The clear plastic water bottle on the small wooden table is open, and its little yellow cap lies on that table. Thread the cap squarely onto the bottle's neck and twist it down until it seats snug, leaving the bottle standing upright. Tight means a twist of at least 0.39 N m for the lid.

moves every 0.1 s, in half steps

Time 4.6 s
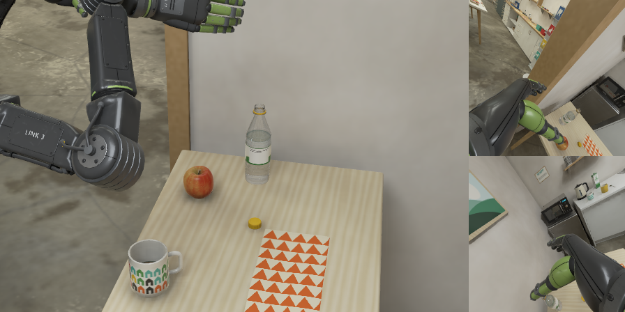C532 R494615573540534585591501458096t515488623i521606624m504606625r487607622l472604602e457648484 L421656672578540452450495414096t515512623i521394624m504394625r487393622l472396602e324697680

R498498499 L498498499
R498502499 L498502499
R496514499e500516500 L498514499e500516500
R496530499e500534500 L498530499e500534500
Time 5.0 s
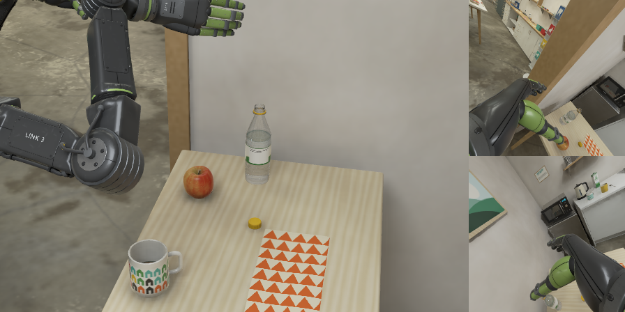C532 R494618573539534585591501458096t515488623i521606624m504606625r487607622l472604602e457649484 L421658672578540452450495414096t515512623i521394624m504394625r487393622l472396602e324698680

R498544499e499544498 L496544499e499546498
R498548499e497544495 L496550499e495548497
R498546499e499546498 L498546499e497546497
R496538499e500542500 L498538499e500540500
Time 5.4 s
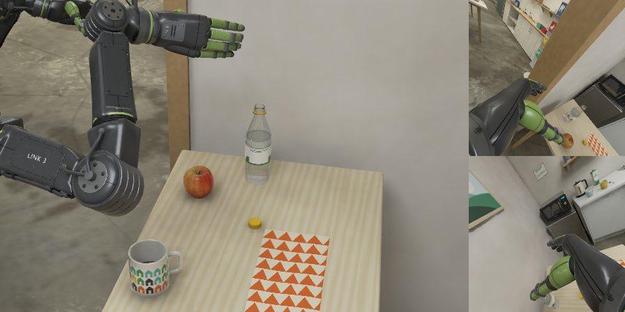C532 R494629573539534585591501458096t515488623i521606624m504606625r487607622l472604602e456659483 L421669672578540452450495414096t515512623i521394624m504394625r487393622l472396602e323708679

R498538499e500540500 L498536499e500540500
R498538499e500540500 L498538499e500540500
R498536499e500540500 L498538499e500540500
R496534499e500538500 L498536499e501538502
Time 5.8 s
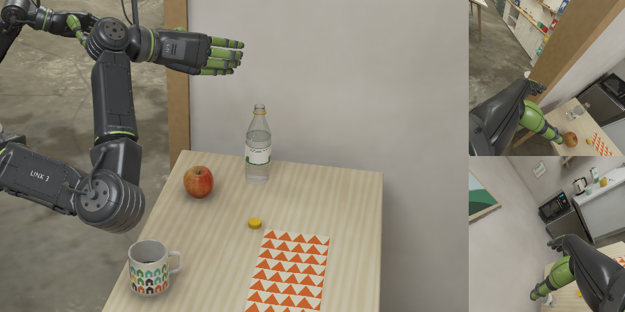C532 R494637573539534585591501458096t515488623i521606624m504606625r487607622l472604602e456668483 L421678672578540452450495414096t515512623i521394624m504394625r487393622l472396602e323717679

R498528499e505538505 L498528499e507534506
R498514499e504526507 L498514499e509520506
hold
hold
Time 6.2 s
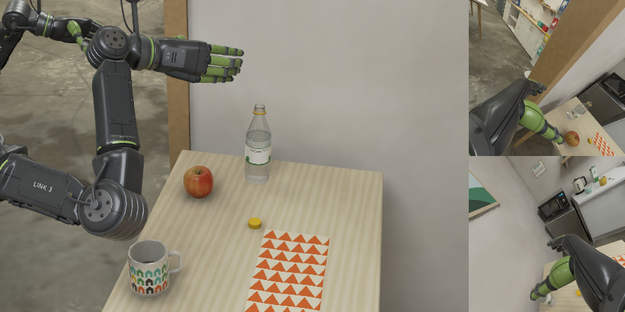C532 R494640573539534585591501458096t515488623i521606624m504606625r487607622l472604602e457673484 L421681672578540452450495414096t515512623i521394624m504394625r487393622l472396602e324722680

hold
hold
hold
hold
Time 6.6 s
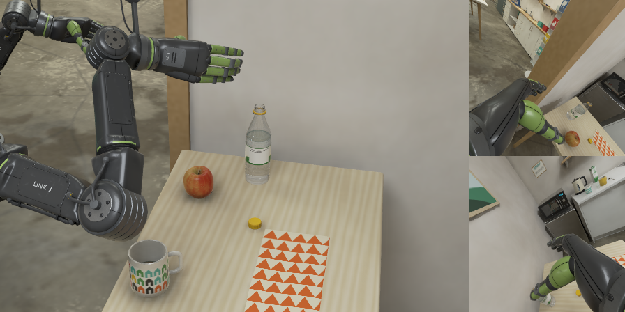C532 R494640573539534585591501458096t515488623i521606624m504606625r487607622l472604602e457673484 L421681672578540452450495414096t515512623i521394624m504394625r487393622l472396602e324722680

Ri501500500r500487501l500497502
Ri502500500m501500500r500460494l502476507
Ri502500500m502500500r502440468l506444494
Rm502500500r503451451l507440465
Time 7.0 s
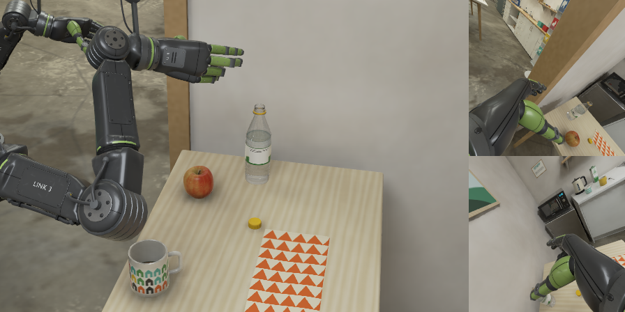C532 R494640573539534585591501458096t515488623i523605624m505606625r488551601l476558604e457673484 L421681672578540452450495414096t515512623i521394624m504394625r487393622l472396602e324722680

Rr503478455l504465454
Rl501493468
Rl500501487
Rt500502501i500497501m500498500r500500497l501501495
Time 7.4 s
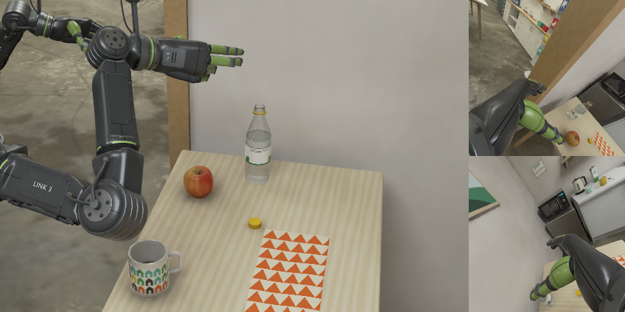C532 R494640573539534585591501458096t515488623i523605624m506606625r490540567l478539562e457673484 L421681672578540452450495414096t515512623i521394624m504394625r487393622l472396602e324722680

R502508501496498499500t500512501i500485501m500488500 L504500493
R506520502490494499500t500511501m500488500 L512502485
R511540505484490500500t500513500i501489500m500488500 L524506471502500501500
R517556507477486500500t500512500i501490500m500488500 L535510460502498501500
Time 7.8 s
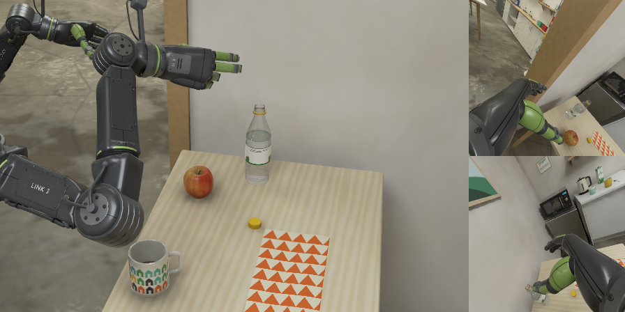C532 R496647574535542584593497463073t515503624i524589626m506592625r490540566l479539560e456675482 L425682667578540452450496414096t515512623i521394624m504394625r487393622l472396602e327722680

R521568508473484501500t500513500i500490500m500488500 L544512452501498502500
R522572510469482500500t500507500i500496500m500494500 L552514445503498503500e568510485
R522574512469482500500t500505500i500497500m500495500 L555516442
R522574510469482500500t500505500i500497500 L557518443502498501500
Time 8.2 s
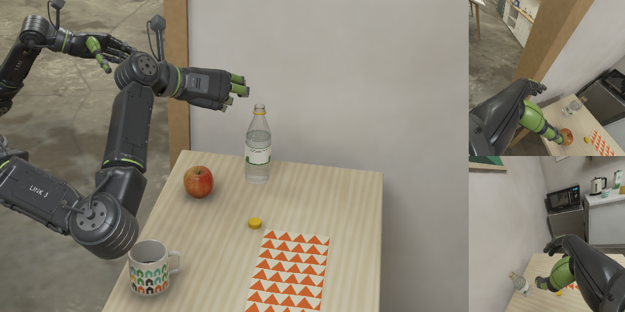C532 R501665576524560576597491477054t515513624i524581626m506582625r490540566l479539560e454677479 L437686656578542454451496413096t515512623i521394624m504394625r487393622l472396602e341724677

R522574512469482500500t499500500i500499500m500499500 L557520447503498503500
R522572512469480500500t500509499i499495499m500495499l500500499 L560522452503498503500
R521574514469480500500t500499500i500500499m500499500 L564526461502496501500e557512463
R519572513469482498500i500501500 L564528467502498501500e551512462
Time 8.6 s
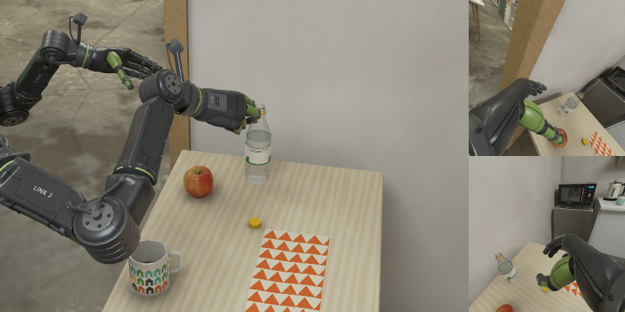C532 R506682578513577562599487495047t515517624i523578625m506579625r490540566l479539559e455680481 L451691646578544457453497412096t515512623i521394624m504394625r487393622l472396602e354726670

R519574513469482498500 L567530474501498502500
R519572513469482500500l500500501 L567530482504498501500e539498479
R519574513469482500500 L569534489504498501500e527474507
R521574514469482498500 L569536496e520446534
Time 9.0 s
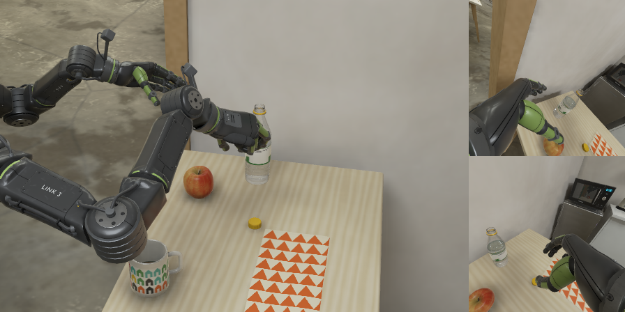C532 R510700580506590544599488512051t515514624i524580625m506580625r490540566l479539560e457683485 L467699642578547459454499411096t515512623i521394624m504394625r487393622l472396602e363725667

R521574514469482498500 L567536503502496501500e521434539
R519574515471482501500 L566538509e525436529
R519574513471482501500 L565538511501498502500e530440518
R519576513469482500500 L567538514501498502500e535446507
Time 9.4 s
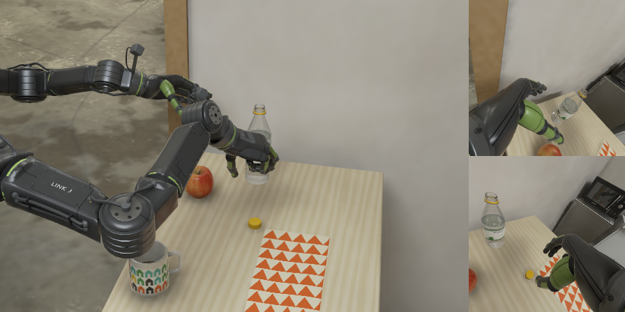C532 R515717582501597523596493528051t515514624i524580625m506580625r490540566l479539560e461687493 L483708644578549461455500411096t515512623i521394624m504394625r487393622l472396602e368711673

R519578515469484498500 L568536510502498501500e543450495
R519582515471484499500 L567536505502498501500e548456484
R516586510478486498500 L560530499e547462477
R511586507484490498500 L554526492500498500500e545472471
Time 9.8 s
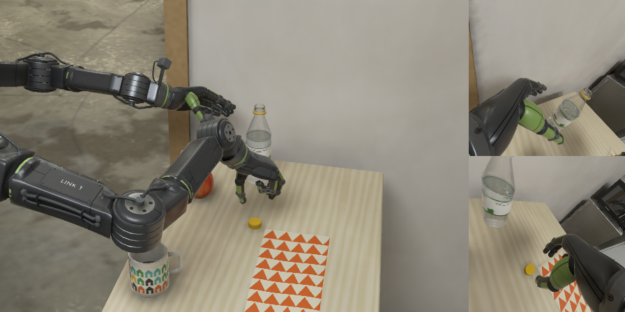C532 R519737584500600503592499540051t515514624i524580625m506580625r490540566l479539560e463691502 L498716644578549462456501410096t515512623i521394624m504394625r487393622l472396602e378702670

R503572503490494499500 L540518490e536480472
R498550501 L525510490e526486478
R496526501 L512502495
hold
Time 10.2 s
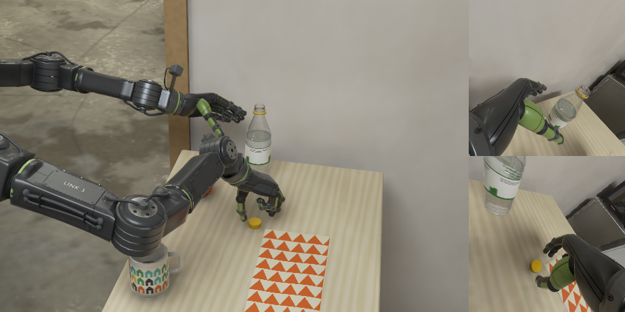C532 R519747584500600500591500542051t515514624i524580625m506580625r490540566l479539560e463695504 L503718642578549462456500410096t515512623i521394624m504394625r487393622l472396602e384699666

R498498501
hold
hold
L498498501
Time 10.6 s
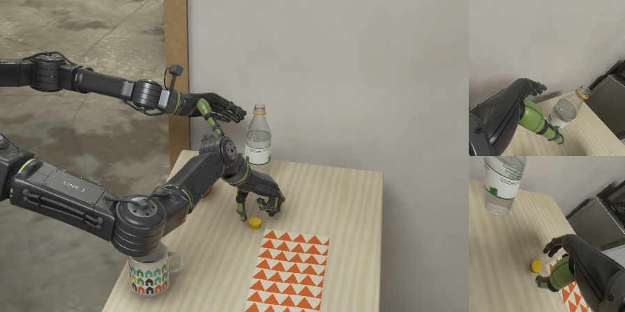C532 R520747584500600500591500542051t515514624i524580625m506580625r490540566l479539560e463695504 L503718642578549462457500410096t515512623i521394624m504394625r487393622l472396602e384699666

hold
R496494501 L496496501
R496492501
hold
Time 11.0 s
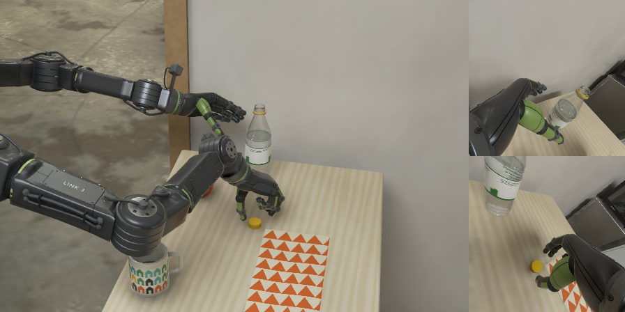C532 R519746585500600500591500542051t515514624i524580625m506580625r490540566l479539560e463695504 L503718642578549462457500410096t515512623i521394624m504394625r487393622l472396602e384699666

hold
R498498499
hold
R496502501
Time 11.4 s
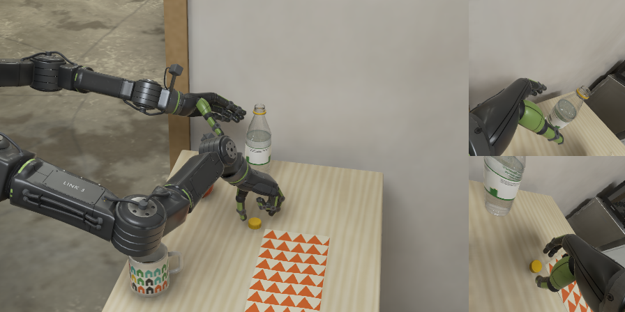C532 R519746584500600500591500542051t515514624i524580625m506580625r490540566l479539560e463695504 L503718642578549462457500410096t515512623i521394624m504394625r487393622l472396602e384698666

R495506505
R494508507
R495508505
R495508503
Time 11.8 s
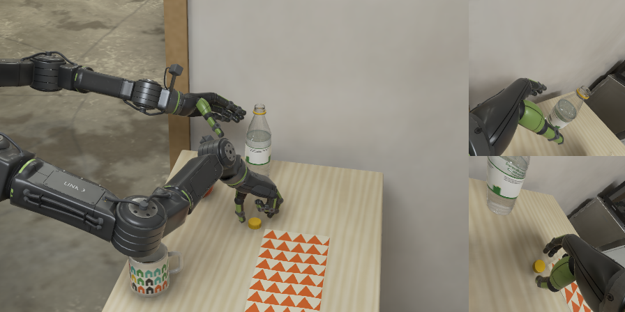C532 R519749585500600500591500542051t515514624i524580625m506580625r490540566l479539560e463696504 L503718642578549462457500410096t515512623i521394624m504394625r487393622l472396602e384698666

R495508503
R495508503
R498508501
R498508499
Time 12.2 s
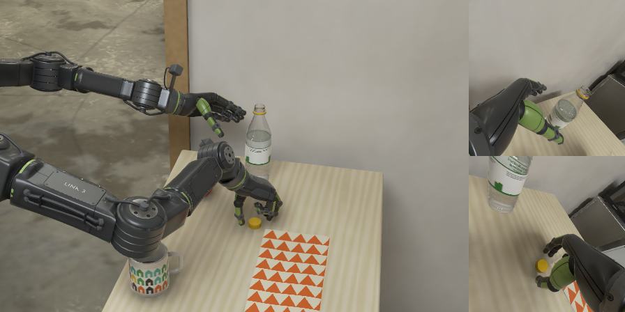C532 R518751586500600500591500542051t515514624i524580625m506580625r490540566l479539560e463697505 L503718642578549462457500410096t515512623i521394624m504394625r487393622l472396602e384698666

R498508499
R498508499
R498508501
R498508501
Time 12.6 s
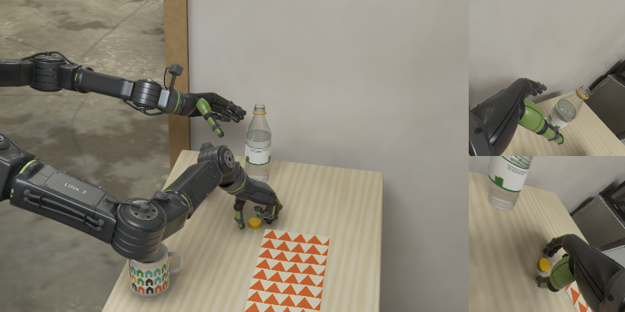C532 R518754586500600500591500542051t515514624i524580625m506579625r490540566l479539560e463698505 L503718642578549462457500410096t515512623i521394624m504394625r487393622l472396602e384698666

R498508499
R496496499
Rt500501500
hold
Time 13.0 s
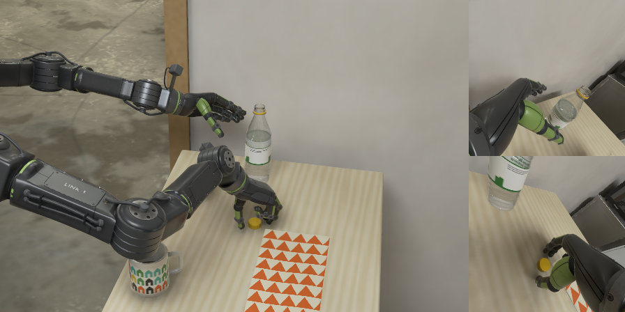C532 R518753586500600500591500542051t515514624i524580625m506580625r490540566l479539560e463698505 L503718642578549462457500410096t515512623i521394624m504394625r487393622l472396602e384699666

hold
hold
hold
Rt500505500i500495500m500495500 L502500499t500496501i500505501m500505500r500505500l500503502
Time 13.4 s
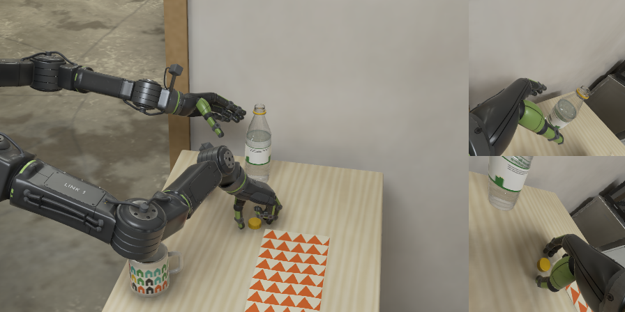C532 R518753586500600500591500542051t515514624i524580625m506580625r490540566l479539560e463698505 L503718642578549462457500410096t515512623i521395624m504394625r487393622l472396602e384698666

R498496501500498500500 L510504494e513490489
Rt500505500i500495500m500495500 L518506488t500496501m500505500r500505500l500503502e519486482
Rt500504500i500495500m500495500 L524506488t500492502i500503501m500501500r500502500e526490474
Rt500504500i500495500m500495500 L529510485t500499500i500501500m500501500e528496466
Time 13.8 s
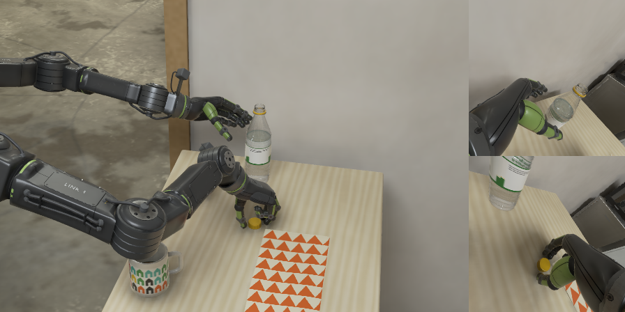C532 R518753586500600500590500543037t515520624i524573625m506572625r490540566l479539560e463698505 L508720640578549462457500410090t515505625i521400626m504399625r488399622l472399604e387697662

Rt500504500i500495500m500495500 L534514482e532498457
Rt500504500i500495500m500495500 L536514481e534498451
Rt500504500i500495500m500495500 L534514480i500499500e534492449
R498498499t500504500i500495500m500495500 L529512483e529486452
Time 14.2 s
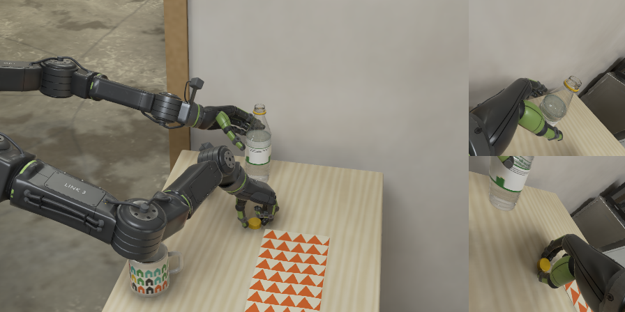C532 R518753586500600500590500543028t515524625i524567626m506567626r490540566l479539560e463698505 L517724635578549462456500410092t515507624i521400625m504400625r488399622l472399604e394696653

Rt499500500i500495500m500499500 L524506488e524490457
Rt500501500i500499500m500499500 L517504492
Rt500509498i500497499m500496498r500500499l500500499 L510504494
Rt501516496i499495498m500493497r500500497l500500497
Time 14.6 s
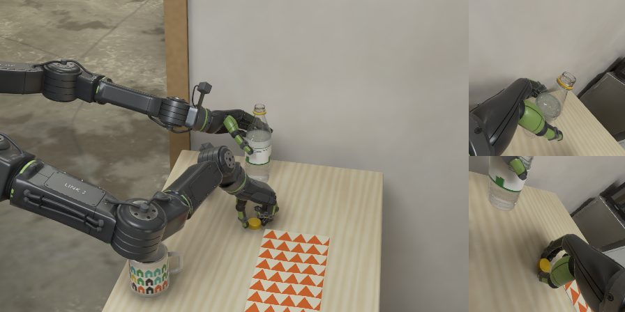C532 R518753586500600500591500543026t515525624i524565626m506565625r490540565l479539559e463698505 L521726634578549462456500410092t515507624i521400625m504400625r488399622l472399604e398694646

Rt502519495i499492498m500491497l501500497 L498500499
Rr500500497
Ri499491498m500491497r500500497l501501497
Rr500500497
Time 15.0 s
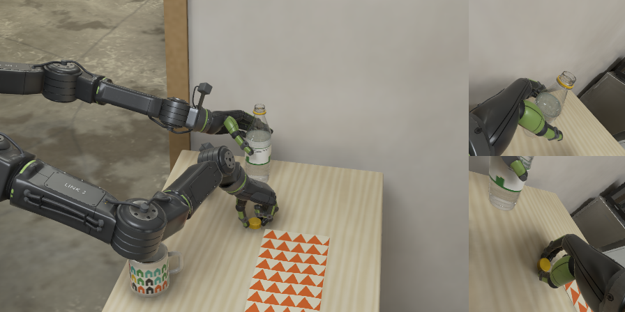C532 R518753586500600500590500543024t515526624i524564626m506565625r491540561l479540555e463698505 L521726634578549462457500410092t515507624i521400626m504400625r488399622l472399604e398694645

Rr500500497l500500498
Ri498492497r500500497l500500498
hold
Rr499501498l500501498 L496496501
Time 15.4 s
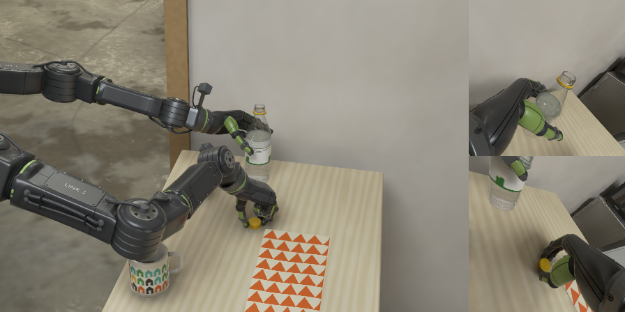C532 R518753586500600500590500543024t515526624i524564625m506565625r491540558l479540553e463698505 L521726634578549462457500410092t515507624i521400626m504400625r488399622l472399604e398694645

hold
hold
Rr500502499l500501499
hold
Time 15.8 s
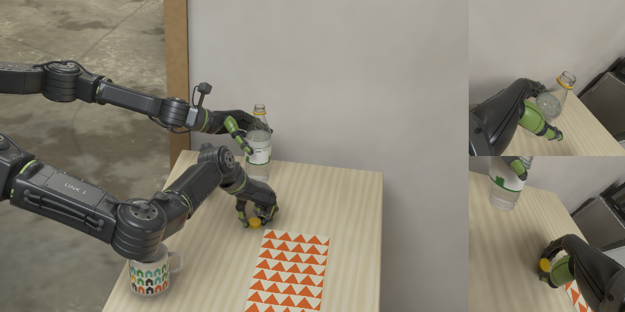C532 R518753586500600500590500543024t515526624i524564625m506565625r490541557l478541552e463698505 L521726634578549462457500410092t515507624i521400626m504400625r488399622l472399604e398694645

L496496499
R498490501 L498496499t500494500i500505500m500505500r500505500l500503502
R498480501 L500496500502500499500
R498464499 Lt500495500i500504500m500505500r500505500l500504502
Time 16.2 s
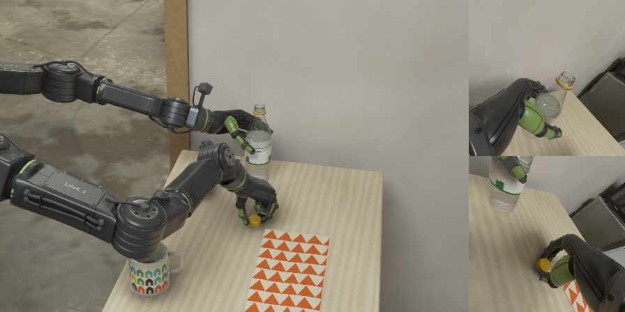C532 R518751586500600500590500543024t515526624i524564625m506565625r490542556l478542551e463697505 L521726634579549463457501410082t515501624i521405626m504404625r488404622l472403606e398694645

R498448499500498500500 Lt500495500i500504500m500505500r500505500l500505502
R496434501500496500500 Lt500494500i500504500m500505500r500505500l500505502
R495426503500494500500 Lt500494500i500504500m500505500r500505500
R495420505500490500500 Lt500495500i500504500m500505500r500505500l501508501
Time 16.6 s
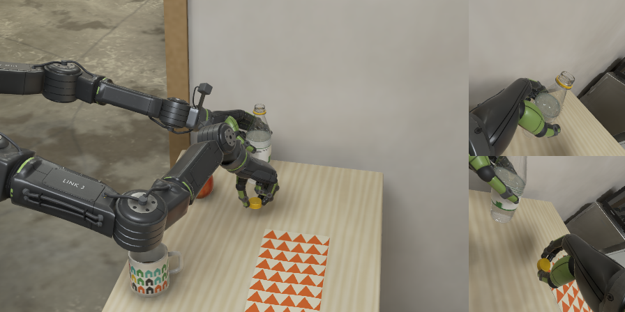C532 R518737586500600500589500546024t515526624i524564625m506565625r490542556l478542551e464692504 L521726634579549463457501410070t515495624i521409626m504410625r488410622l472409609e398694645

R494416507500488500500 Lt500495500i500504500m500505500r500505500
R494418507498486499500 Lt500495500i500504500m500505500r500505500l500506500
R494418507498486499500 Lt500495500i500504500m500499500r500505500l500505500
R494418507500486500500 Lt500496500i500504500m500499500r500505500l500505500
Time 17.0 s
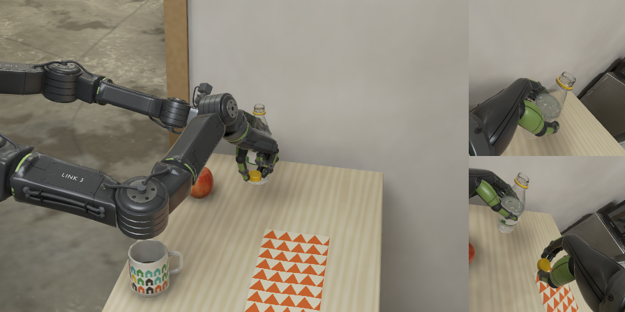C532 R517719588500600500584500555024t515526624i524564625m506565625r490542556l478542551e465686505 L521726634579549463457501410060t515489624i521415626m504412625r488415622l473419609e398694645

R494418507500486500500 Lt500496500i500504500r499500500l500505500
R494418507500486500500 Lt500496500i500504500r500499500l500505500
R494418509500486500500 Lt500494500i500503500m500502500r500501500l500496500
R492426506500486500500 Lt501478496i500512499m500507499r500504500
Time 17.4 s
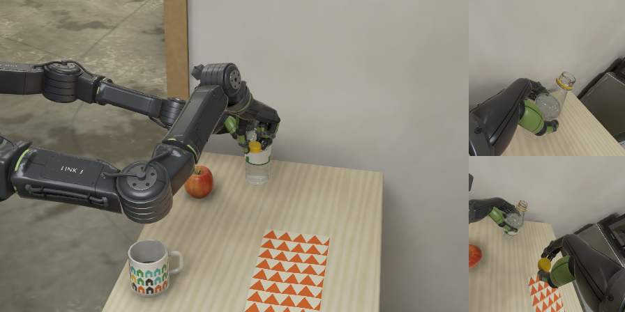C532 R517702589500600500577500564024t515526624i524564625m506565625r490542556l478542551e466679507 L521726634579549463457502410057t515486624i521416626m504413625r487415622l473420609e398694645

R495434505500488500500 Lt503463490i500521497m500511498r500506500
R495448505500490500500 Lt503459487i499524496m500512498r501507499
R495462505500494500500 Lt503458486i499527495m500515498r501508499l500502500
R496476501500496500500 Ll500503500
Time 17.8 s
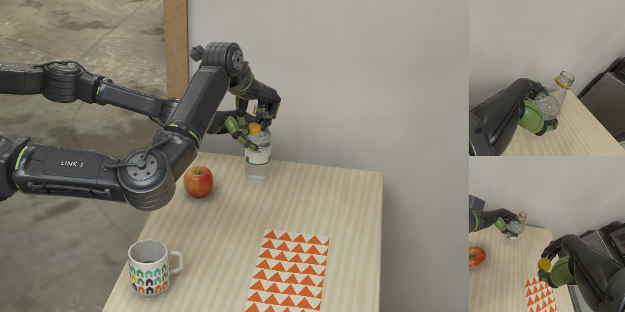C532 R516692590500600500573500568024t515526624i524564625m506565625r490542556l478542551e467675510 L521726634579550463457502410053t516484624i521417625m504414625r487415621l473418609e398694645

hold
hold
hold
R495496505 L496488501
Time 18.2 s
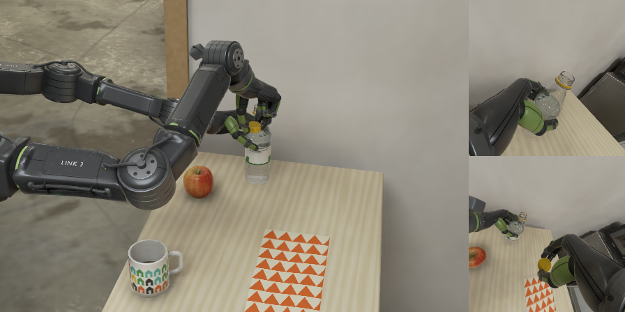C532 R516691590500600500573500569024t515526624i524564625m506565625r490542556l478542551e467674510 L521726634579550463457502410053t516484624i521417625m504414625r487415621l473420609e398694645

R492496508 L494478498
R489498511501496498500 L491470487500502500500e500480508
R486498513 L484470475e501474513
R486498515500496500500 L479478463501502498500e499484510
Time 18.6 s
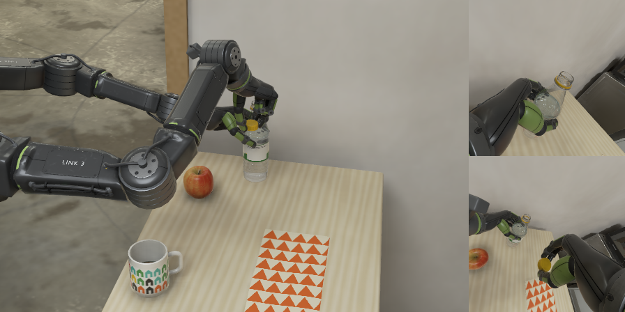C532 R514692592500600500571500570024t515526624i524564625m506565625r490542556l478542551e467674511 L519721630578550462456502410053t515484624i520417625m504414625r487416621l473420609e398691647

R485498519500494500500 L473488454
R482498522500492500500 L473494447498504499500
R479500525500492500500 L471496447
R479500525500492500500 L471496447500502500500
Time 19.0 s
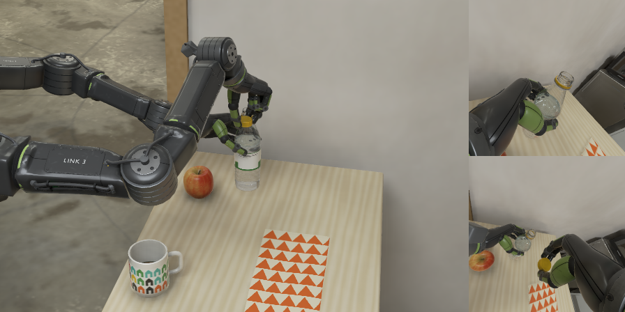C532 R511692597500600500567500574024t515526624i524564625m506565625r490542556l478542551e468674514 L514721618578549461454501411053t515484624i520417625m504414625r487416621l473420609e397691649

R479500525500492500500 L471496445500504500500e506492493
R480498522500494500500 L473496445e506482493
R483498518500494500500 L473496452e509482490
R486498515 L477504461500502500500e507490489
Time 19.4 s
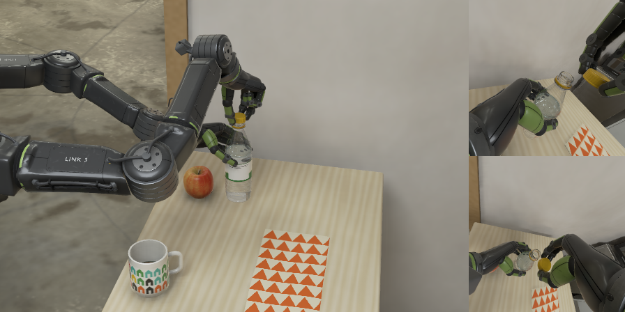C532 R508692602500600500563500578024t515526624i524564625m506565625r490542556l478542551e468675517 L508721607577549459453501412053t515484624i520417625m504414625r487416621l473420609e398689648

R488498513500496500500 L485508471e507488487
R489498510 L490512485e504490491
R492498508500498500500 L493512494e507494489
hold
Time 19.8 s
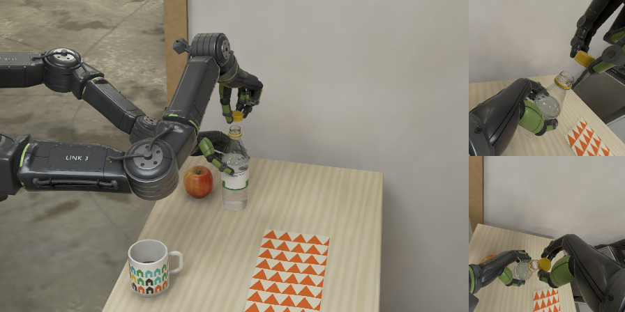C532 R506692604500600500562500579024t515526624i524564625m506565625r490542556l478542551e468674518 L507725604577549459452501412053t515484624i520417625m504414625r487416621l473420609e399687646

R496498501 L498498501502502501500
hold
hold
hold
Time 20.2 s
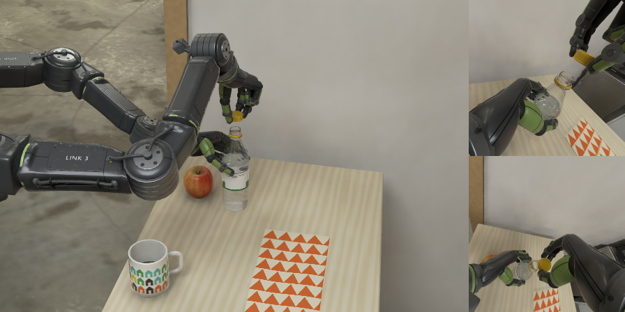C532 R506692604500600500562500579024t515526624i524564625m506565625r490542556l478542551e468675518 L507725604576549458451502413053t515484624i520417625m504414625r487416621l473420609e399687646

L496498501
L496502501
L496506501e506498491
L496504501e503494495
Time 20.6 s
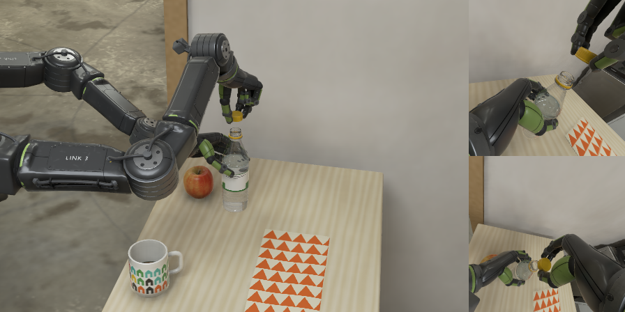C532 R506692604500600500562500579024t515526624i524564625m506565625r490542556l478542551e468675518 L507726604577549458451502413053t516484624i521417625m504414625r487416621l473420609e399686646

L496494501e503504497
Le501508498
hold
hold
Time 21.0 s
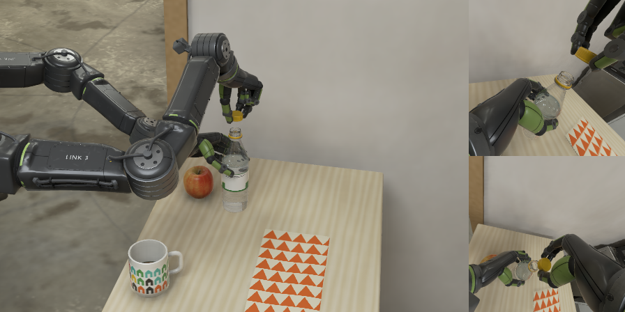C532 R506692604500600500562500579024t515526624i524564625m506565625r490542556l478542551e468674518 L507726604576550458451502413053t516484624i520417625m504414625r487416621l473420609e399687646

hold
hold
R495504503 L498496501
R497514505 Le503494497
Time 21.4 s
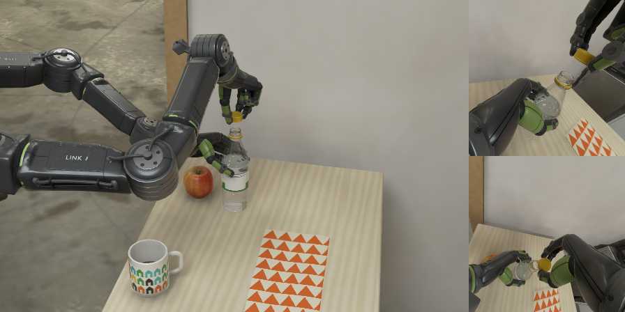C532 R506694604500600500562500579024t515526624i524564625m506565625r490542556l478542551e468675518 L507726604576549458451502413053t516484624i520417625m504414625r487416621l473420609e399687646

R497522505 Lt501458485r501508500
R496526507 L496496499
R496522507
R495516505
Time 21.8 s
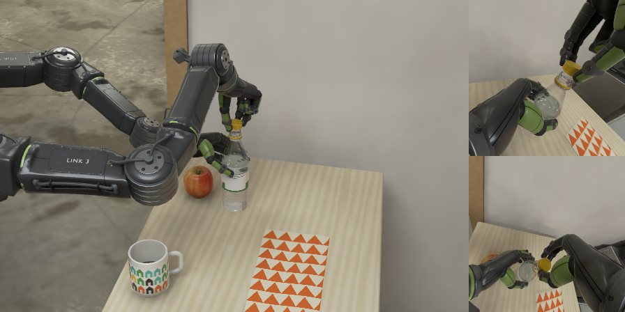C532 R506699605500600500562500579024t515526624i524564625m506565625r490542556l478542551e468677518 L507726604576549458451502413053t515484624i520417625m504414625r487416622l473420609e399686646

hold
hold
hold
Rt503518495r500501499
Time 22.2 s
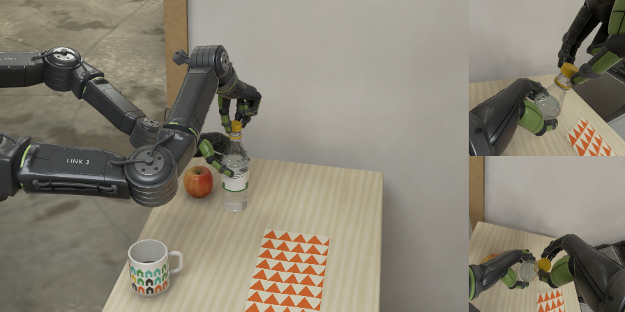C532 R506700605500600500562500579024t515526624i524564625m506565625r490542556l478542551e468678518 L507726604576550458451502413053t515484624i520417625m504414625r487416622l473420609e399686646

hold
hold
R498498499
hold
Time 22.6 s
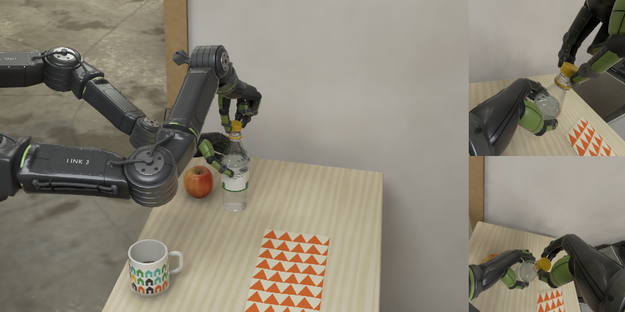C532 R506700605500600500562500579024t517526624i524565625m506565625r490543556l478542551e468678518 L507726604576550458451502413053t515484624i520417625m504414625r487416622l473420609e399686646

R498502499
R498504501
R498506501
R496506501t500517496i499492498
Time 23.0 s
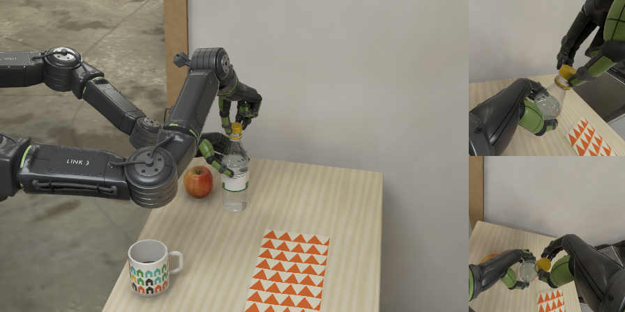C532 R506701606500600500562500579024t517526624i524565625m506565625r490543556l478542551e468678518 L507726604576550458451502413053t515484624i520417625m504414625r487416622l473420609e399686646

R496508499
R496508499
R498506501
R498506501
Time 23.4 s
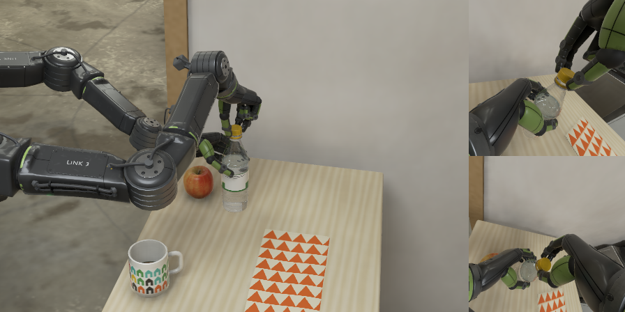C532 R506703605500600500562500579024t516526624i524564625m506564625r490543556l478542551e468679517 L507726604576550458451502413053t515484624i520417625m504414625r487416622l473420609e399686646

R498498501500500500500
hold
hold
hold
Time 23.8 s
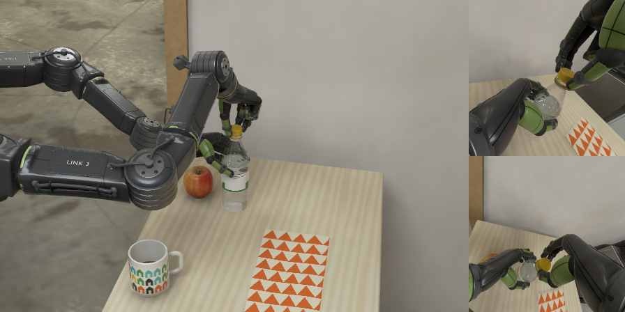C532 R506703606500600500562500579024t516526625i524564625m506564625r490543556l478542551e468679517 L507726604576550458451502413053t515484624i520417625m504414625r487416622l473420609e399686646

hold
hold
R496498499500502500500
R496498499500518500500
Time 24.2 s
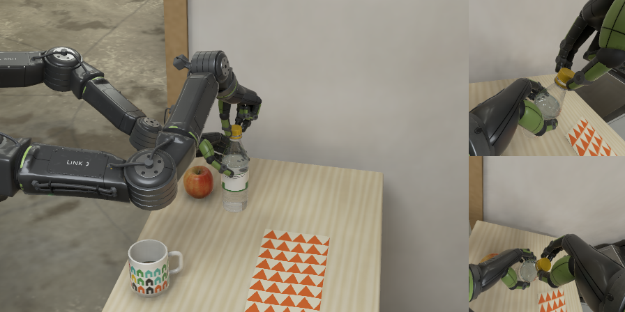C532 R506703605500600501564500577024t516526625i524564625m506564625r490543556l478542551e468679517 L507726604576550458451502413053t515484624i520417625m504414625r487416622l473420609e399686646

R498498499500540500500
R498498501498564499500
R498500501498580499500
R498500501500588500500
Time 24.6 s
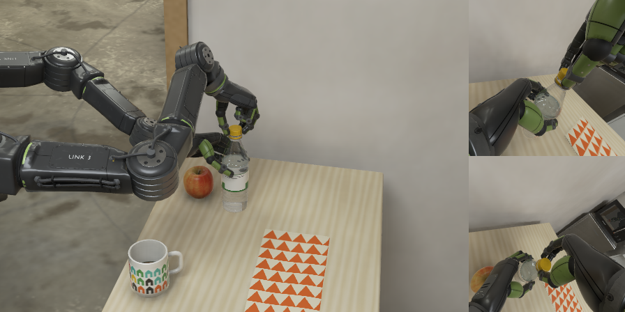C532 R506703605500600500593500537024t515526625i524564625m506565625r490543556l478542551e468677522 L507726604576550458451502413053t515484624i520417625m504414625r487416622l473420609e399686646

R498500499500590500500
R498500499499592502500
R496500501499592502500e491464572
R496502501498590501500t503518495e486444575
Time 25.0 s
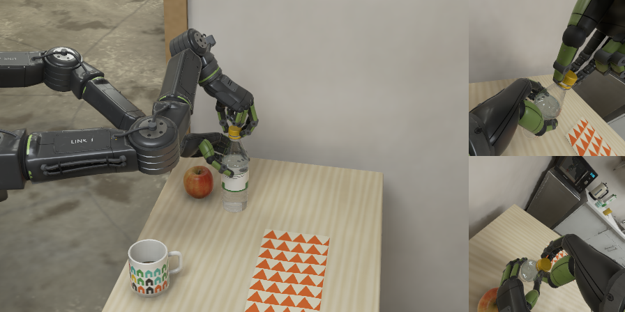C532 R506703605500600501595501469024t515526624i524564625m506565625r490543556l478542551e468672536 L507726604576550458451501413053t515484624i520417625m504414625r487416622l473420609e399686646

R496502499498590501500e480444577
R496502499498590501500e472448584 L498496501
R496502499498588501500e464456588
R496502501499572502500e464466575
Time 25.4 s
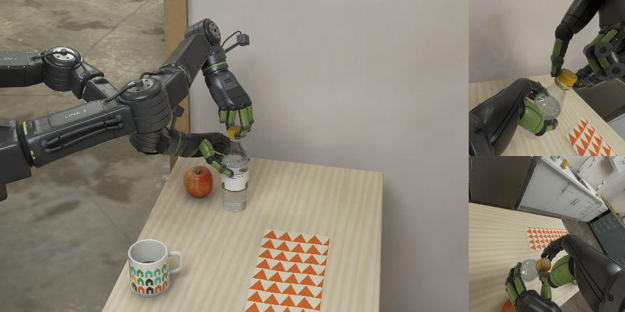C532 R506702605500600500557500418024t515526624i524564625m506564625r490543556l478542551e462661553 L507726604576550458451501413053t515484624i520417625m504414625r487416622l473420609e399686646

R496502501499552502500e468480560
R496502499500528500500
hold
hold
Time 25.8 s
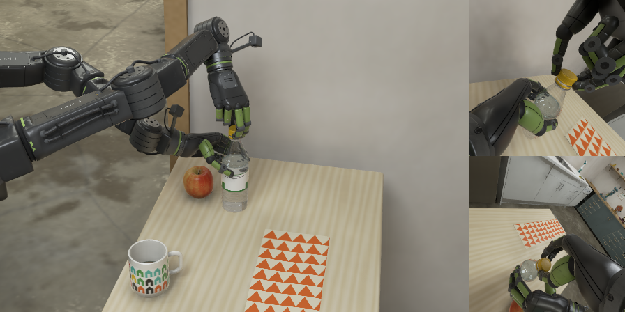C532 R506702605501600500541500409024t516526624i524564625m506564625r490543556l478542551e458658560 L507726604576550458451502413053t515484624i520417625m504414625r487416622l473420609e400686646

hold
R496498501500500500500
hold
hold
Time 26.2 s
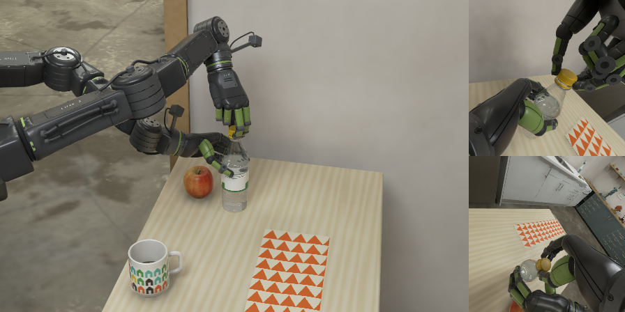C532 R506702605501600500541499409024t516526624i524564625m506564625r490543556l478542551e458658560 L507726604576550458451502413053t515484624i520417625m504414625r487416622l473420609e399686646

hold
R496498499500500500500
hold
hold
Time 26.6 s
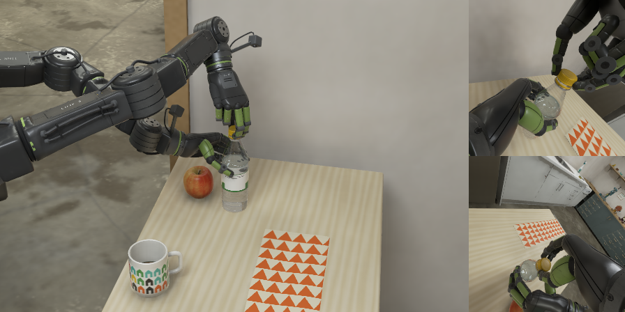C532 R506702605501600500541499409024t516526624i524564625m506564625r490543556l478542551e458658560 L507726604576550458451502413053t515484624i520417625m504415625r487416622l473420609e399686646

hold
Rt502517495m499493497
R498500501500496500500t501508498i499497499m500496499 Lt503458485
R498502501501488502500t500499500i500501500m501500500
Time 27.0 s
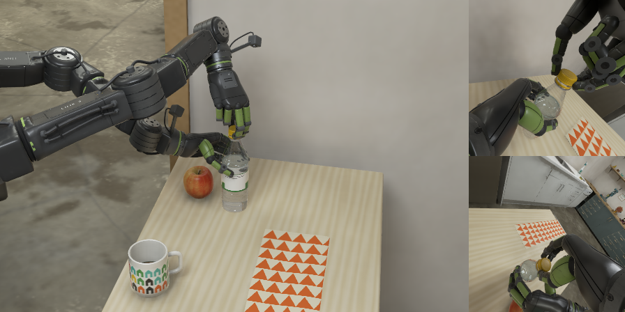C532 R506702605501600500543499410025t516525624i524564625m506565625r490543556l478542551e458658560 L507726604576550458451502413053t515484624i520417625m504415625r487416622l473420609e399686646

R496502501501472502500t500498500i500502500m501503500e509486473
R496500501500452500500t500496500i500504500m500505500e510466455
R496500501500426500500t499493500i500509500m500510500r500498502l500499502
R496498501502408501500t499495500i500508500r500499504l501498503e519470412
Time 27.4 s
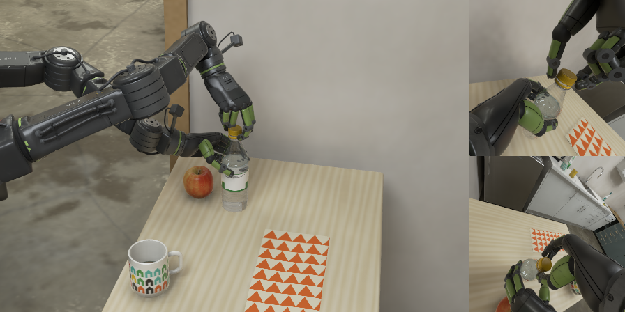C532 R506703605500600500578500437038t516519625i524572625m507572625r490542557l478541552e461652550 L507726604576550458451501413053t515484624i520417625m504415625r487416622l473420609e399686646

R496496501502400501500t499498500m500504500r500497505l501497504
R494496500502396501500i500501500r500499506l500499505
R494496500502396499500t500501500l500500504
R496496501502398499500t500501500r500501503
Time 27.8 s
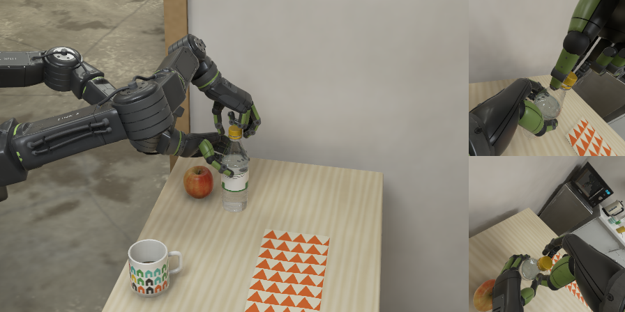C532 R506703605500600500600500510041t515519625i524574625m507574625r490540563l478539558e464650528 L507726604576550458451502413053t515484624i520417625m504415625r487416622l473420609e399686646

R498494501502396499500r500500502l500500502
R498496499501400498500r500500502
R498496499502420499500
R500496500502442501500
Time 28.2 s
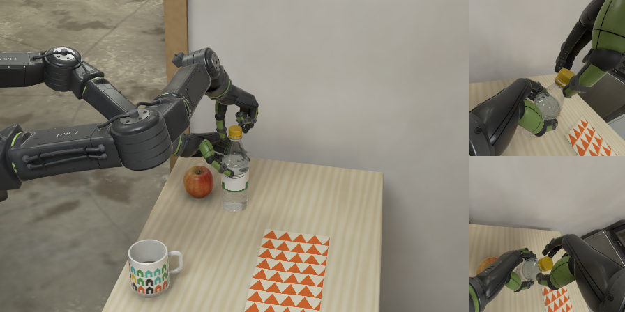C532 R506703605500600500572500569040t515519625i524574625m507574625r490540566l478539559e465656514 L507726604576550458451502413053t515484624i520417625m504415625r487416622l473420609e399686646

R500496500502468501500l501500500
hold
hold
hold
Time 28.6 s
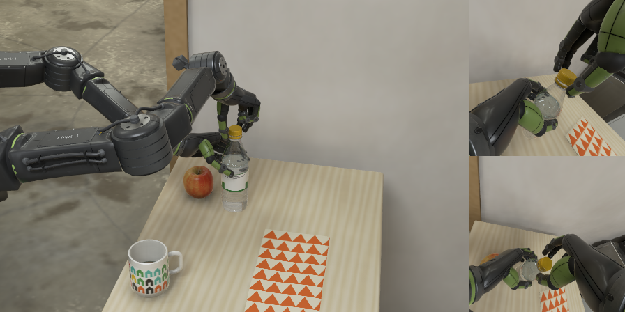C532 R506703605500600501565500576040t515519625i524574625m507574625r490540566l479539559e466658513 L507726604576550458451502413053t515484624i520417625m504415625r487416622l473420609e399686646

hold
hold
R496498501
hold
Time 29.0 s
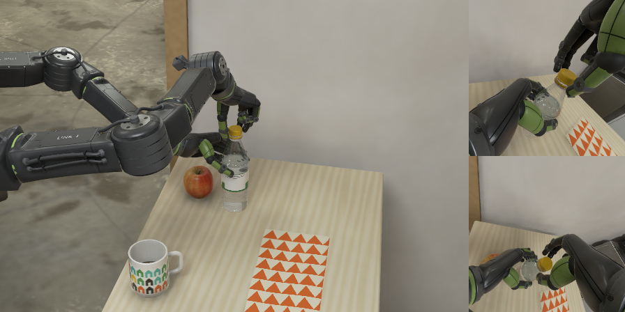C532 R506703605499600501566500575040t515519625i524574625m507574625r490540566l479539559e466658513 L507726604576550458451502413053t515484624i520417625m504415625r487416622l473420609e399686646

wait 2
R498498499t500505500i500495500m500495500
R501498498498502499500
Rt500505500i500495500m500495500
Rt500505500i500495500m500495500
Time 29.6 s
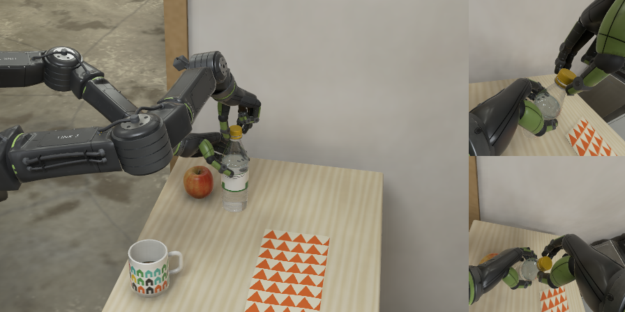C532 R506703605500600500566501575031t515524625i524569625m506570625r490540566l479539559e466658513 L507726604576550458451502413053t515484624i520417625m504415625r487416622l473420609e399686646

Rt500504500i500495500m500495500
Rt500501500i499500500m499500500
Rt500506498i499498499m500498499
R496498501500502500500t501513497i499494499m500495498r500500497l500500498
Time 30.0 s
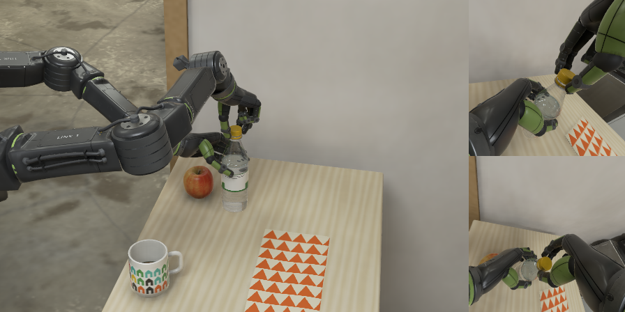C532 R506703605500600500566500575027t515526625i524568625m506568625r490540566l479539559e466658513 L507726604576550458451502413053t515484624i520417625m504415625r487416622l473420609e399686646

R496496501500512500500t501517495i499491498m500492497
R496496501500526500500r500500497l501500497
R498498501500544500500t501516495i499491497m500491497r500500497
R498498501500562500500t502516496l501500498
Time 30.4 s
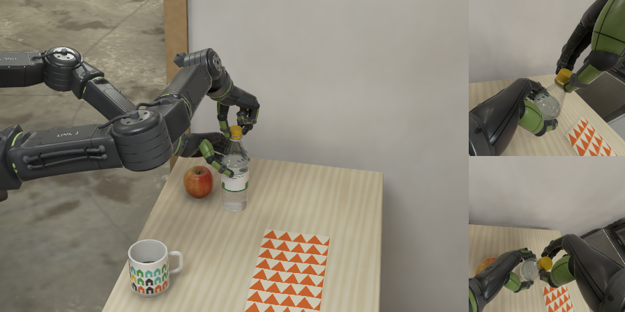C532 R506704605499600500580501561024t514528624i524566625m506567625r490540562l479539556e465656515 L507726604576550458451502413053t515484624i520417625m504415625r487416622l473420609e399686646

R496498501500578500500t503516496r500500497l500500498
R496498501498590499500m499491497l500500498
R498498501498596499500i498492498r500500497l500500498
R498498501498596499500
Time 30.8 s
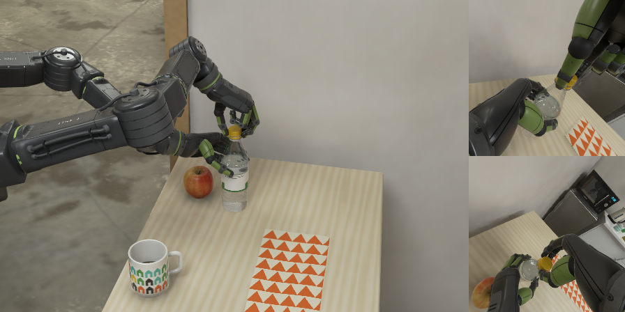C532 R506704605500600501600500500024t514527624i524566625m506567625r491540559l479539554e465652528 L507726604576550458451502413053t515484624i520418625m504415625r487416622l473420609e399686646

R498498501498596501500r499501498l500501498
R498498501499596502500
R498500499498596499500e476506599
R496500499498592499500t503517495r500501499l500501499e469506601
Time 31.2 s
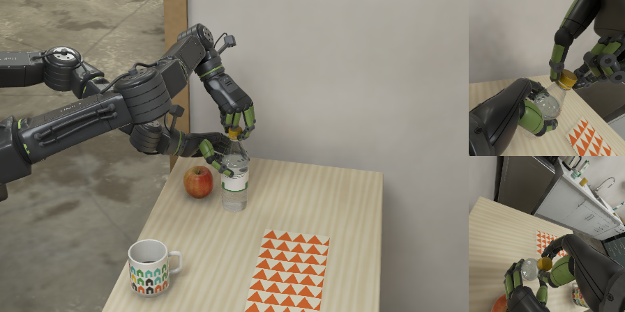C532 R506704605500600501575501433024t514527624i524566625m506567625r490541557l479540552e461652548 L507726604576550458451502413053t515484624i520418625m504415625r487416622l473420609e399686646

R496498501498576499500
R496498501498554499500
R498500499500528500500r500502499
hold
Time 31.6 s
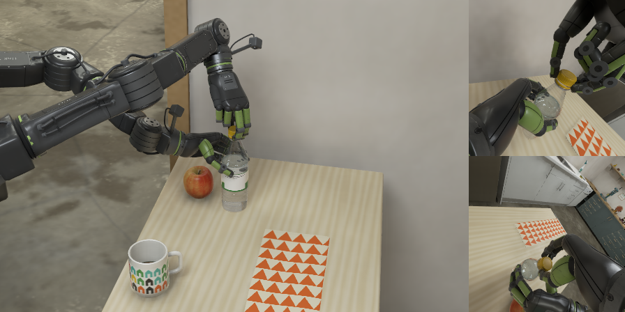C532 R506704605500600500541500409024t514527624i524566625m506567625r490542556l478541551e457655562 L507726604576550458451502413053t515484624i520418625m504415625r487416622l473420609e399686646

R496498499
Lt504458486r500508499
Rt503513497i499494499m500494498
R498498501500496500500t501504499i500498499m500498499
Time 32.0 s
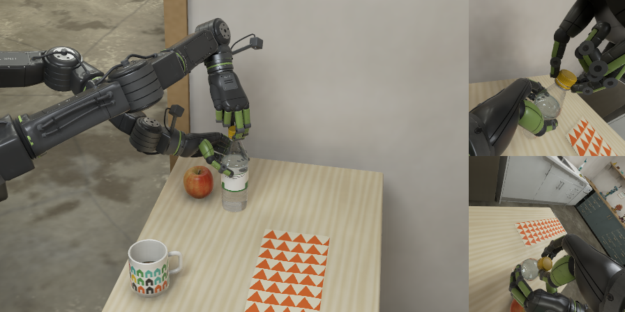C532 R506704605500600500540500409024t515527624i524566625m506567625r490543556l478541551e457655562 L507726604576550458451502413053t515484624i520418625m504415625r487416622l473420609e399686646

R498498499500490500500t500499500i500501500m500501500
R496498499500476500500t500497500i500503500m500503500
R496498499500458500500t500495500i500505500m500505500
R496498499501436498500t500493500i500507500m500507500r500498504l500500503
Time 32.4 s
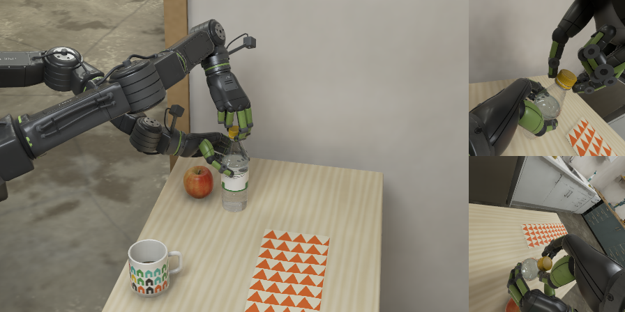C532 R506704605500600500557500418031t515524624i524570625m506570625r490543556l478541551e459653556 L507726604576550458451502413053t515484624i520418625m504415625r487416621l473420609e399686646

R496496499502418499500t500495500i500505500m500504500l500499503
R494494498502410501500i500502500r500498507l501498506
R494494498500408500500r500500504
R496496501501408498500r500500504l500500503
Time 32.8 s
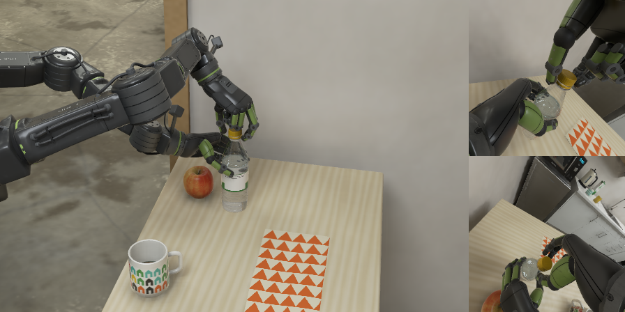C532 R506704605500600500595500470040t515519624i524574625m506574625r490541562l479539557e463649537 L507726604576550458451502413053t515484624i520418625m504415625r487416621l473420609e399686646

R498496501502414499500l500500502
R498498499502430501500r500500502l500500502
R496498499500448500500
R496498501500472500500r500499501
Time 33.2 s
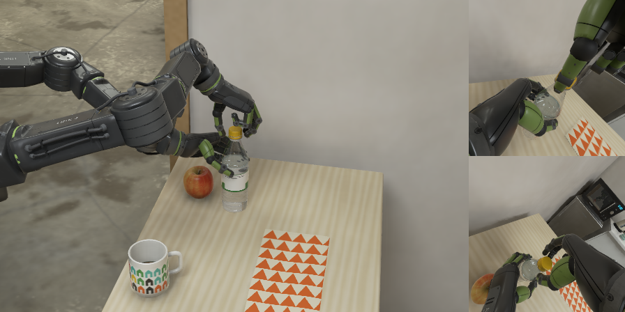C532 R506704605500600500597500523041t515519624i524574625m506574625r490541565l479539559e465651523 L507726604576550458451502413053t515484624i520418625m504415625r487416621l473420609e399686646

Rr500499501
hold
hold
R501498498500502500500t500505500i500495500m500495500
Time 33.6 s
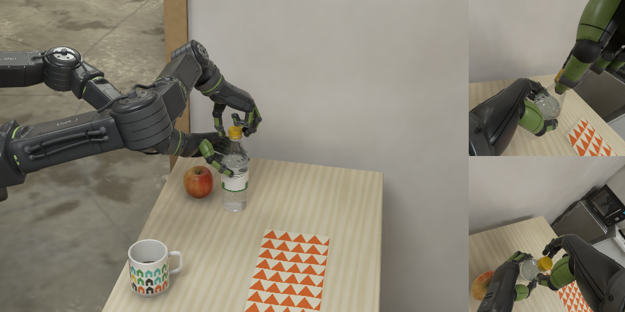C532 R506704605500600500596500527041t515519624i524574625m506574625r490540566l479539559e465651522 L507726604576550458451502413053t515484624i520418625m504415625r487416621l473420609e399686646

R503498497500504500500e498492501
Ri500496500m500496500e498492501
R498496499t500504500i500496500m500495500
Rt500504500i500496500
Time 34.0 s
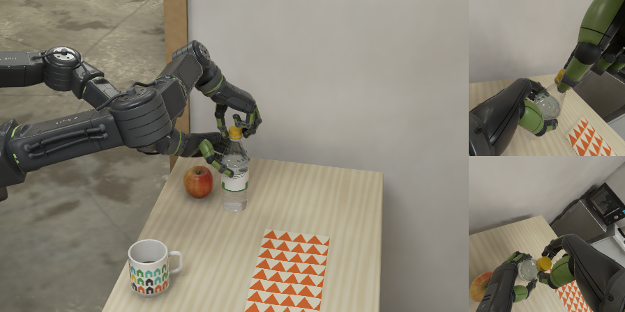C532 R507704604500600500597500526030t515524624i524569625m506568625r490540566l479539559e464650522 L507726604576550458451502413053t515484624i520418625m504415625r487416621l473420609e399686646

Rt500501500i500496500m500495500
Rt500499500i499500500m500495500
Ri500501500
Rt502517496i499493498m500495498r500500499l500500499
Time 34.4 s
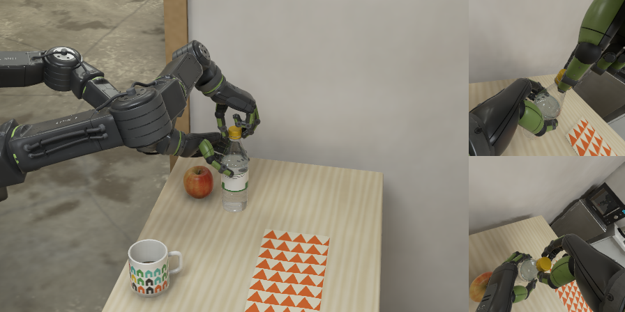C532 R507704604500600500597500525028t515523625i524567625m506564626r490540566l479539559e464650522 L507726604576550458451502413053t515484624i520418625m504415625r487416621l473420609e399686646

Rt503531490i498486496m500490495r500500497l500500497
Rt502522493i499490497m500492496l501500497
Rt503523493i498488497m500490496r500500497
Rt503526491i498485496m499488495r500500497l501501498
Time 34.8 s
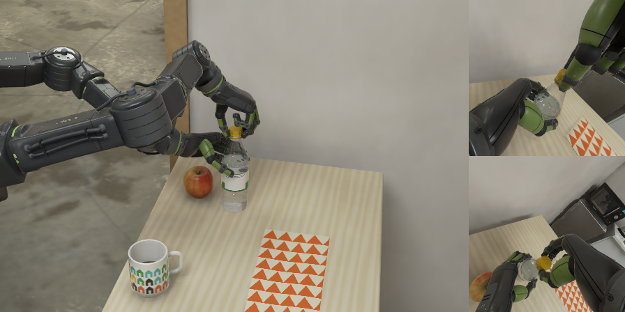C532 R507704604500600500597500526023t515527624i524566625m506564625r490540563l479539557e464650522 L507726604576550458451502413053t515484624i520417625m504415625r487416621l473420609e399686646

Rt504529490i498484495m499487494l500500498
Rt504530489i498483495m499486494r500500497l500500498
Rl500500498
Rr500501497l500501498
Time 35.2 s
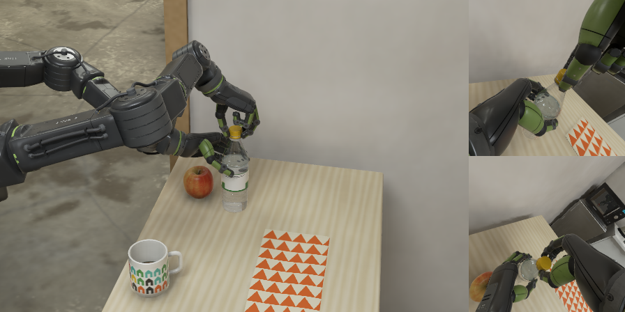C532 R507704604499600500597501526022t514527624i524565626m505562625r491540559l479540554e464650522 L507726604576550458451502413053t515484624i520417625m504415625r487416621l473420609e399686646

hold
Lt502458486r502508499
Ri497483494r499501499l500501498
hold
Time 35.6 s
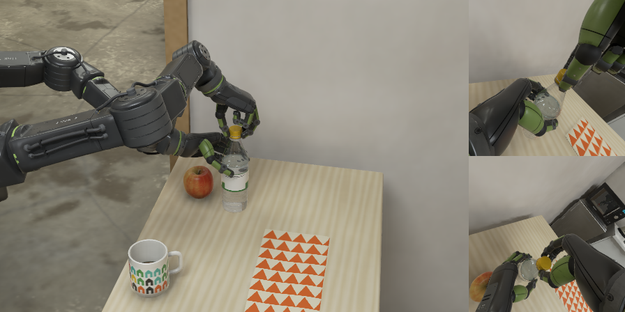C532 R507704604499600500597501526022t514527624i524565626m505562625r490541557l478541552e464650522 L507726604576550458451502413053t515484624i520418625m504415625r487416621l473420609e399686646

hold
Rr500501499
hold
R498494501
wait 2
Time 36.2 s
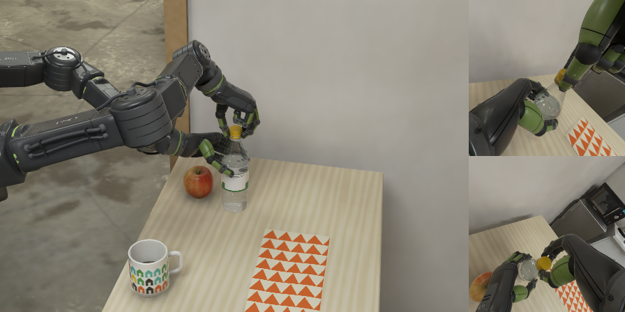C532 R507704604499600500597501526022t514527624i524565625m505562625r490542556l478542551e464650522 L507726604576550458451501413053t515484624i520418625m504415625r487416621l473420609e399686646

hold
Rt505532488i498482494m501487494r500501500
hold
Rt505533487
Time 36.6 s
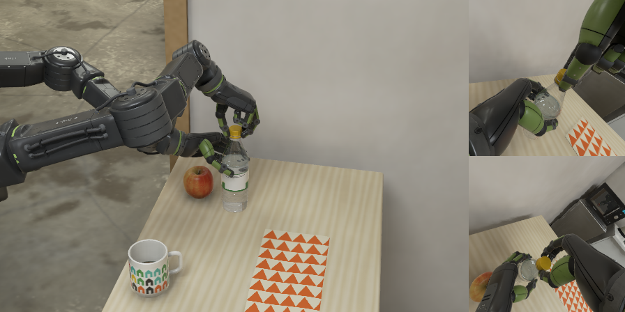C532 R507704604499600500597501525022t515527624i525565626m506562625r490543556l478542551e464650522 L507726604576550458451501413053t516484624i520417625m504415625r487416621l473420609e399686646

hold
hold
R498494501501498498500t502518495i498491497m499493497
Rt500499500i500499500m500499500
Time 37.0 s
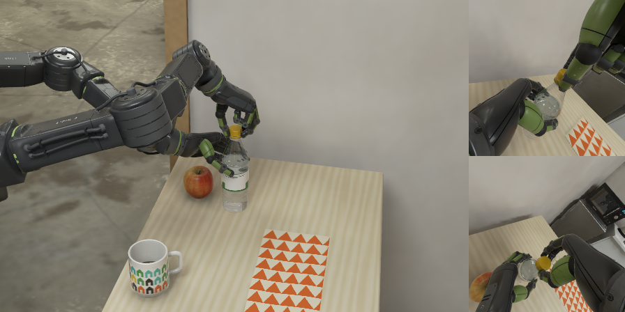C532 R507704605500600500597500526022t515527624i525565626m506562625r490543556l478542551e464650522 L507726604576549458451501413053t516484624i520417625m504415625r487416621l473420609e399686646

R496496501500498500500t500498500i500502500m500502500
R493498502t500497500i500504500m500504500
R493498502t500494500i500509500m500510500r500499502l500499501
Ri499507500m500511500r500500504l500498505
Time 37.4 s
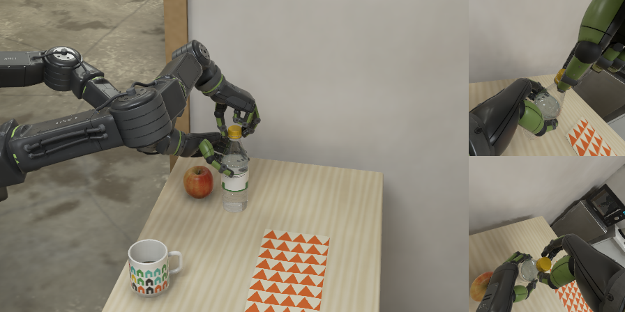C532 R506704605500600500596500527032t515522625i525570626m506568625r490543557l478541551e464650522 L507726604576549458451501413053t515484624i520418625m504415625r487416621l473420609e399686646

Rt500498500i499503500m500507500r500499504l500499504
Rm500501500r500497504
Rr500498504l501499504
Rr500499505l501499504
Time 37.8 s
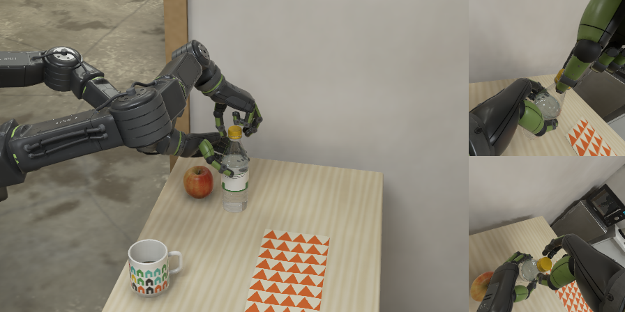C532 R506704605500600500596500527039t515520625i524573626m506574625r490540562l478540556e464650522 L507726604576549458451502413053t515484624i520418625m504415625r487416621l473420609e399686646

Rl501499504
hold
Rt500506500i500494500m500495500
R498496501500502500500
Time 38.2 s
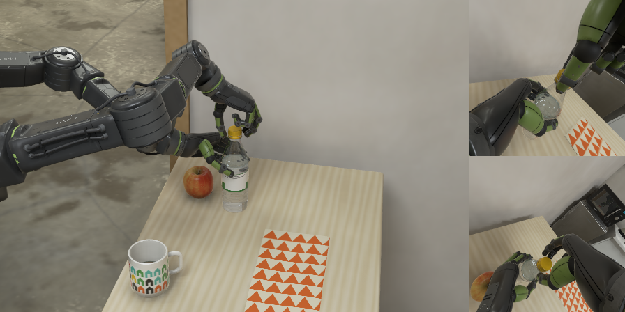C532 R506704605500600500596500527036t515521625i524572626m506572625r490540566l479539560e464650522 L507726604576549458451502413053t515484624i520418625m504415625r487416621l473420609e399686646

Rt500505500i500494500m500495500
Rt501500500i500494500m500495500
Ri500494500m500495500
R496498499i500499500m500495500
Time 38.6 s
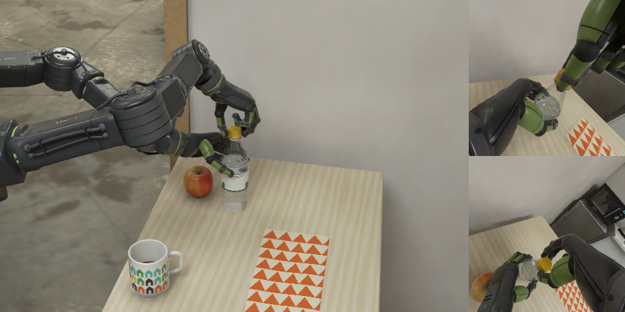C532 R506704605500600500597500526028t515523625i524565626m506566625r490540566l479539560e464650522 L507726604576550458451502413053t515485624i520418625m504415625r487416621l473420609e399686646

Rt501518496i499492498m500495498r500500499l500501499 Lt501457486m501514497
Rt503534488i497485494m499488494r500500497l500500498
Rt505544480i496478491m499482491l501500497
Rt505541481m499482491r500500497l501500497
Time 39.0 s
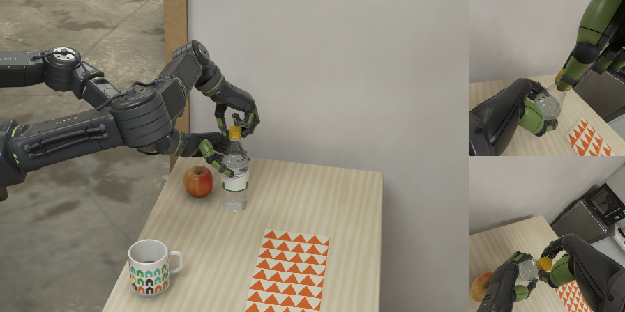C532 R506704605499600500597501526023t515527624i523565626m506565625r490540564l479539558e464650522 L507726604576550458451502413053t515485624i521418625m504415625r488416621l473420609e399686646

Rt504541481i497476491m499481491r500500497
Rr500500497l500500498
Rr500500497l500500498
hold
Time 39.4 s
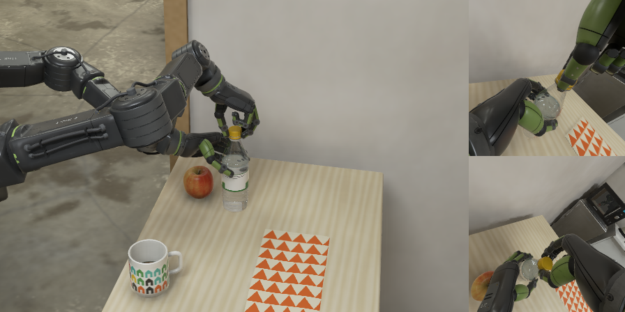C532 R506704605499600500597501526022t515528624i522565626m504564625r490540560l479539555e464650522 L507726604576550458451502413053t514485624i521418625m504415625r488416621l473420609e399686646

R498494501i498476490r500501497l500501498
hold
hold
R498494501501512498500i495478491m501481491r499501499l500501499
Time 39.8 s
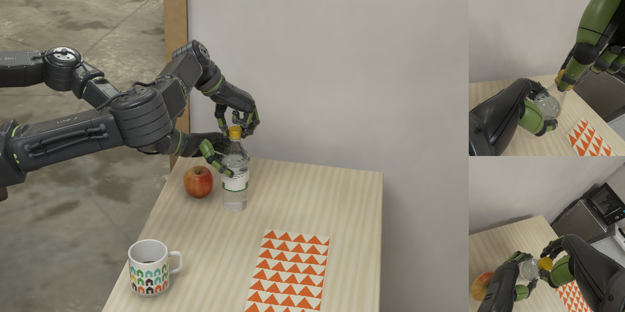C532 R506704605499600500597501526021t514528624i526563625m504564625r490541557l479540553e464650522 L507726604576550458451502413053t514485624i521418625m504415625r488416621l473420609e399686646

R498494501501524498500
R498496501501532498500
R498496499500536500500r500501499l500501499
R498496501500538500500
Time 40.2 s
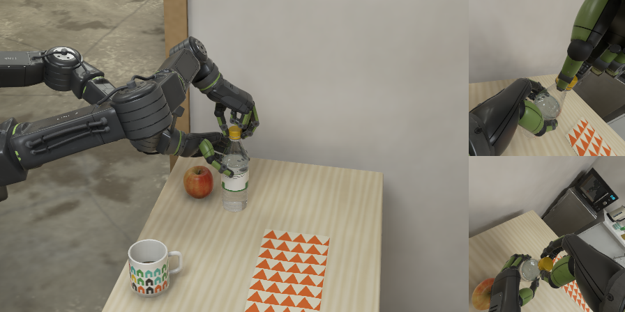C532 R506704605499600500600501504021t511528624i525563625m505565625r490542557l478541552e464649528 L507726604576550458451502413053t514485624i521418625m504415625r488416621l473420609e399686646

R498496501501538498500 Lt503457485i500525495r500508500
R498494499499534498500t511540481m500480490r500501499
R498494499498528499500
R498496499500524500500
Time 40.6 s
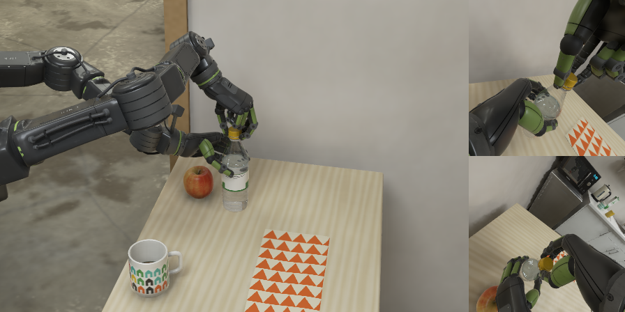C532 R506704605499600500598501478021t511528624i524563625m504565625r490543556l478542551e463649535 L507726604576550458451502413053t514485624i521418625m505415625r487416622l473420609e399686646

R498496499501522498500
R498494499499524498500
R498494501498524499500 Lt504457485
R496494501498524499500t513540481i496478491
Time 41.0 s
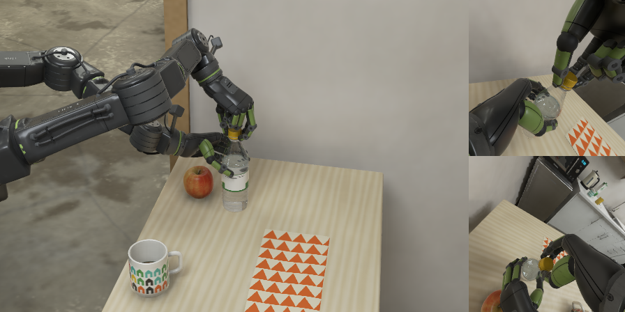C532 R506704605499600500592501462021t509528623i524562625m504565625r490543556l478542551e462649540 L507726604576550458451502413053t514485624i522418625m505415625r487416622l473420609e399686646

R496494499501522498500
R498494499501514498500
Rt515540481m501479490
hold
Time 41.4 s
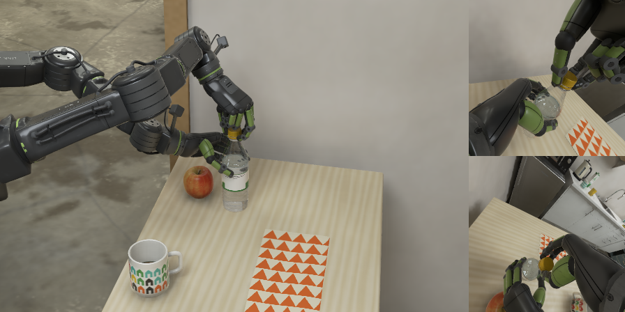C532 R506704605499600501588501453020t508528623i526561625m503565625r490543556l478542551e462649542 L507726604576550458451502413053t514485624i522418625m505415625r487416622l473420609e399686646

Rt516540480m502479489 Lt505457485
R498494499499504498500t516540481i494478490
R498494499499510498500
R498494501501516498500t514539481i492477489m498482490
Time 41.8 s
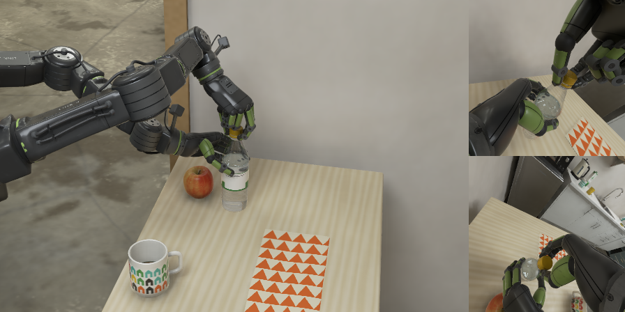C532 R506704605500600500586500450018t512529623i528561625m508563625r490543556l478542551e462649543 L507726604576550458451502413053t517484624i522418625m505415625r487416622l473420609e399686646

R497494503500520500500
R498494501500520500500
R496492499501520498500t516540481i501477491
R496492499498520499500
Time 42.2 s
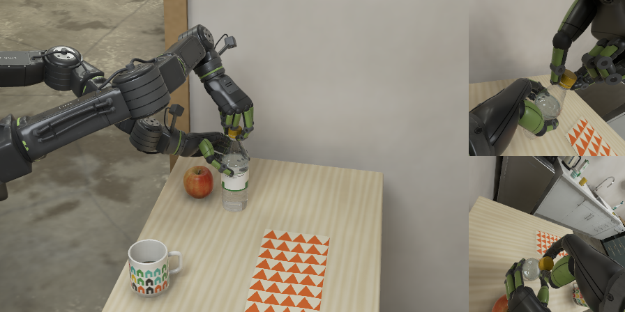C532 R506704605500600501579501439019t510529623i520563625m505563624r490543556l478542551e461650547 L507725604576550458450502413053t516484624i522418625m505415625r488416622l473420609e399686646

R496492499498518499500
R498494501500512500500i497476489m500483491
R498494499501508498500 Lt502458486i498526495m500513497
R498492499501508498500
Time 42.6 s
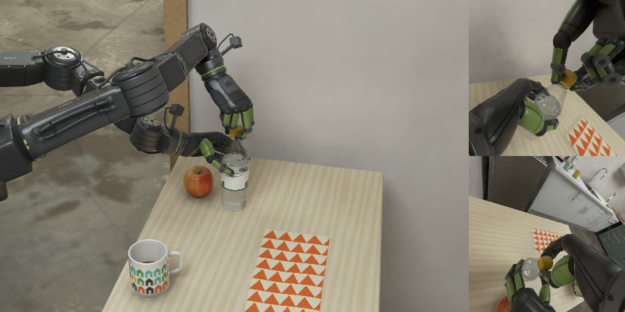C532 R506704605500600501573501432018t510530623i524563625m505562624r490543556l478542551e461651549 L507726604576550458451501413053t517484624i521418625m505415625r487416622l473420609e399686646

R498492499498508499500
R496492501498508499500t518539481i496475489
hold
hold
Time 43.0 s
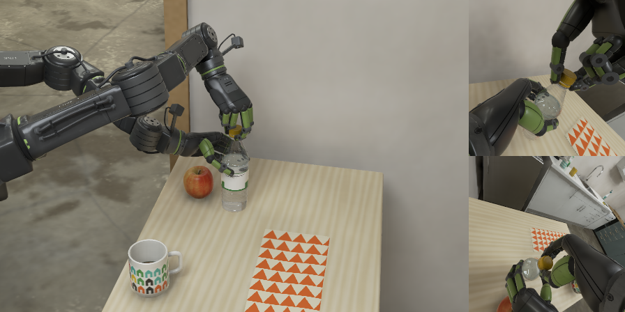C532 R506704605500600500571500429018t510530623i523563625m505562624r490543556l478542551e460651551 L507725604576550457450501413053t517484624i521418625m504415625r487416622l473420609e399686646

R498494499500504500500
Lt501458486r501508499
Rt519539480
Rt515530488i498481493m500487494
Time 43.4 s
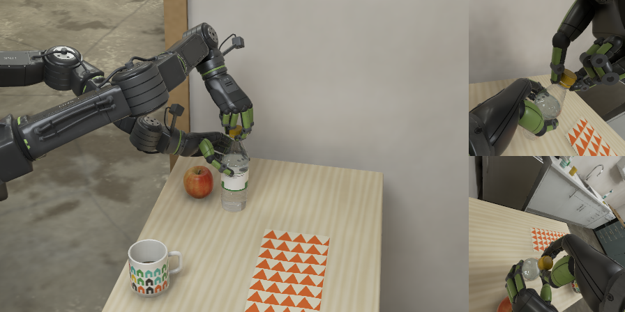C532 R506704605500600500570500429018t510530623i522563625m505562624r490543556l478542551e460651551 L507725604576550457450501413053t516484624i521418625m504415625r487416622l473420609e399686646

R496492499501500498500t506511497i499493498m500495498
R496492499501498498500t500499500i500501500m500501500
R498492499500494500500t501497500i499503500m500503500
R498492501500490500500t502496500i499505500m500504500
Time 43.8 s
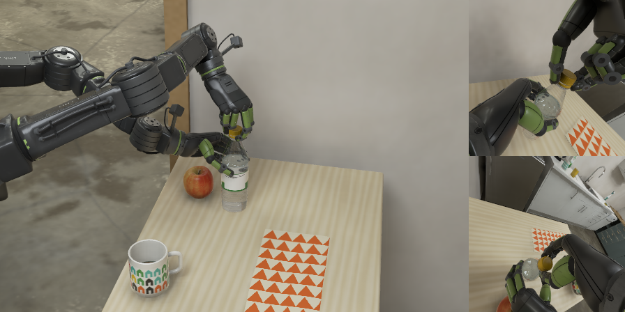C532 R506704605500600501573501431024t508526623i523566626m506565625r490543556l478542551e460651550 L507726604576550458451501413053t516484624i520418625m504415625r487416622l473420609e399686646

R496494501500484500500t505490500i500510499m500511499r500498504l501498502
R496498501498478499500t506491501i500510499m500512500r500499503l500499503
R496498499500468500500t504495501i501505500m501507501r500498506l500498506
R496496499500458500500t502500501m501500501r500499504l500500504
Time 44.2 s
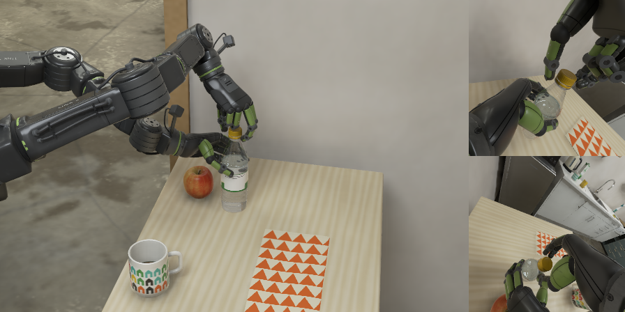C532 R506704605500600500584500445045t514517624i523576625m506577625r490541560l478540555e461649545 L507726604576550458451502413053t516484624i520418625m504415625r487416622l473420609e399686646

R496496499500446500500t501502500i501498500l500500502
R496496501501434498500r500500502l501500502
R496494501502430499500r500500502l500500502
R496494499502432501500r500500502
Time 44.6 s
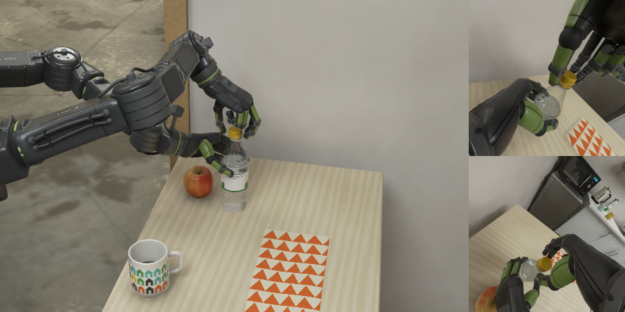C532 R506703605500600500599500489041t515519624i524574625m507575625r490540564l478540558e464649532 L507726604576550458451502413053t516484624i520418625m504415625r487416622l473420609e399686646

R498494499500440500500r500500502l500500501
R498494501500450500500r500500502
R496496501500466500500
R496498501502482501500l501499501
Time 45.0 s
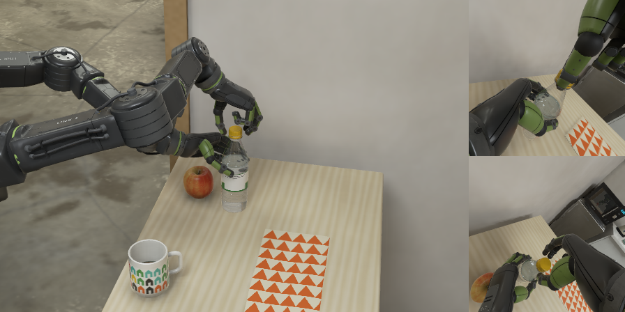C532 R506703605500600500596500526040t515519624i524574625m507575625r490540566l478540559e465651522 L507726604576550458451502413053t516484624i520418625m504415625r487416622l473420609e399686646

R496498501502492501500
Lt500458486
hold
hold
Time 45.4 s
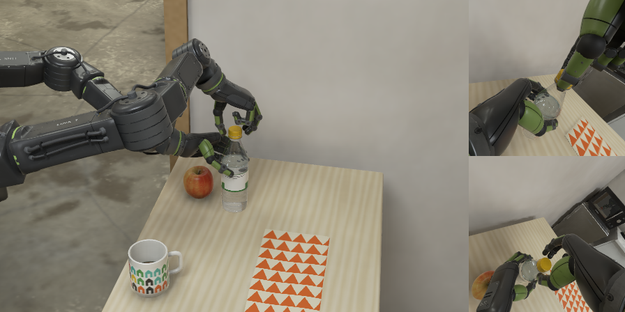C532 R506703605499600500595500530040t515519624i524574625m507575625r490540566l479539560e465651521 L507726604576550458451502413053t515485624i520418625m504415625r487416622l473420609e399686646

hold
R498496499500502500500t500504500i500496500m500495500
R496498499
R496498499499502498500t500504500i500496500m500495500
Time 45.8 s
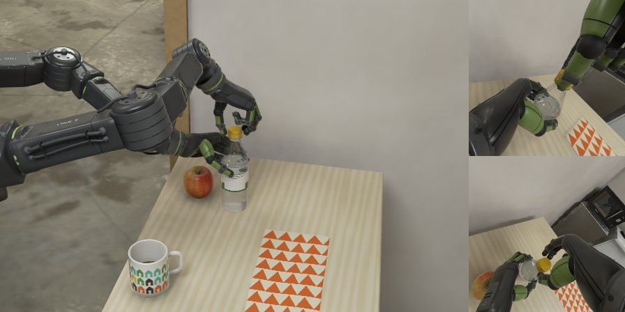C532 R506703605499600501596501529034t515522624i524571625m507571625r490540566l479539560e465651521 L507726604576550458451501413053t515485624i520418625m504415625r487416622l473420609e399686646

Rt500504500i500496500m500495500
R496496501500500500500i500496500m500495500
Rt500503500i500496500m500495500
Rt500499500i500495500m500499499
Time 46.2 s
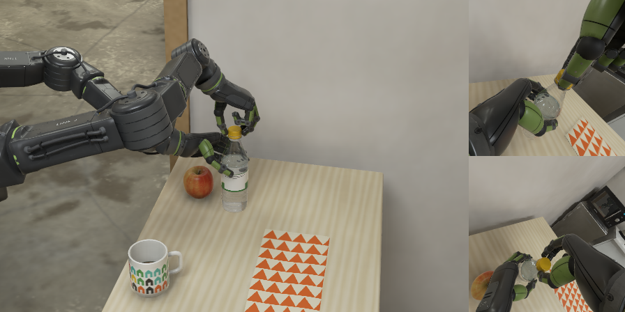C532 R506703605500600500596500528028t515524624i524567625m507567626r490540566l479539560e465651521 L507726604576550458451501413053t515485624i520418625m504415625r487416622l473420609e399686646

Rt500507498i499497499m500496498
Rt502524493i498491497m499488495r500500498l500500498
Rt504537485i497484494m499482492r500500497
Rt503529490i498486496m499485494r500500497l501500497
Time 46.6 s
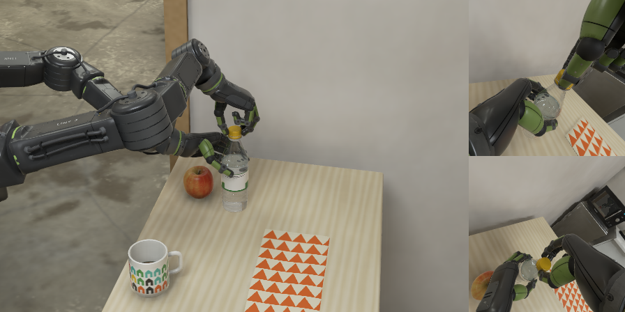C532 R506703605500600500596500528024t515527624i523566625m506565625r490540564l479539558e465651521 L507726604576550458451502413053t514484624i520418625m504415625r487416622l473420609e399686646

Rt503529490m499485494r500500497
Rt503530489i498485495r500500497l501501497
Rm500485494r500500497
hold
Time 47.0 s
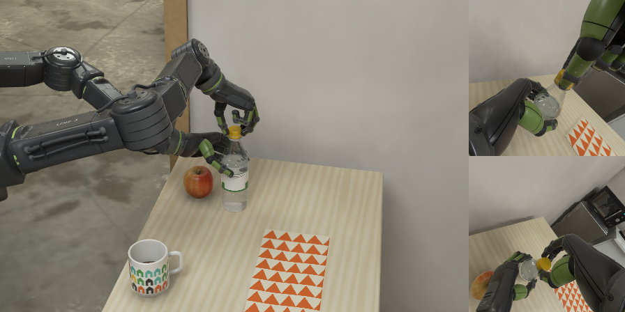C532 R506703605500600500596500529024t515527624i523566625m505565625r490540561l479540555e465651521 L507726604576550458451501413053t514484624i520418625m504415625r487416622l473420609e399686646

Rt504531488i498484495r500500497l500500498 Lt502457486m500513498
Rt504532487m500484493l500500498
Rr500501497l500500498
Rt503528489i498485495m500486494l500501498
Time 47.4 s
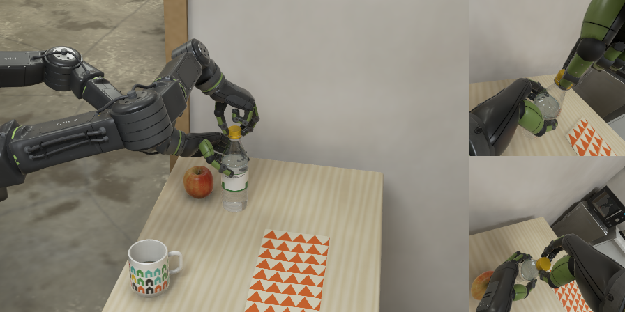C532 R506703605500600500596500529023t515527624i524566625m506565625r491540558l479540553e465651521 L507726604576550458451502413053t514484624i520418625m504415625r487416622l473420609e399686646

hold
Rt503528490r499501499
R498496501500502500500e498494506
R498496501500504500500r499502499l500501499
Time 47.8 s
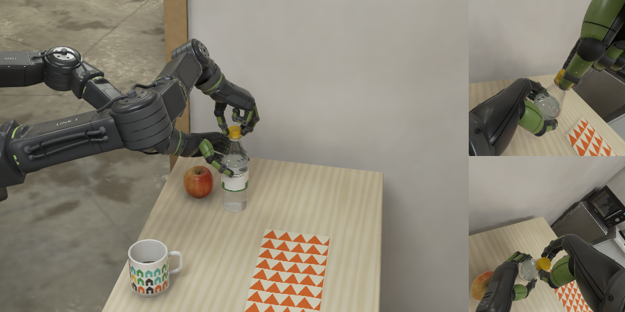C532 R506703605500600500596500528023t514527624i524566625m507565625r490541556l479541551e464651522 L507726604576550458451502413053t514484624i520418625m503415625r487416622l473420609e399686646

R496496501500506500500
R496496499500508500500
R498496501500514500500
R498496501500520500500
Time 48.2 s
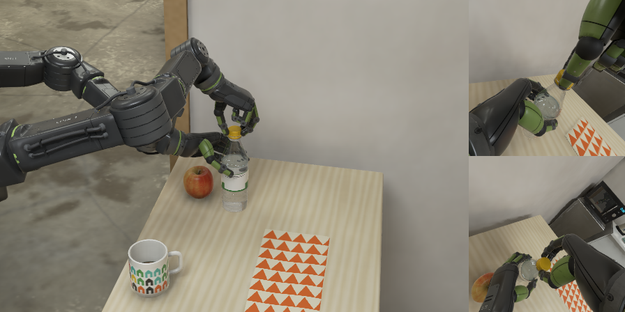C532 R506703605500600500598500521024t513527624i524565625m507565625r490543556l478542551e464650523 L507726604576550458451502413053t514484624i520418625m503415625r487416622l473420609e399686646

R498496501500522500500t505529489
R496496501500524500500
R496496501498524499500t507532488m499484493
R496496501498524499500t508535485i497484494m498481492
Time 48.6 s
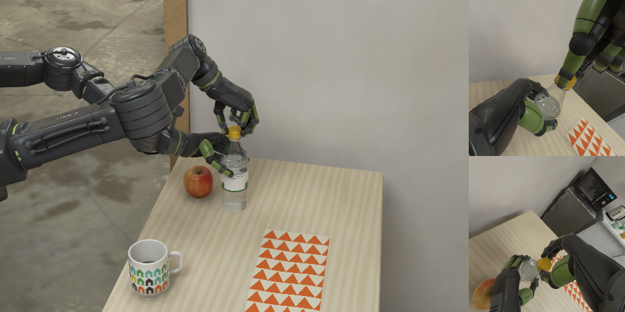C532 R506703605500600500600500504023t511527624i524564625m507566625r490543556l478542551e464649528 L507726604576550458451502413053t514485624i520418625m504415625r487416622l473420609e399686646

R498496499500524500500t510539483i497482494m498479491
R498496499500524500500t512540482i497482493m499478490 Lt504457486i501525496r501508499
R498496499500522500500
R496496501500522500500t515540481
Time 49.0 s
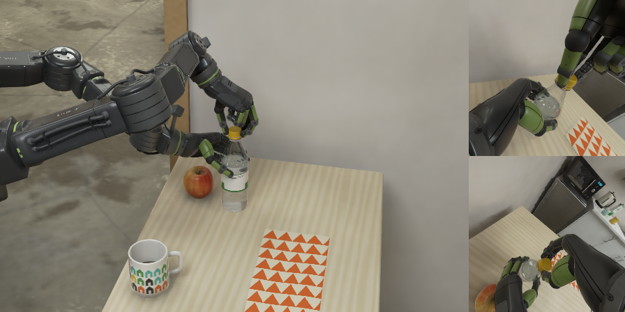C532 R506703605500600501599500487022t508528623i524563624m508566625r490543556l478542551e463648532 L507726604576550458451501413053t514485624i521418626m504415625r487416621l473420609e399686646

R496496501498516499500
R496496501498510499500
R498496499500508500500t517540481m497477489
R498496499500508500500
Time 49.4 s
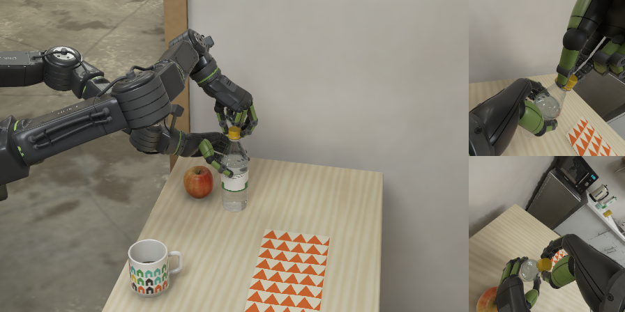C532 R506703605500600500598500479021t508528623i525562624m509566626r490543556l478542551e463648534 L507726604576550458451501413053t514485624i522418626m504415625r488416621l473420609e399686646

R496496499500508500500t519540480m496476488
R496496501500498500500 L496496501500500500500
hold
Rt520541479m493475487
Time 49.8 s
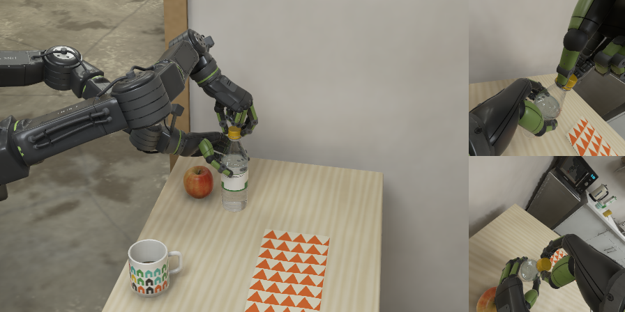C532 R506703605500600500598500479022t509528623i525562624m512566625r490543556l478542551e463648534 L507726604575550457450501413053t514484624i522418626m504414625r488416621l473420609e399686647

Lt505457486i499525495
Rt520541479m497476488
R498496499500506500500t518539480i495479492m505485494
R498496501500514500500
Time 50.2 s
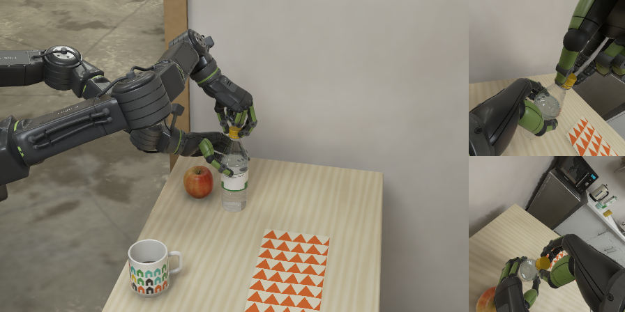C532 R506703605500600500598500478021t515528624i526566625m507562624r490543556l478542551e463648534 L507726604575550457450501413053t515484624i521417626m504414625r487416621l473420609e399686647

R497498503500516500500i495476490m499483492
R498498501500512500500
R498498501500510500500
R496498501500510500500
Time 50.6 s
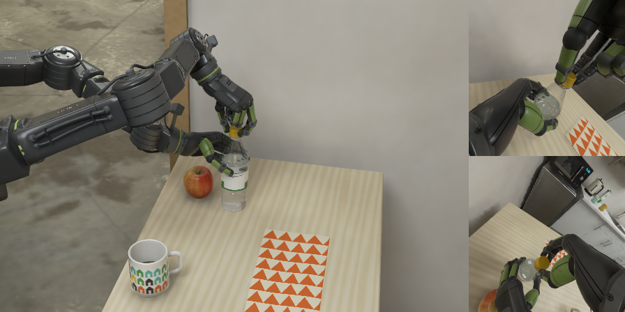C532 R506703605500600500596500471021t515528623i526566625m508562625r490543556l478542551e463648536 L507726604575550457450500413053t516484624i521417626m504414625r487416621l473420609e399686647

R496498501500510500500
R498498501500508500500
R497498503500508500500
hold
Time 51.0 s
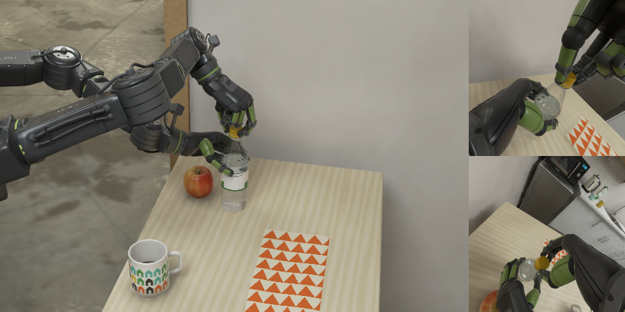C532 R506703605500600500594500466021t514529623i526566625m508563625r490543556l478542551e463648538 L507726604575550457450501414053t515484624i521417626m504414625r487416621l473420609e399686647

hold
R498498501
hold
L496496501500500500500
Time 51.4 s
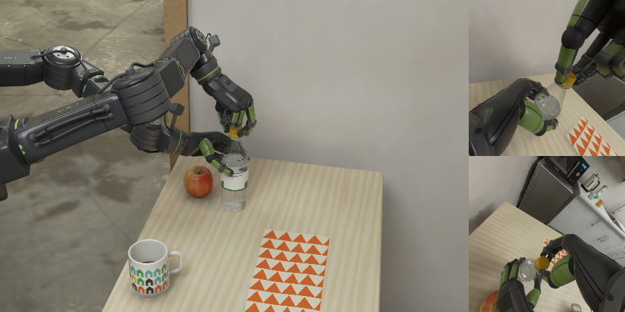C532 R506703605500600500594500466021t514529623i526565625m508563625r490543556l478542551e463648538 L507726604575550457450500414053t515484624i521417626m504414625r487416621l473420609e399686647

hold
hold
hold
R498498499500500500500t515537483i494477491m498484493 Lt503462489i499524496m500513498r501507499
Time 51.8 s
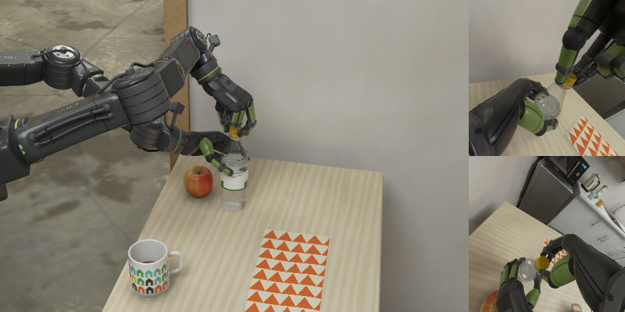C532 R506703605500600500594500466021t514528623i526566625m508562625r490543556l478542551e463648538 L507726605574550455449500414053t515484624i521417626m504414625r487416621l473420609e399686648

R498498499500498500500t508517495i497490497m499493497 Lt501482497i499511499m500506499r500503500
Rt500499500i500501500m500501500 Lt500501500i500499500m500499500r500499500
Rt500498500i501503500m500503500 L498498499t500502500i500497500m500497500r500497500l500497500
Rt501497500i501505500m500504500 L498498499t500504500i501496500m500496500r500496500l500495500
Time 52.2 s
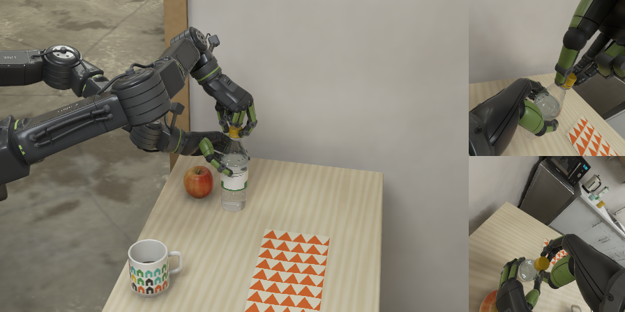C532 R506702605500600501595500467025t513526624i527567625m508564625r490543556l478542551e463648537 L507726604575550456449500414058t515486624i521415626m504412625r487414621l473419609e399686647

R496496501t502488500i500512500m500513500r500499502l500499501 Lt500516500i500488500m500488500r500490500l500490499
R496480501500502500500t502483500i498514500m500517500r500498506l501498505 Lt500526499i500482499m500482500r500484500l500483495
R496462499t501488500i497510500m499513500r500500505l500498504 L495496503t500520499i500487499l500485495
R494442492498496499500t500496500i498504500r500499503l500500504 L482490506501498498500i500494499m500494499r500492500
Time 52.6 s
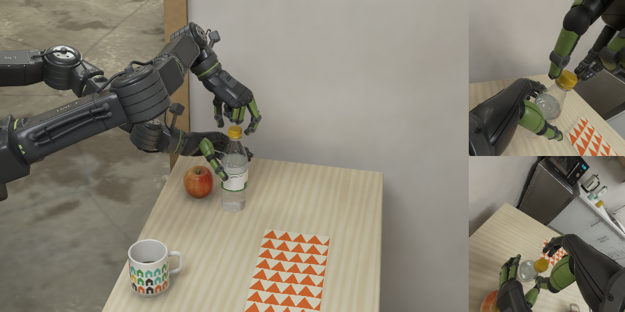C532 R506699605500600500594500466055t515511624i525581625m507581625r490541560l478540554e462647538 L507726604575550456450500414096t515510624i521397625m504395626r487398622l472402605e399686647

R488430484500486500500r500500502l500499504 L465482514t500501500m500501500
R480440474500474500500r500500502l501499504 L445472527i500499500l500498499
R478460467501468498500r500500502 L428464539m500501500
R478470465500466500500i499500500r500500502 L423464542500500500500
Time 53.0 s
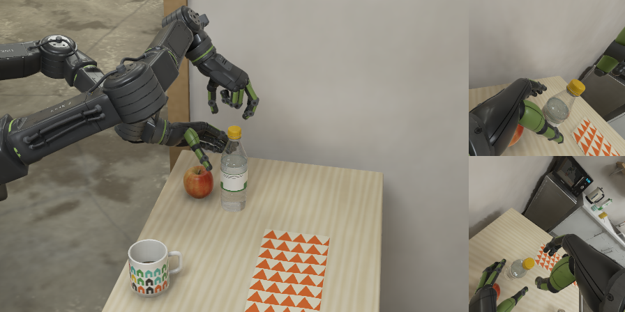C532 R503687600501600500598499483056t515511624i524582625m507582625r490541563l479539559e461642528 L496720610576549457451501413096t515511623i521396625m504396626r487395622l472397603e393682658

R478470465500466500500r500500502 L425464540
R480472468500468500500r500500502 L442472530e465476545
R481474470500470500500 L461480521e476482529
R485480477500476500500r500499501 L480490511e488490513
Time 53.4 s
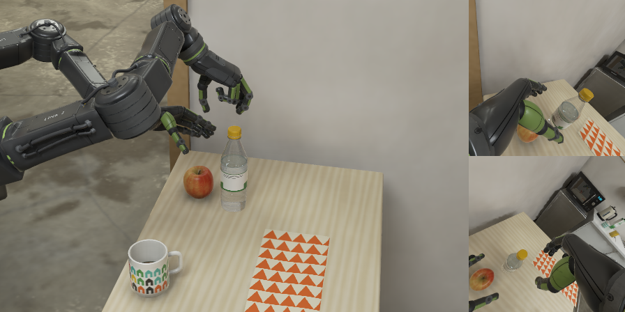C532 R499681592501600500600499507056t515511624i523582625m507582625r490541565l479539559e460642514 L483715616576549458451501413096t515511623i521396625m504396625r487395622l472397603e385677669

R490488485500486500500
R493492494500494500500 L498498501
hold
hold
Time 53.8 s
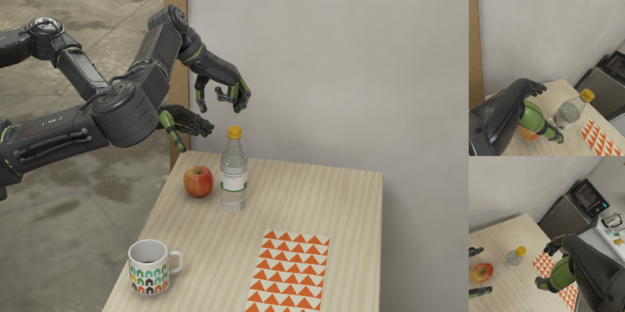C532 R498680590501600500599499514056t515511624i523582625m507582625r490540566l479539559e460642510 L483715617576549457451501413096t515511623i521396625m504396625r487395622l472397603e385676670

hold
hold
hold
hold
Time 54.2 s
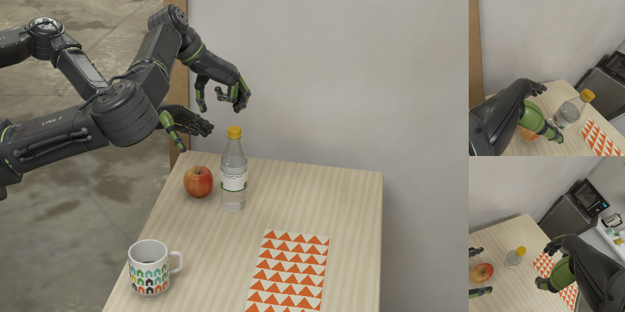C532 R498680590500600500599500514056t515511624i523582625m507582625r490540566l479539559e460642510 L483715617576549457451501413096t515511623i521396625m504396625r487395622l472397603e385676670

hold
hold
hold
hold
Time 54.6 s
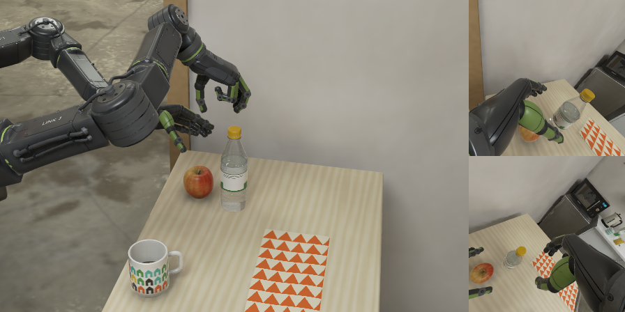C532 R498680590500600500599500514056t515511624i523582625m507582625r490540566l479539559e460642510 L483715617576549457451501413096t515511623i521396625m504396625r487395622l472397603e385676670

done
